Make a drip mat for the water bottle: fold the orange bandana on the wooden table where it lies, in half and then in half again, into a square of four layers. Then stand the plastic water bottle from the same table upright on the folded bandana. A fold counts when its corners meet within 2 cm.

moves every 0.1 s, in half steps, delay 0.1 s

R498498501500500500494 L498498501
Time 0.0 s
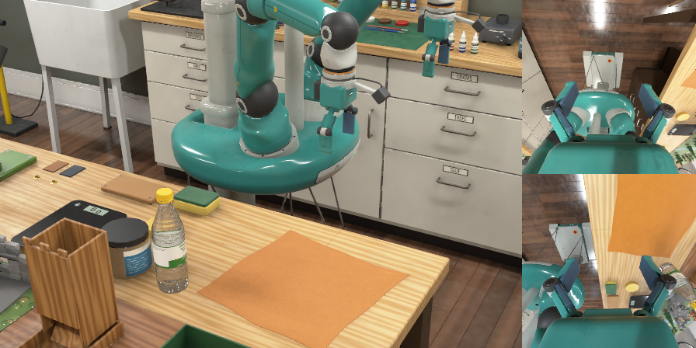C526 R536660606500600500449500414096e496602666 L601651687500600500449500414096e576609753

R487504492500518500500
R469514477500546500488
R456522470500562500500
R455524468500568500491
R456524470500568500500
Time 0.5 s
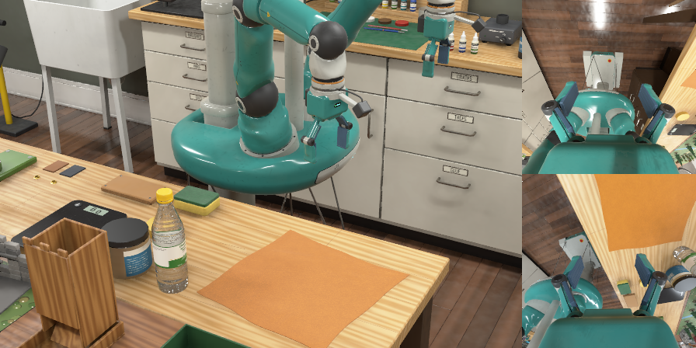C526 R529664601500600500422500437082e494603665 L601651687500600500449500414096e576609753

R455522468500566500493
R454522469498566501500
R454524469498568501493
R455524471500566500500
R456522470500566500493
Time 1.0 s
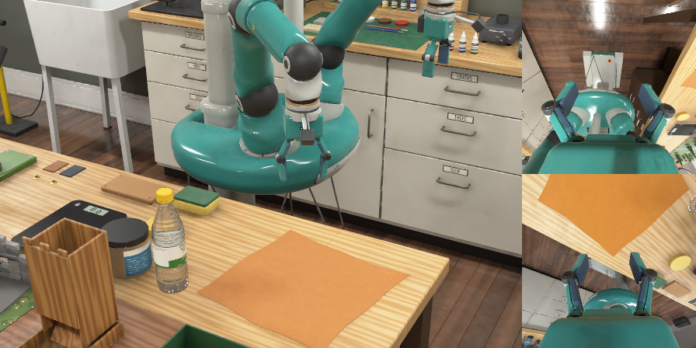C526 R515672592500600500400500504067e491607659 L601651687500600500449500414096e576609753

R455522468498568501500
R455524468498568501493
R455524468500566500500
R455524468500566500494
R455526471500566500500
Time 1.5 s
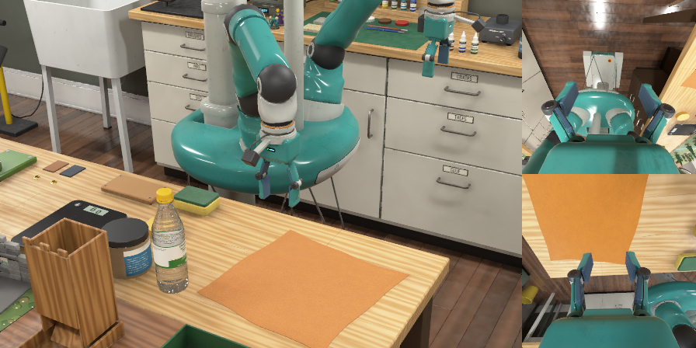C526 R503679583500600500423500564050e489613653 L601651687500600500449500414096e576609753

R455526471498566501494
R455528468498566501500
R455530468499568498494
R455534468499568498500
R456536470500566500494
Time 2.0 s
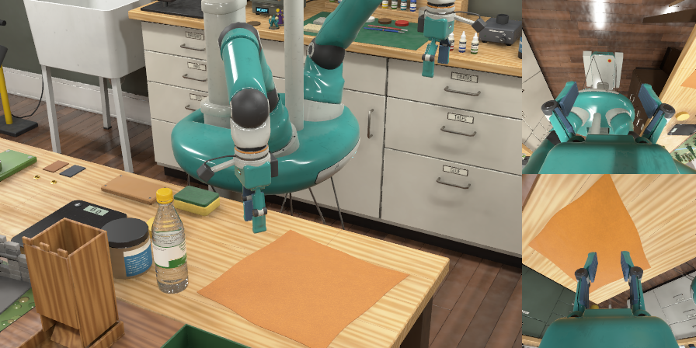C526 R492687575501600500471500596038e486619647 L601651687500600500449500414096e576609753

R456540470499566498500
R455546468499566498495
R455550468499566498500
R458554471499564498496
R459552473499560498500
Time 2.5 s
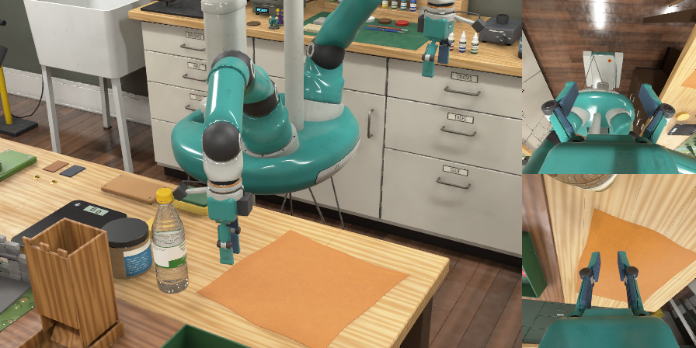C526 R480700566502600499534500594027e482632639 L601651687500600500449500414096e576609753

R462550473498556497500
R475534481498540497500
R488514494
R497498500498502501500
hold
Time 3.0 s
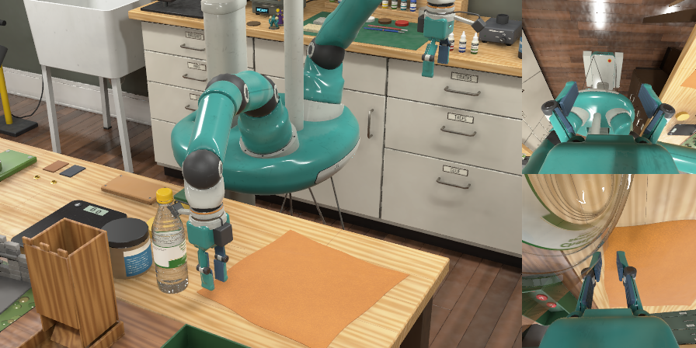C526 R473709562504600497564500577025e479643634 L601651687500600500449500414096e576609753

hold
hold
hold
R500496500
hold
hold
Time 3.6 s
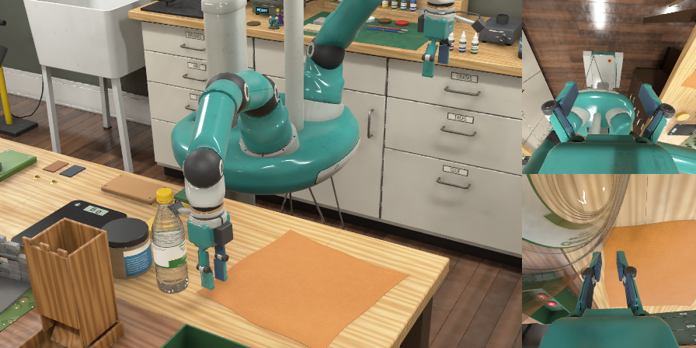C526 R473709562503600497564500577025e479643634 L601651687500600500449500414096e576609753

R500520503
R501540504
R501540504
R501528502
R500514500
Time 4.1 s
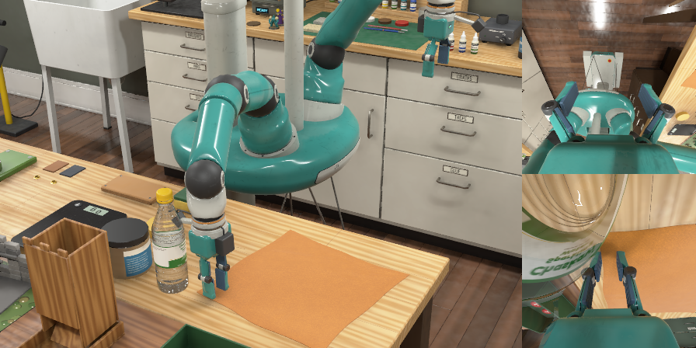C526 R473716562503600497564500577025e479644634 L601651687500600500449500414096e576609753

hold
hold
R502502503500500500490
R505502507500500500490
R505502507502500499490
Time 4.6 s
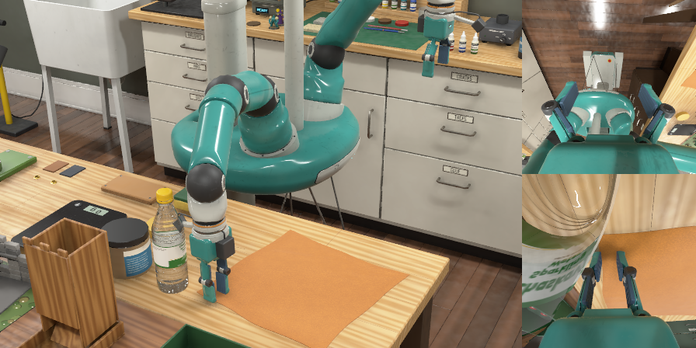C526 R473717562503600497564500577025e479644634 L601651687500600500449500414096e576609753

R506502508
R506502508500500500491
R506502508
R503500505500500500497
hold
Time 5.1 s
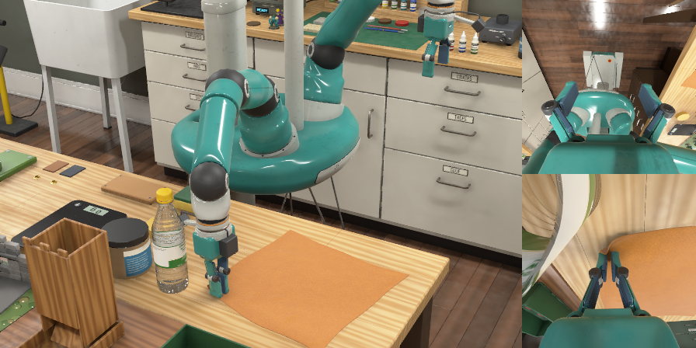C526 R475717564503600497564500577004e479640635 L601651687500600500449500414096e576609753

hold
R501500502502500499495
hold
hold
hold
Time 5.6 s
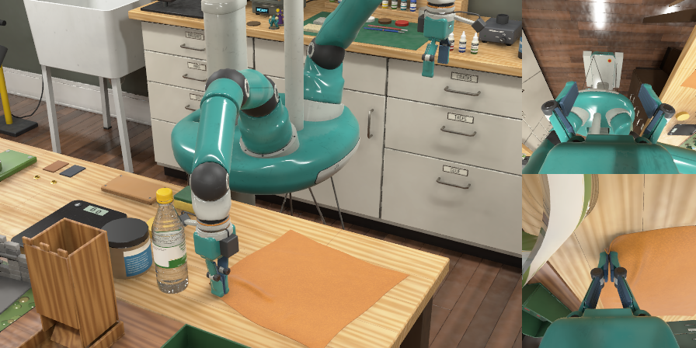C526 R475717564503600498564500577001e479641635 L601651687500600500449500414096e576609753

R502496503
R516478513
R533454526
R544440538
R547438545501500502500
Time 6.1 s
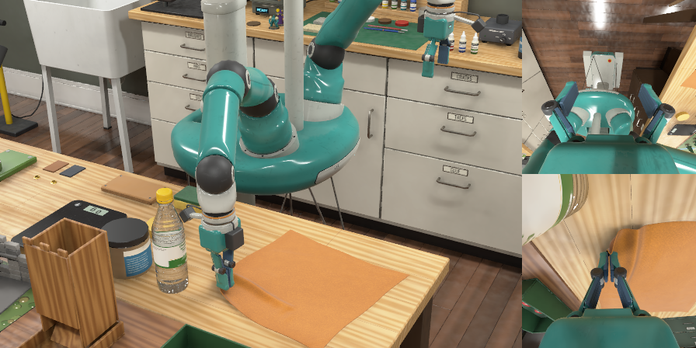C526 R479713567503600498564500577001e480635638 L601651687500600500449500414096e576609753

R549438551502500503500
R553438558504500502500
R554438562504500502500
R550442557504500502500
R530464535
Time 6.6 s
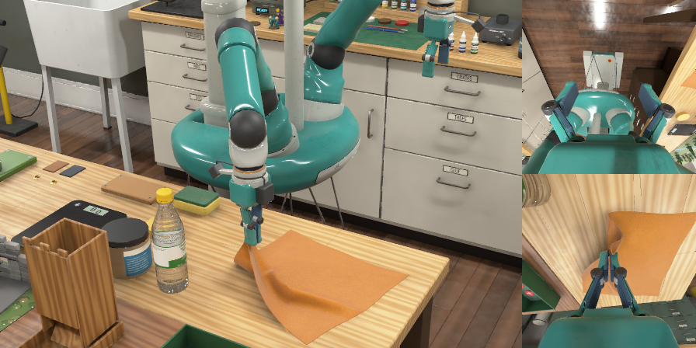C526 R493697582501600499564501577001e485616651 L601651687500600500449500414096e576609753

hold
R500500500
hold
hold
hold
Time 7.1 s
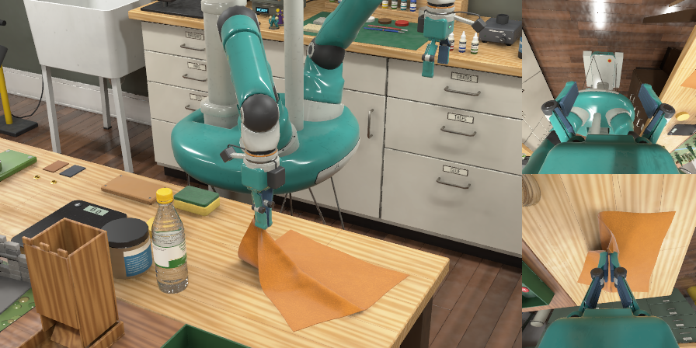C526 R497692586500600500564500577001e486612654 L601651687500600500449500414096e576609753

hold
hold
R517512525
R535530549
R539536558
R538538557500500500500
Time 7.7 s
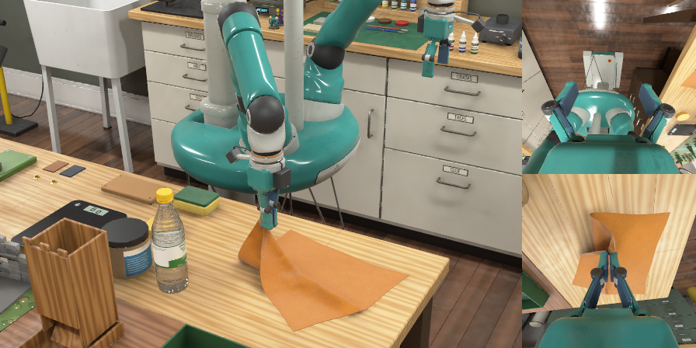C526 R502697593500600500564500577001e487609658 L601651687500600500449500414096e576609753

R536540555
R537540552
R535540549
R531540547
R525536539
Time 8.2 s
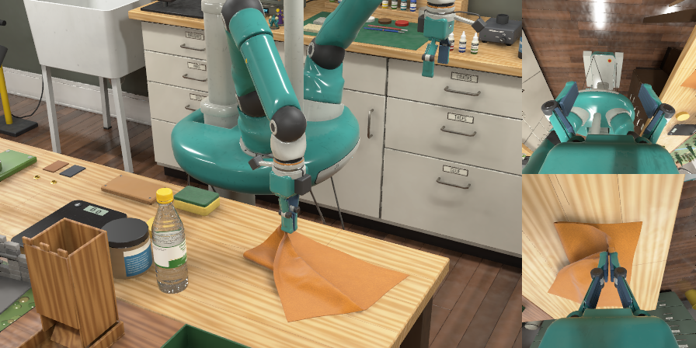C526 R513709607500600500564500577001e489607660 L601651687500600500449500414096e576609753

R521528529500500500524
R512514516
hold
hold
hold
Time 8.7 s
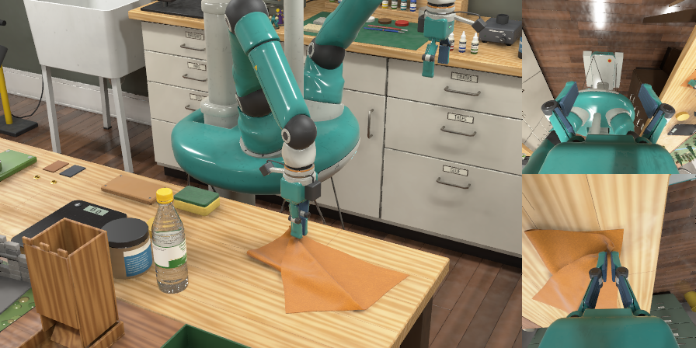C526 R516714613500600500564500577010e490608659 L601651687500600500449500414096e576609753

hold
hold
hold
R499502516
R496504530500500500504
R497504534
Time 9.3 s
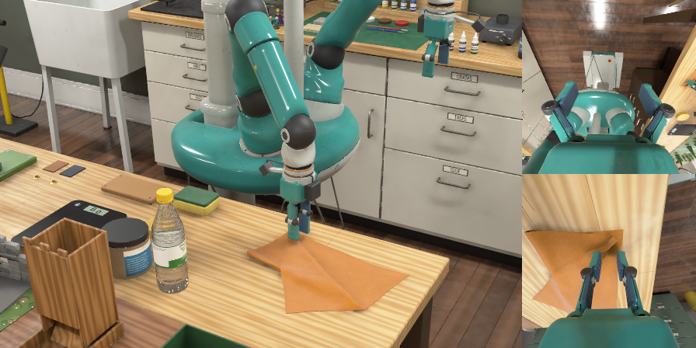C526 R516715614500600500564500577026e490607660 L601651687500600500449500414096e576609753

R498504536
R500502534
R500502532
R501504526
R501508519
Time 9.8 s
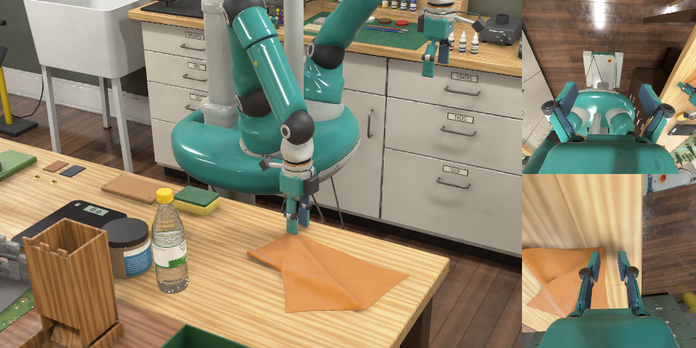C526 R516716623500600500564500577030e489605663 L601651687500600500449500414096e576609753

hold
hold
R500502503
hold
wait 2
R501466494502492499500
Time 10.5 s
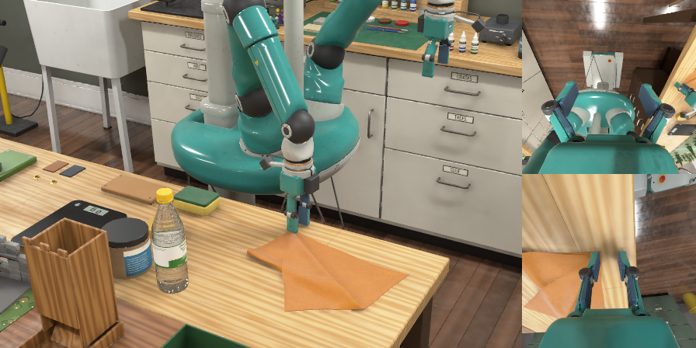C526 R516717625500600499564501577030e489604664 L601651687500600500449500414096e576609753

R501432484502482499500
R503436466500460500500
R506462449500438500500
R509478440502428499500 L500498497
R508482438500428500500
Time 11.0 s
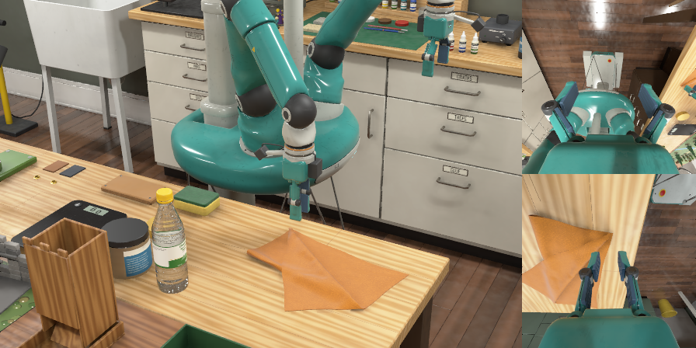C526 R517706618500600499539501592030e488602667 L601651688500600500449500414096e576609753

R507482441500428500500
R507482441500428500500
R506484439499428498500
R506486439497426500500
R507488441496426498500
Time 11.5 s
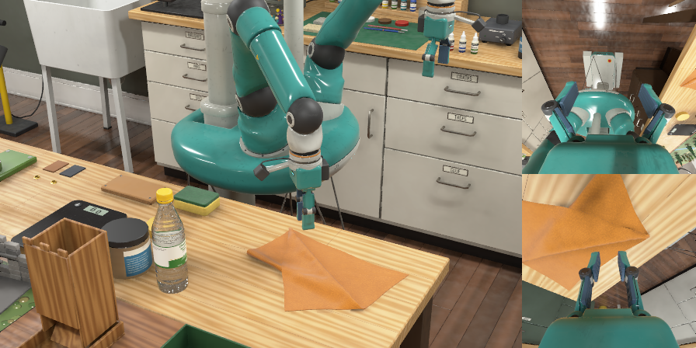C526 R519701600501600500464500593030e492610656 L601651687500600500449500414096e576609753

R507492441496428498500
R506494442493428497500
R507496441492428496500
R507498441490428497500
R506502442489428498500
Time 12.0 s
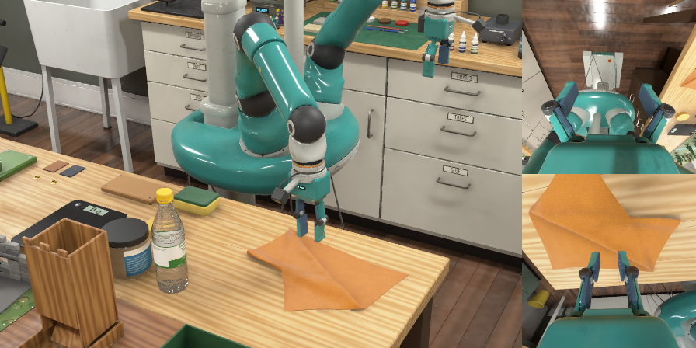C526 R522699583504600497413506549030e496618648 L601651687500600500449500414096e576609753

R506504442488428496500
R506506442487428495500
R506508442485430496500
R506508442482430498500
R506510442480430499500
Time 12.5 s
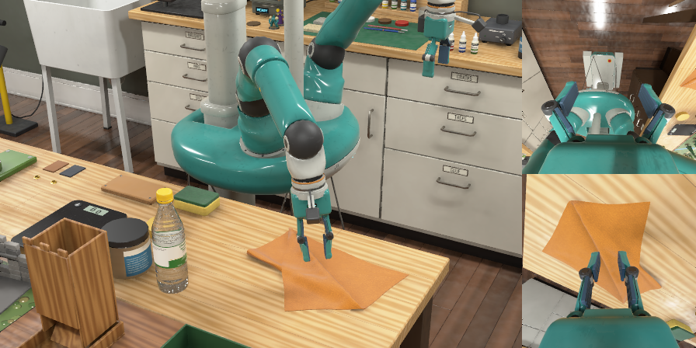C526 R523701568511599491401510489030e497627641 L601651687500600500449500414096e576609753

R507510444480430499500
R506510442478430501500
R505508445478436501500
R504504468486460500500
R500500490
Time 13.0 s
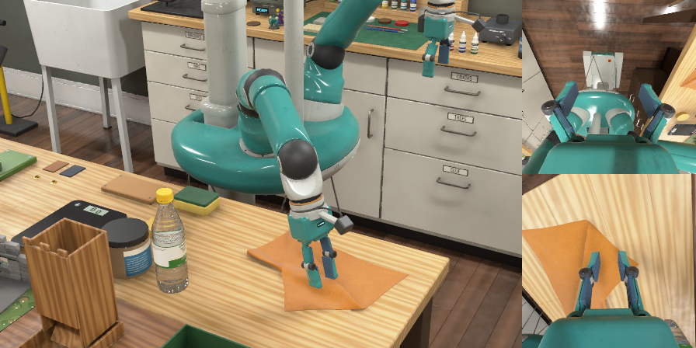C526 R525705553520596483429502430030e500643633 L601651687500600500449500414096e576609753

hold
hold
R472508498
R445518495499498498500
R437520493
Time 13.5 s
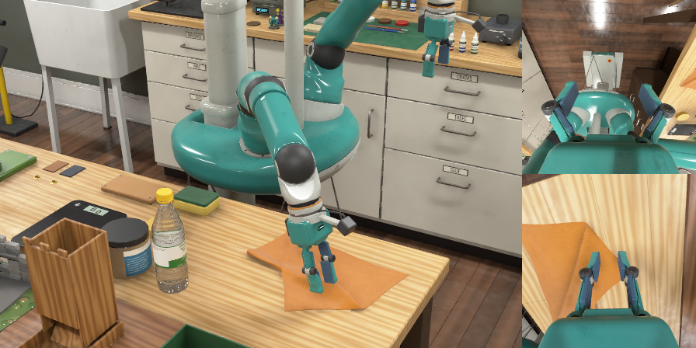C526 R523706551521596481433500425030e499644633 L601651687500600500449500414096e576609753

R442520494499498498500
R453526496
R466530497499500498500
R482530498
R494526499
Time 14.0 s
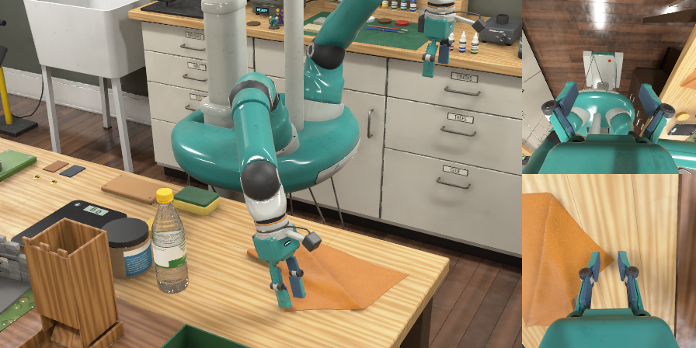C526 R509713550523596481435500424030e491647632 L601651687500600500449500414096e576609753

R500514500
hold
hold
R503500505500500500492
R506500508500500500483
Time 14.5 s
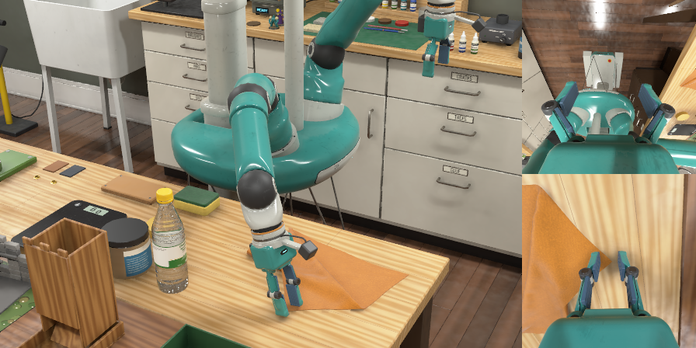C526 R508717549523595481434500425030e491648631 L601651687500600500449500414096e576609753

R507500510
R506502508501500502486
R506500508
R506500508500500500497
hold
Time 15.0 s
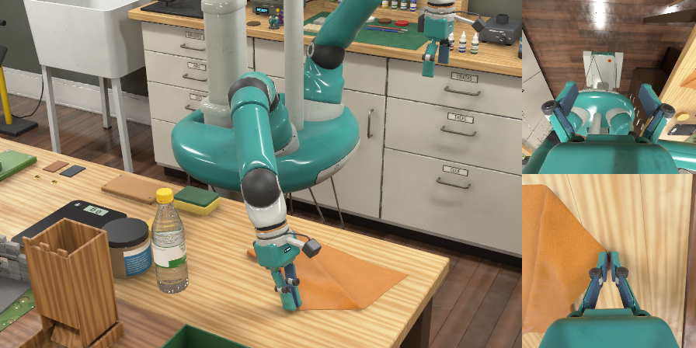C526 R510717552522596481434500425005e491645632 L601651687500600500449500414096e576609753

R502500503500500500505
R501500502
R500500500500500500495
hold
hold
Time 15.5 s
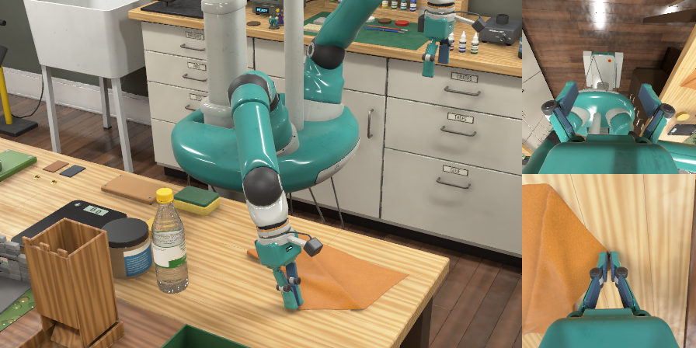C526 R511717552522596481434500425004e491643633 L601651687500600500449500414096e576609753

hold
hold
hold
R507490507500502500500
R522470517503508500500
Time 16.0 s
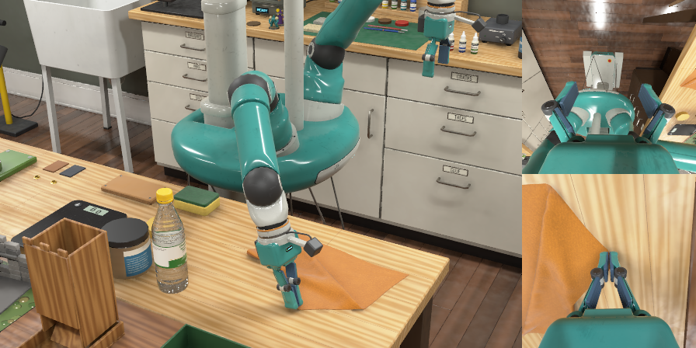C526 R511717552522596481434500425001e491643633 L601651687500600500449500414096e576609753

R533454523506514501500
R542448529508518501500
R551452530508520504500
R560456529510520508500
R566460527511520509500
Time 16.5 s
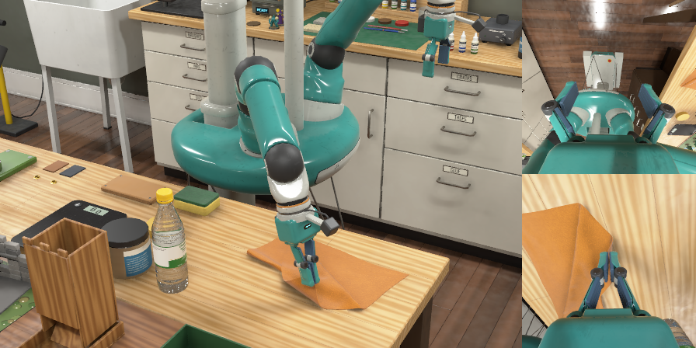C526 R522706559517597483424503436001e498633638 L601651687500600500449500414096e576609753

R568462528510520510500
R570462529508522511500
R570462529508524511500
R555472522507518510500
R524486510
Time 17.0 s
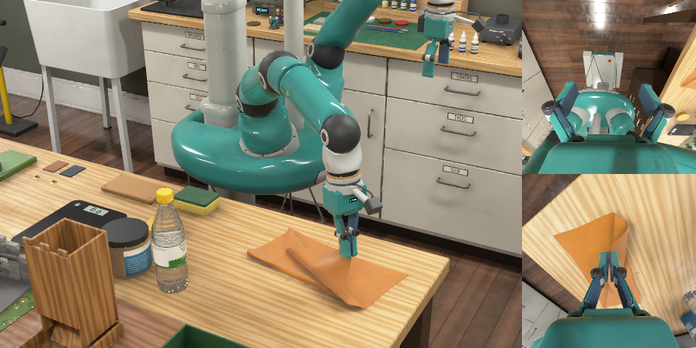C526 R540696566506599489413499451001e509633639 L601651687500600500449500414096e576609753

hold
hold
hold
hold
hold
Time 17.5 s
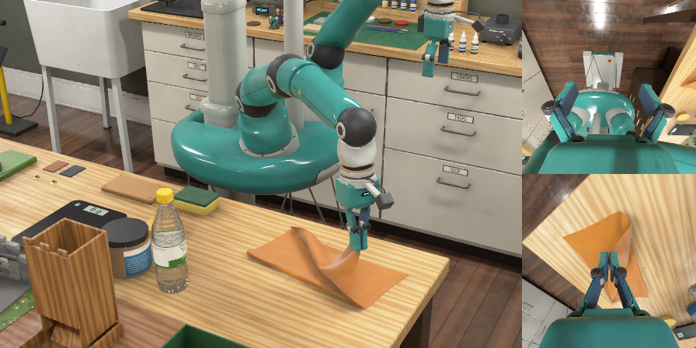C526 R543695567503599490411498454001e512635639 L601651687500600500449500414096e576609753

hold
hold
hold
hold
hold
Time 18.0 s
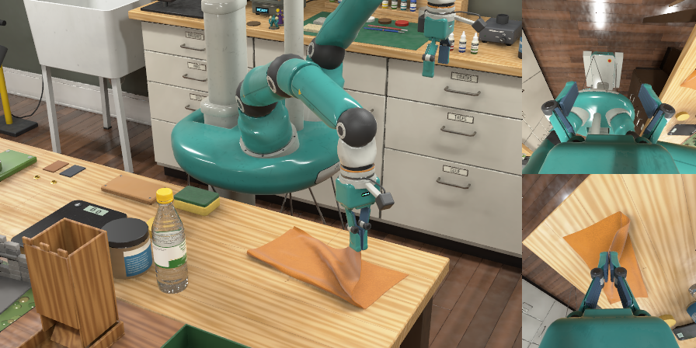C526 R543695567503599490411498454001e512635639 L601651687500600500449500414096e576609753

hold
hold
hold
hold
hold
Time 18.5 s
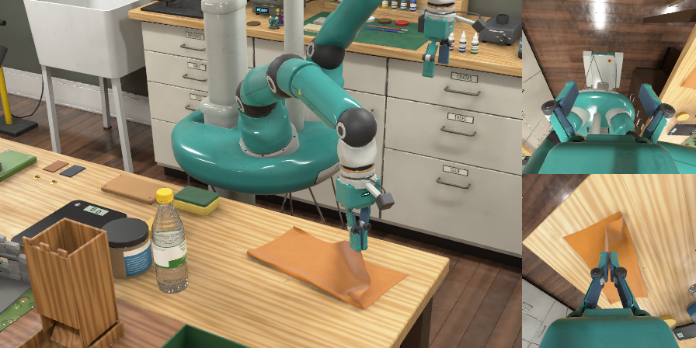C526 R543695567503599490411498454001e512635639 L601651687500600500449500414096e576609753

hold
hold
R531504513500516497500
R562512522502532496500
R574524526502536496500
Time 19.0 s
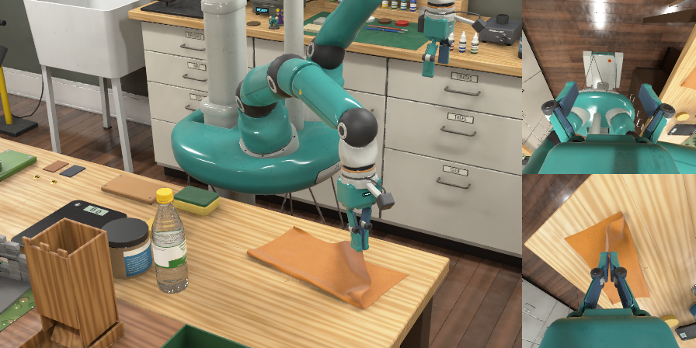C526 R545695568504599490409500458001e513635639 L601651687500600500449500414096e576609753

R571538524502534496500
R558552520504530495500
R546560517503524498500
R530558511503514498500
R513546505502508499524
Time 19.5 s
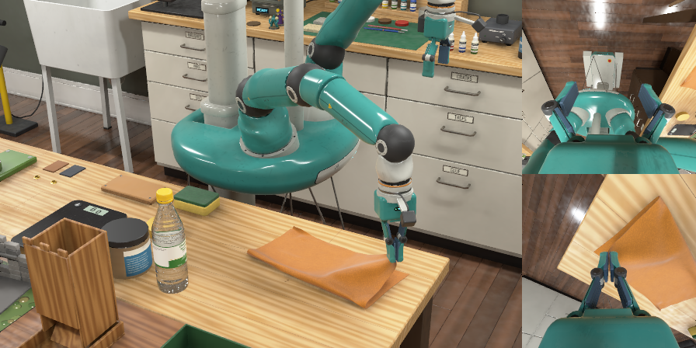C526 R564710574504600493401503488001e524643639 L601651687500600500449500414096e576609753

R504524502
hold
hold
hold
hold
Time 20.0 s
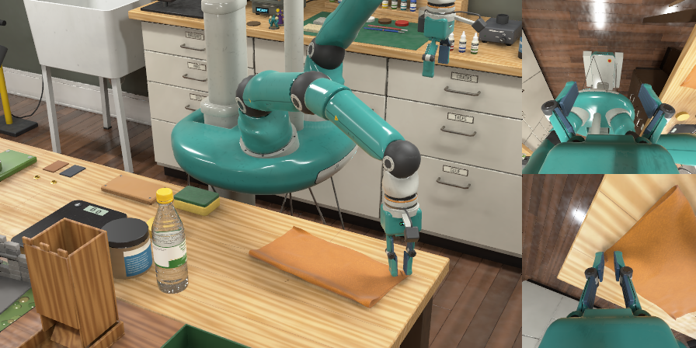C526 R565714575504600493401503490026e525645639 L601651687500600500449500414096e576609753

hold
hold
R513500508501500502503
R528504515503500500504
R534504513
R533500506496500498500
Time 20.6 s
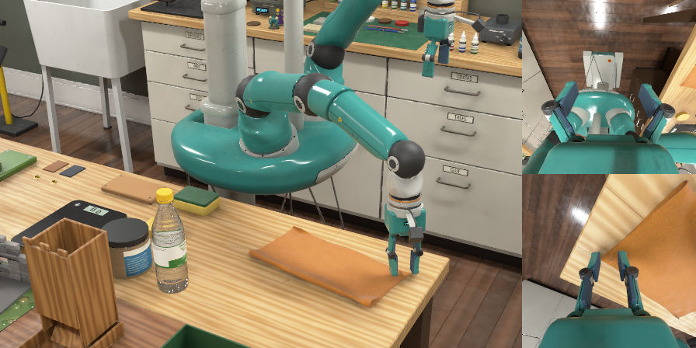C526 R568715576503600494400503491030e527646639 L601651687500600500449500414096e576609753

R527504503
R520506503498500497500
R511506502
hold
hold
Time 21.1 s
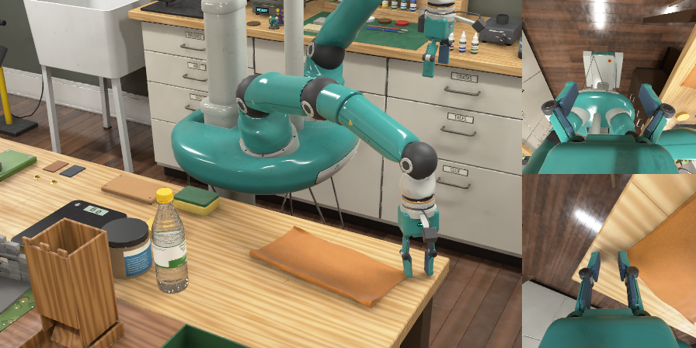C526 R575717577505600492401504491030e530649640 L601651687500600500449500414096e576609753

hold
R494464502
R483432507500504500500
R457434518503512500500
R430458530506520501503
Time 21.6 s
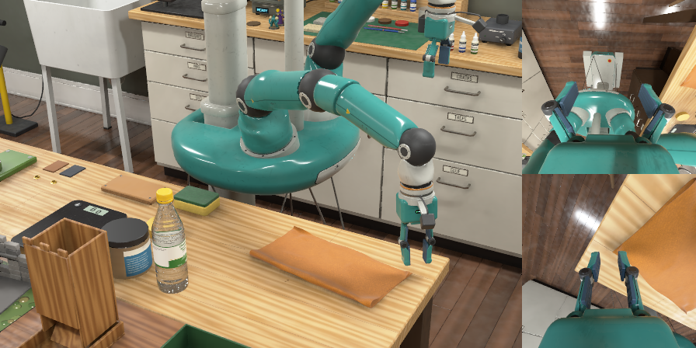C526 R573708578505600492400504493030e529644641 L601651687500600500449500414096e576609753

R417472532506524501500
R414476534507526503500
R413478537507526503500
R412482538507526503500
R407488538507528503500
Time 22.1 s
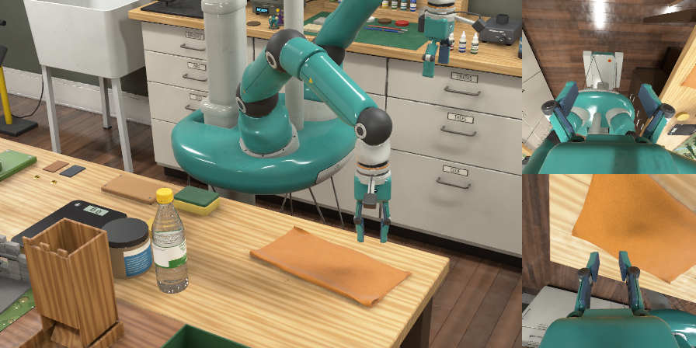C526 R550702588502600496401503517033e512623646 L601651687500600500449500414096e576609753

R409494537507528503500
R411498536504526502500
R412502535503526500503
R417508534501524502500
R421512534501524502503
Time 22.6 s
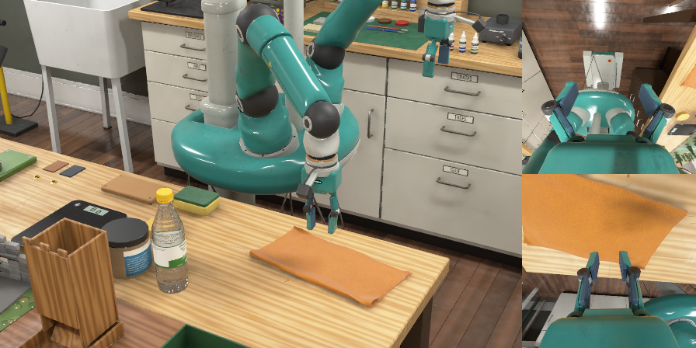C526 R523702599501600499410501543036e494610656 L601651687500600500449500414096e576609753

R427512532501522502500
R430510530501520502500
R434510527501520502500
R440510525500518500500
R464504515500510500500
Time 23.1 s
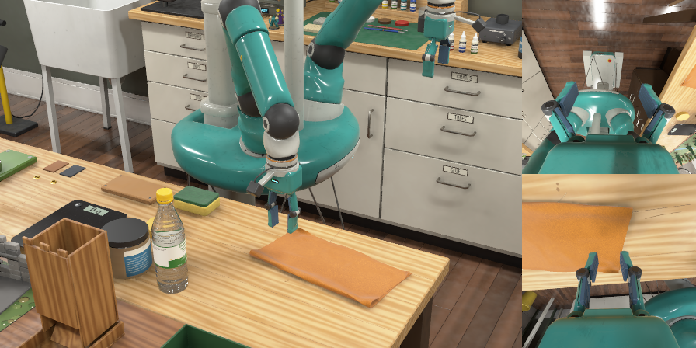C526 R506706606500600500419500559037e487606661 L601651687500600500449500414096e576609753

R488500504
hold
R500498500
R501500502
R500516503
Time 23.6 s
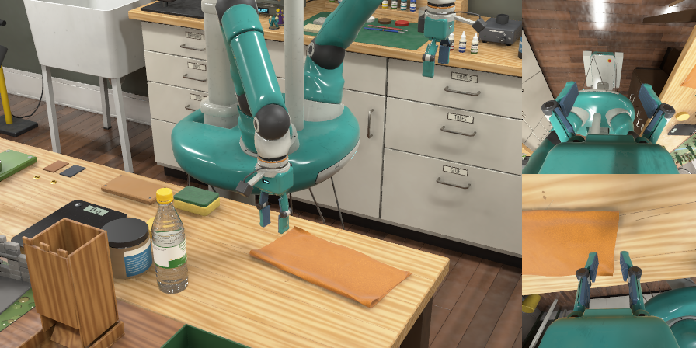C526 R503706607500600500421500561037e485605663 L601651687500600500449500414096e576609753

R500536503500502500500
R501540502
R501536502
R500528503
R501520502500500500490
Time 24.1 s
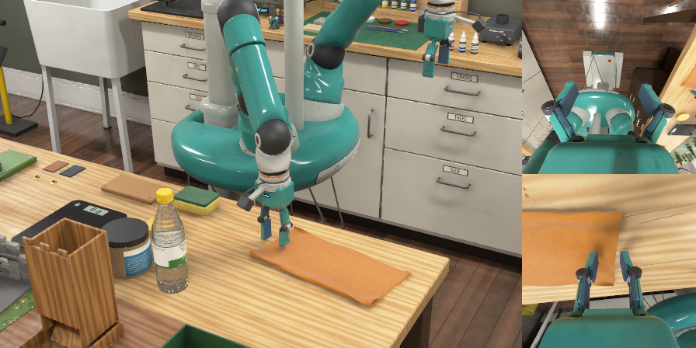C526 R503716608500600500421500562037e486608659 L601651687500600500449500414096e576609753

R505508497
R509502491500500500480
R510502493
R508502494500500500491
R510502493500500500492
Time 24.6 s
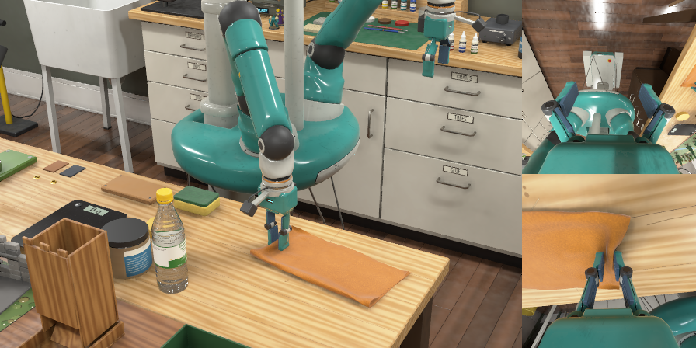C526 R505717606500600500421500562010e487610656 L601651687500600500449500414096e576609753

R510502493
R507502495500500500497
hold
hold
hold
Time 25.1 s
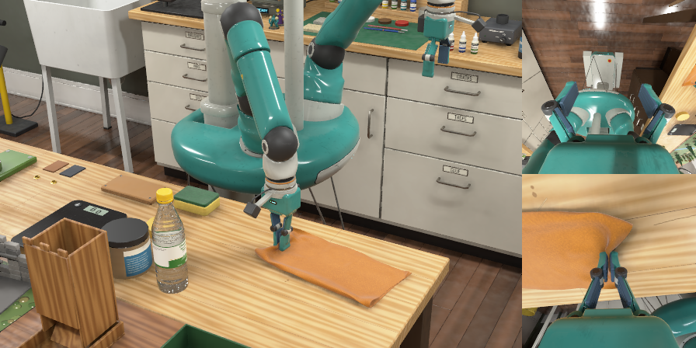C526 R506717605500600499422500562003e488611655 L601651687500600500449500414096e576609753

hold
R503496498
R518478487
R532458475
R543444467
R548442464
R553444458
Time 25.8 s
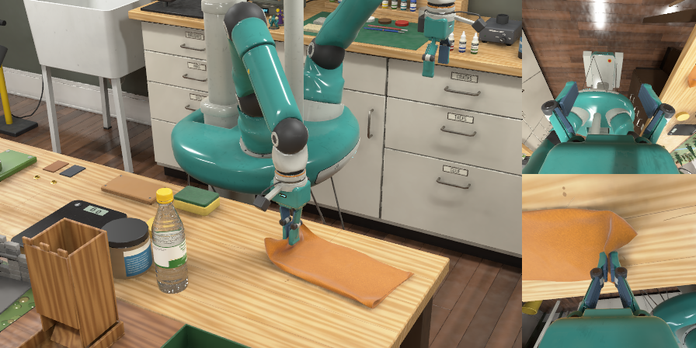C526 R513710600500600500422500562003e490611655 L601651687500600500449500414096e576609753

R558444454
R563444453
R559446456
R535466473
hold
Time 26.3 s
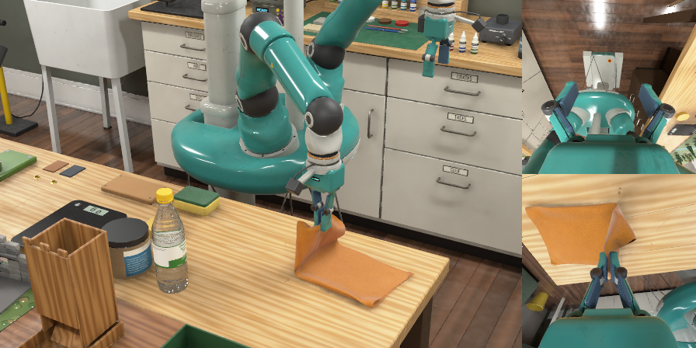C526 R529695588500600500421500562003e499616650 L601651687500600500449500414096e576609753

R497498500
hold
hold
R500498500
hold
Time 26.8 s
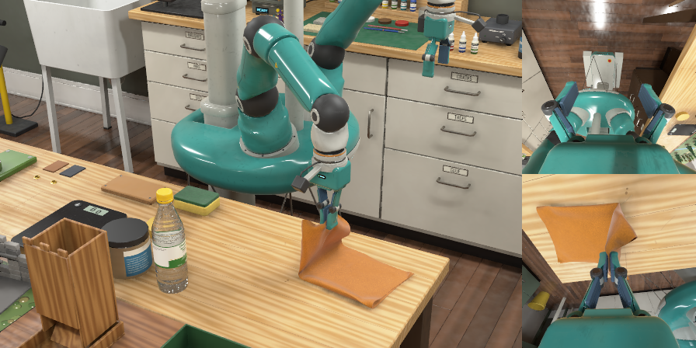C526 R530694587500600500422500562003e500617650 L601651687500600500449500414096e576609753

hold
hold
hold
hold
hold
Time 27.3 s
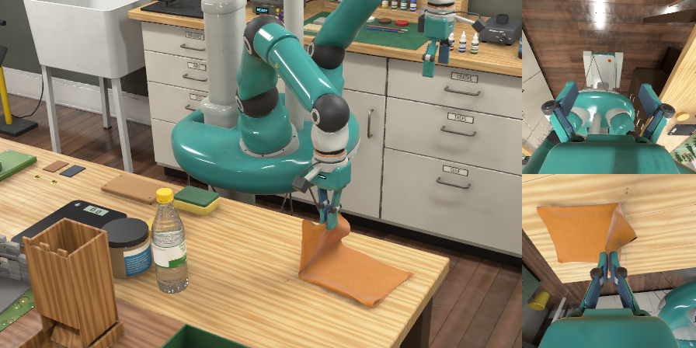C526 R530694587500600500422500562003e500617650 L601651687500600500449500414096e576609753

hold
hold
R525516480
R552534459
R562544449
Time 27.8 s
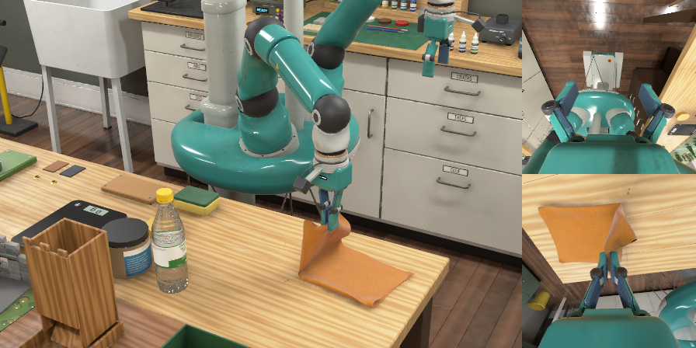C526 R532695585500600500422501562003e502619648 L601651688500600500449500414096e576609753

R559544451
R557542455493500497500
R553542458488500494500
R547538462487500495500
R537530469487500495500
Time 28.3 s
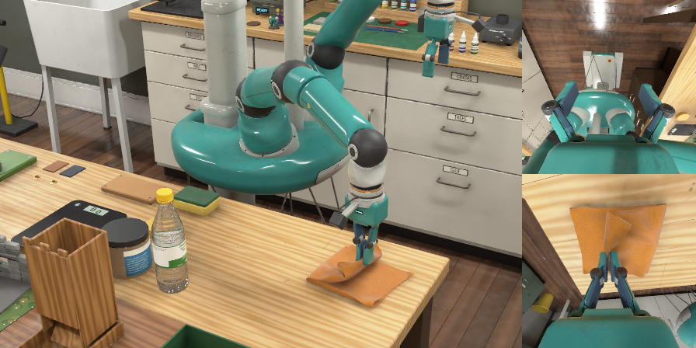C526 R548708572502600497422503562003e516639637 L601651687500600500449500414096e576609753

R520514483
R504502495
hold
hold
hold
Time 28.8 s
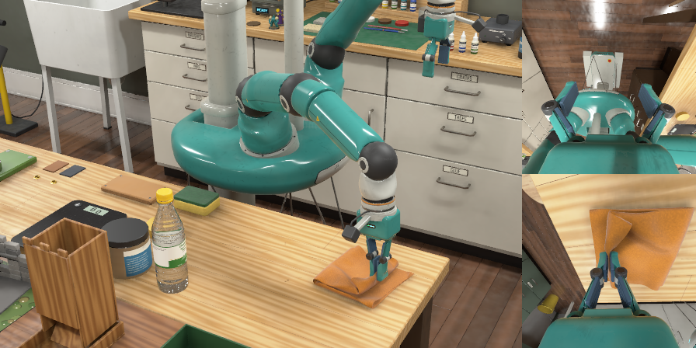C526 R553712567504600491422509562003e519645636 L601651687500600500449500414096e576609753

R500496503500500500540
R500496503500500500540
R500496500500500500540
R500498500500500500540
R500498500500500500539
hold
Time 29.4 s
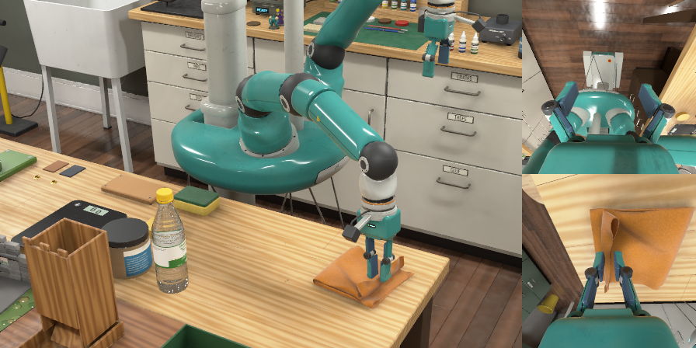C526 R554712567504600491422508562029e519645636 L601651687500600500449500414096e576609753

hold
R498498501
hold
hold
hold
R494468499499500498488
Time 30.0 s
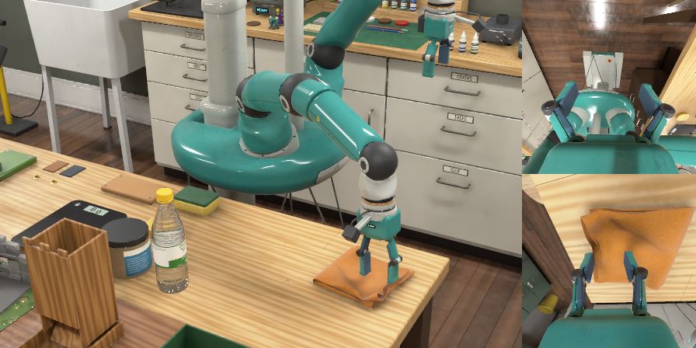C526 R554712567504600491422508562049e519645636 L601651687500600500449500414096e576609753

R487442492496500498465
R479456471490500497500
R474488450488498496460
R477516443485500496469
R484528450485500496500
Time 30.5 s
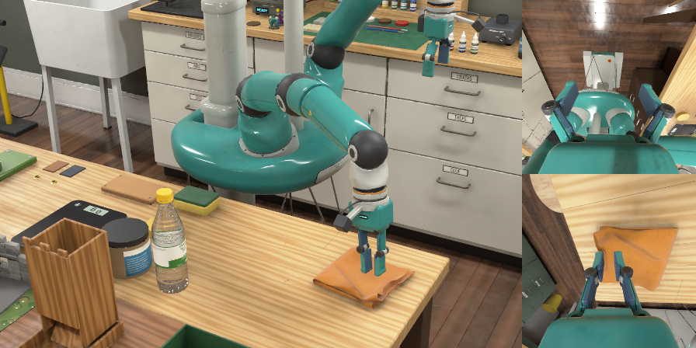C526 R548706558507598482422516560002e517646635 L601651687500600500449500414096e576609753

R493534466488500496500
R501538480493500497500
R503534490496500498500
R502524496
R500488507501500502500
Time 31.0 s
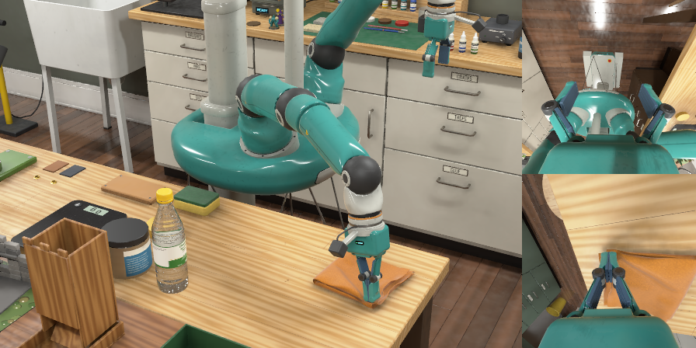C526 R548715553509597476422521559000e516652633 L601651687500600500449500414096e576609753

R500454517504500502500
R499436520507500503500
R499442520508500501500
R501466512506500501500
R499488506
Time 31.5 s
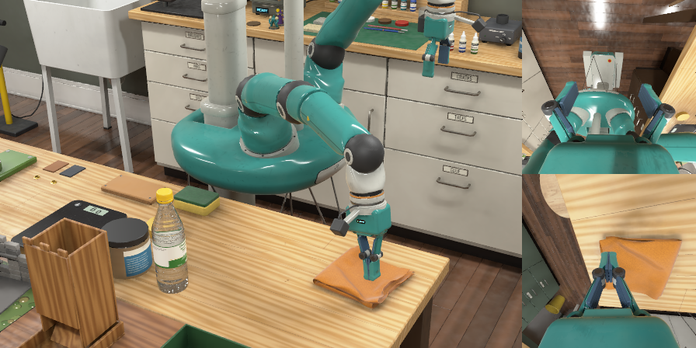C526 R548704557507598481422518560000e517648634 L601651687500600500449500414096e576609753

hold
hold
R493456500
R484420502498498501512
R461418508497492502500
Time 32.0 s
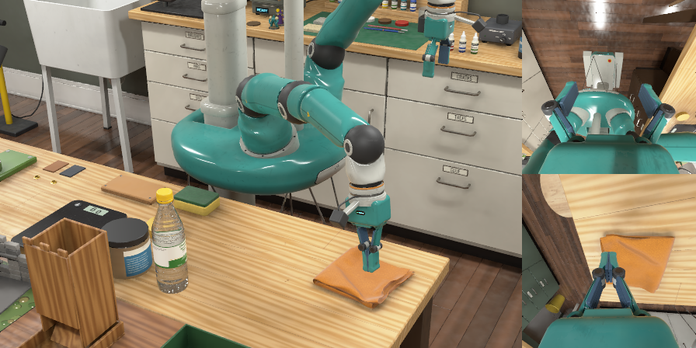C526 R547697557507598481422517560000e518648635 L601651687500600500449500414096e576609753

R435434512496486505523
R419440513497484507500
R416440516497484507525
R417440514496484508500
R416440513496482508512
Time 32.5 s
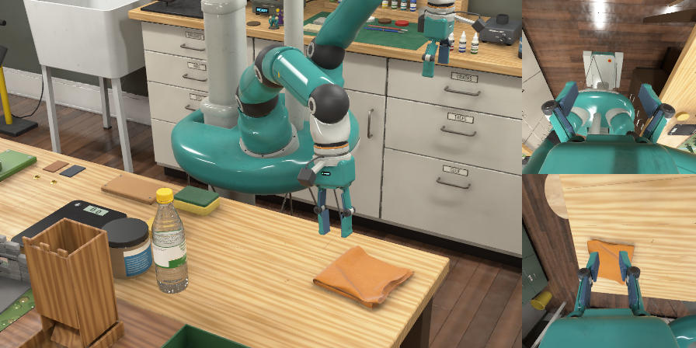C526 R529680560504598478414515548033e506630640 L601651687500600500449500414096e576609753

R414440514496482508500
R413440515497484507517
R413440515497484507500
R412442513496482508514
R409448513496482508500
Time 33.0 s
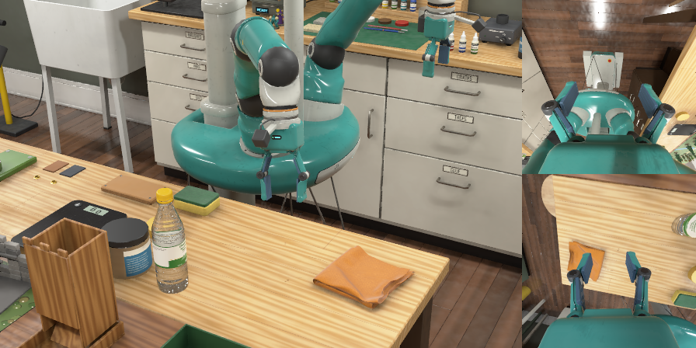C526 R505664564502597475406510533057e493618648 L601651687500600500449500414096e576609753

R406454515499484508509
R403464515499486508500
R402474513497486507503
R401486516499486506500
R403494515501486504500
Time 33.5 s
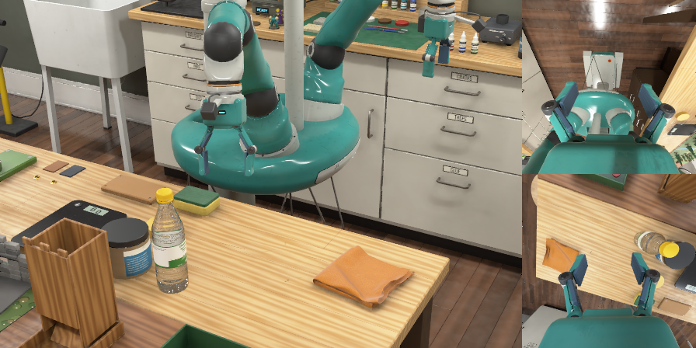C526 R476654569499596472401504516072e481612655 L601651687500600500449500414096e576609753

R406500512501488504500
R409502513501488504500
R413504515501488504500
R419504513500490503503
R449502507
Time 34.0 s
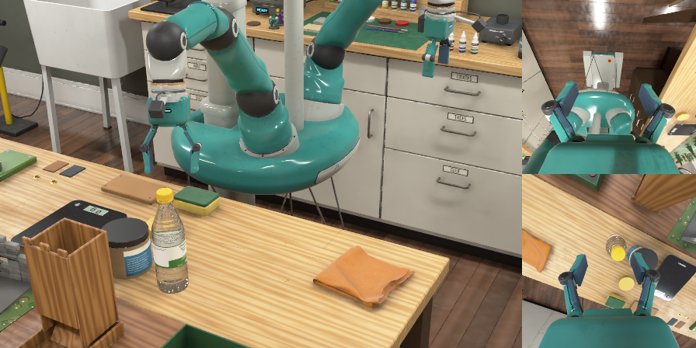C526 R451655573500596472400501504072e472614656 L601651687500600500449500414096e576609753

R482498503
R500496500
hold
hold
hold
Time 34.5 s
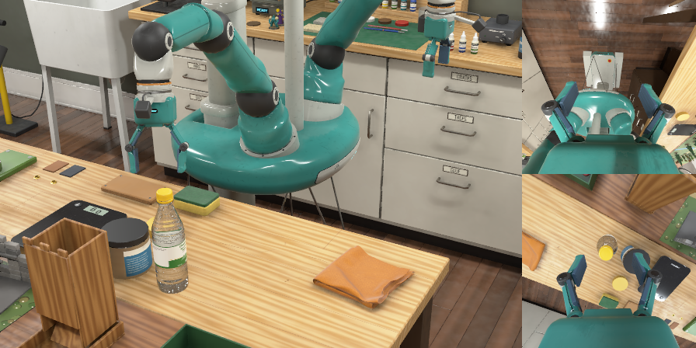C526 R449655573499596472400501504075e471615656 L601651687500600500449500414096e576609753

R506520498500500500492
R513544498500500500485
R510548498
R504540499500500500481
R500532500
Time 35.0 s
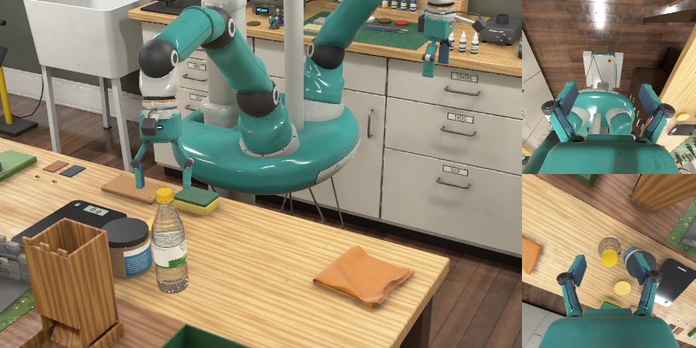C526 R451665572499596472400501504075e472613657 L601651687500600500449500414096e576609753

R498526501
R498514501
hold
hold
R498496501500500500460
R498498501500500500460
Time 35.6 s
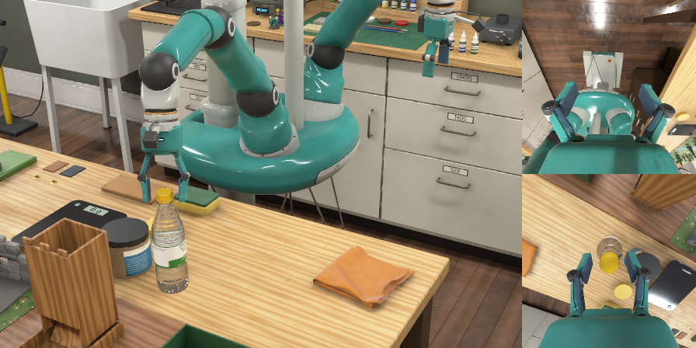C526 R451669572499596472400501504056e472613657 L601651687500600500449500414096e576609753

R500498500500500500460
hold
R500498500500500500460
R498498501500500500464
hold
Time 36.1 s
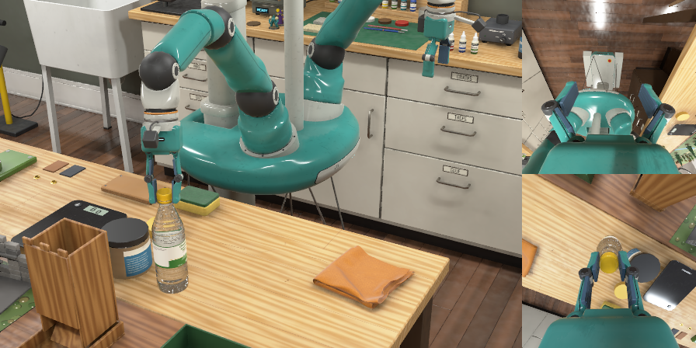C526 R451669572499596472400501504030e472613657 L601651687500600500449500414096e576609753

hold
hold
hold
R500476500
R506454501
R523444501498500501500
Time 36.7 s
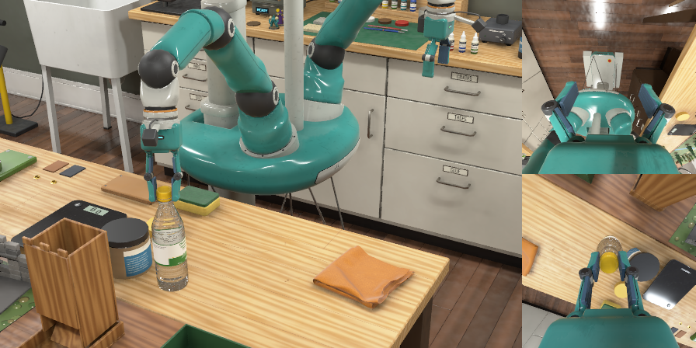C526 R451667572500596473400501504030e472613657 L601651687500600500449500414096e576609753

R547454504
R567468504
R577484505
R581492504
R584494504
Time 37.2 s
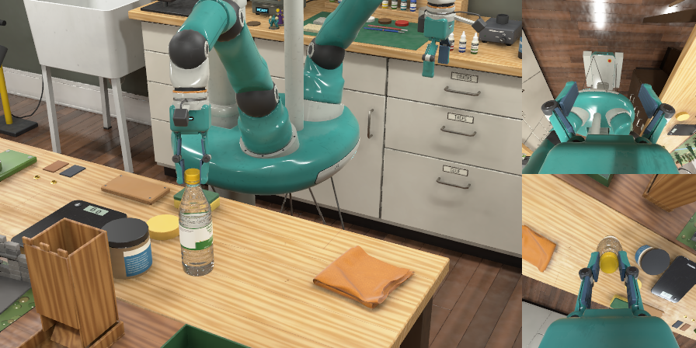C526 R467659573499596472400500504030e477609659 L601651687500600500449500414096e576609753

R587494505
R588492504
R591494504
R592496506
R592494506
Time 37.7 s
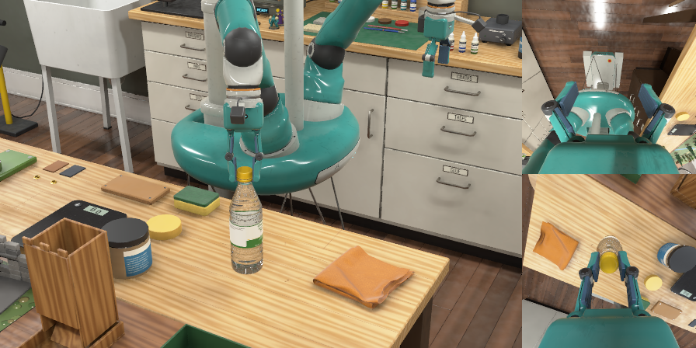C526 R494659573499596472400500504030e486607661 L601651687500600500449500414096e576609753

R592494506
R591494504
R588494504
R584494504
R579494505
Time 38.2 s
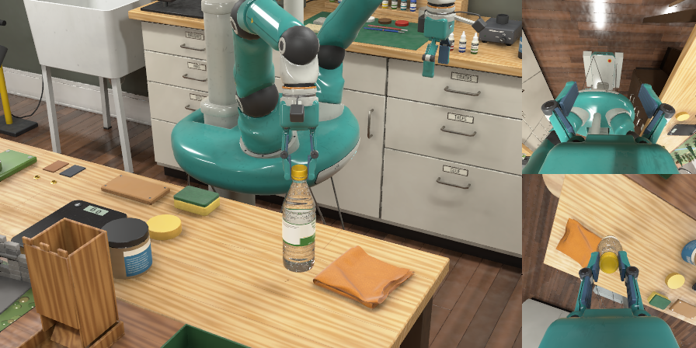C526 R517659574499596472400500504030e493608658 L601651687500600500449500414096e576609753

R575494506
R574494504
R571494504
R567496504
R554508504
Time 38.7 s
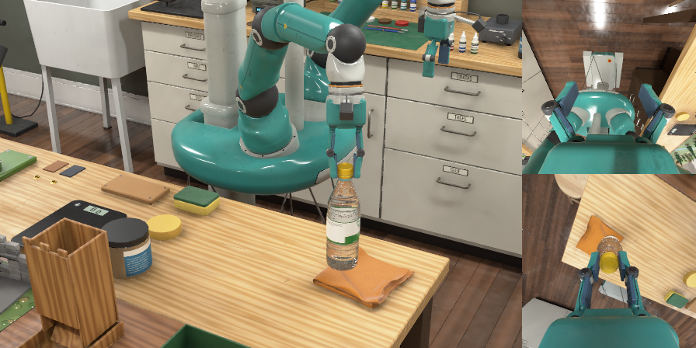C526 R540659574499596472400500504030e507614653 L601651687500600500449500414096e576609753

R541520503
R521526502
R505526504
R497520502
R497514502
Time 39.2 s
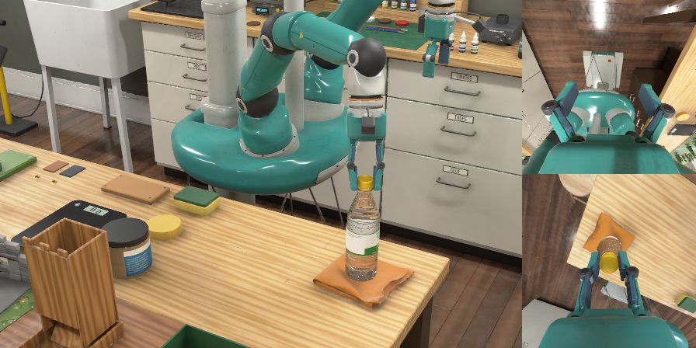C526 R546667575499596472400500504030e509616652 L601651687500600500449500414096e576609753

hold
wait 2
R498496501
hold
R498500501500500500540
hold
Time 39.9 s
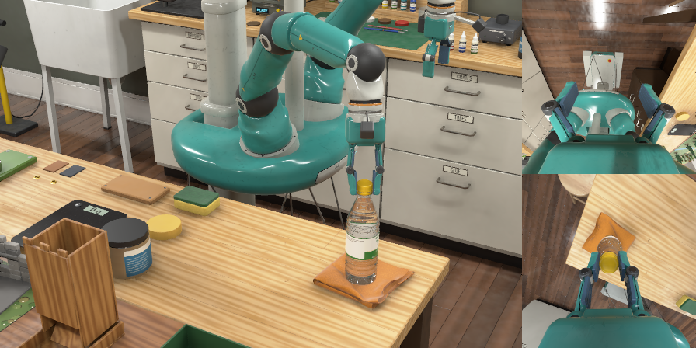C526 R546668575499596472400500504030e509615652 L601651687500600500449500414096e576609753

hold
hold
hold
hold
R498492501
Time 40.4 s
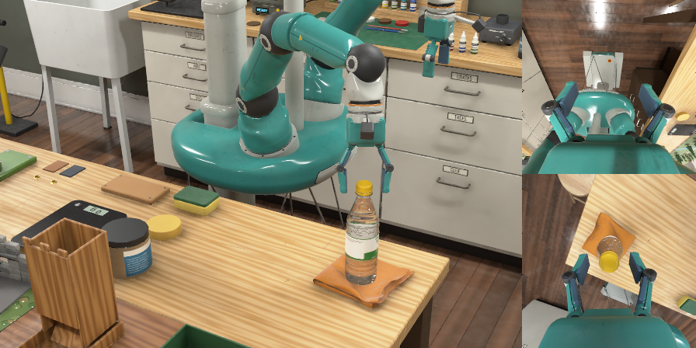C526 R546669575499596472400500504070e509615652 L601651687500600500449500414096e576609753

R498468501500500500503
R500442503500500500505
R495432513
R490436527
R479454547
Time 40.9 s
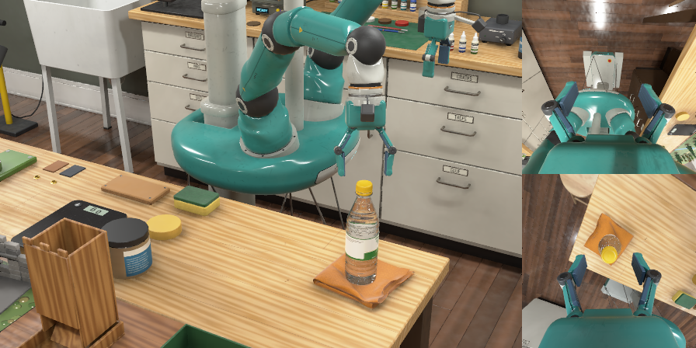C526 R545659576499596472400500504075e510615653 L601651687500600500449500414096e576609753

R473474566
R470484572
R474488570
R475488564
R475488559
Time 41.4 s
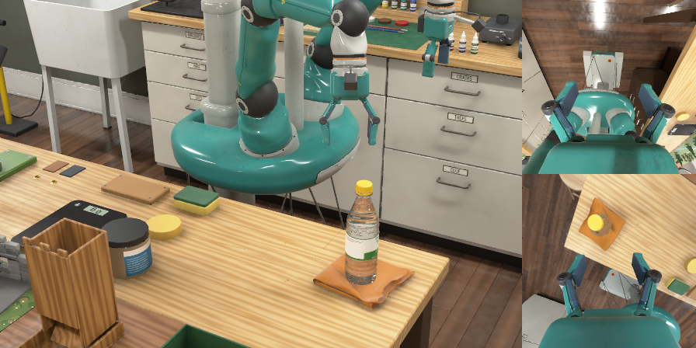C526 R539652592499596472400500504075e498602667 L601651687500600500449500414096e576609753

R485492538
hold
hold
hold
hold
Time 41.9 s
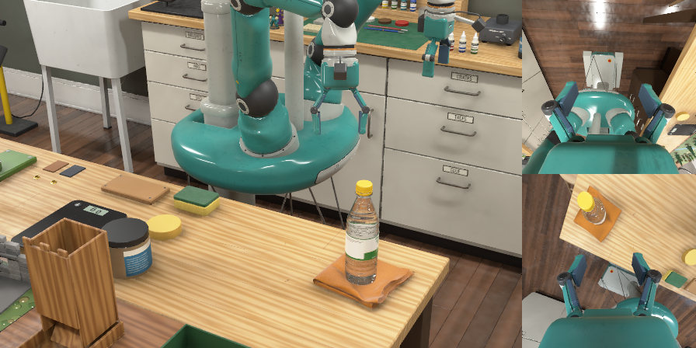C526 R536650600499596472400500504075e492599673 L601651687500600500449500414096e576609753

hold
hold
hold
hold
hold
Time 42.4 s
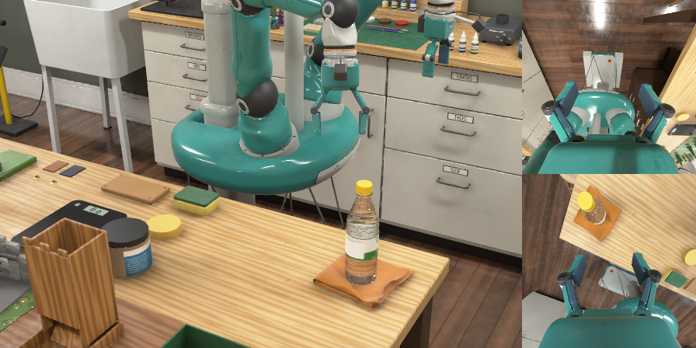C526 R536650600499596472400500504075e492599673 L601651687500600500449500414096e576609753

hold
hold
R498498501
hold
hold
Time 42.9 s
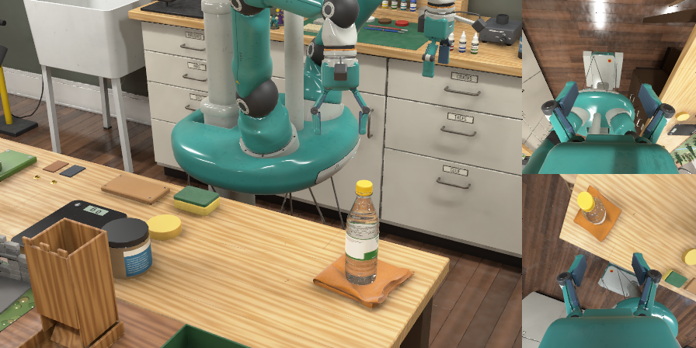C526 R536650600499596472400500504075e492599673 L601651687500600500449500414096e576609753

hold
hold
hold
hold
hold
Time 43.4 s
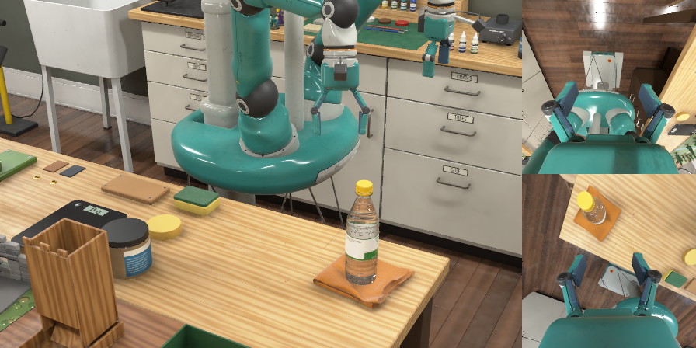C526 R536650600499596472400500504075e492599673 L601651687500600500449500414096e576609753

done
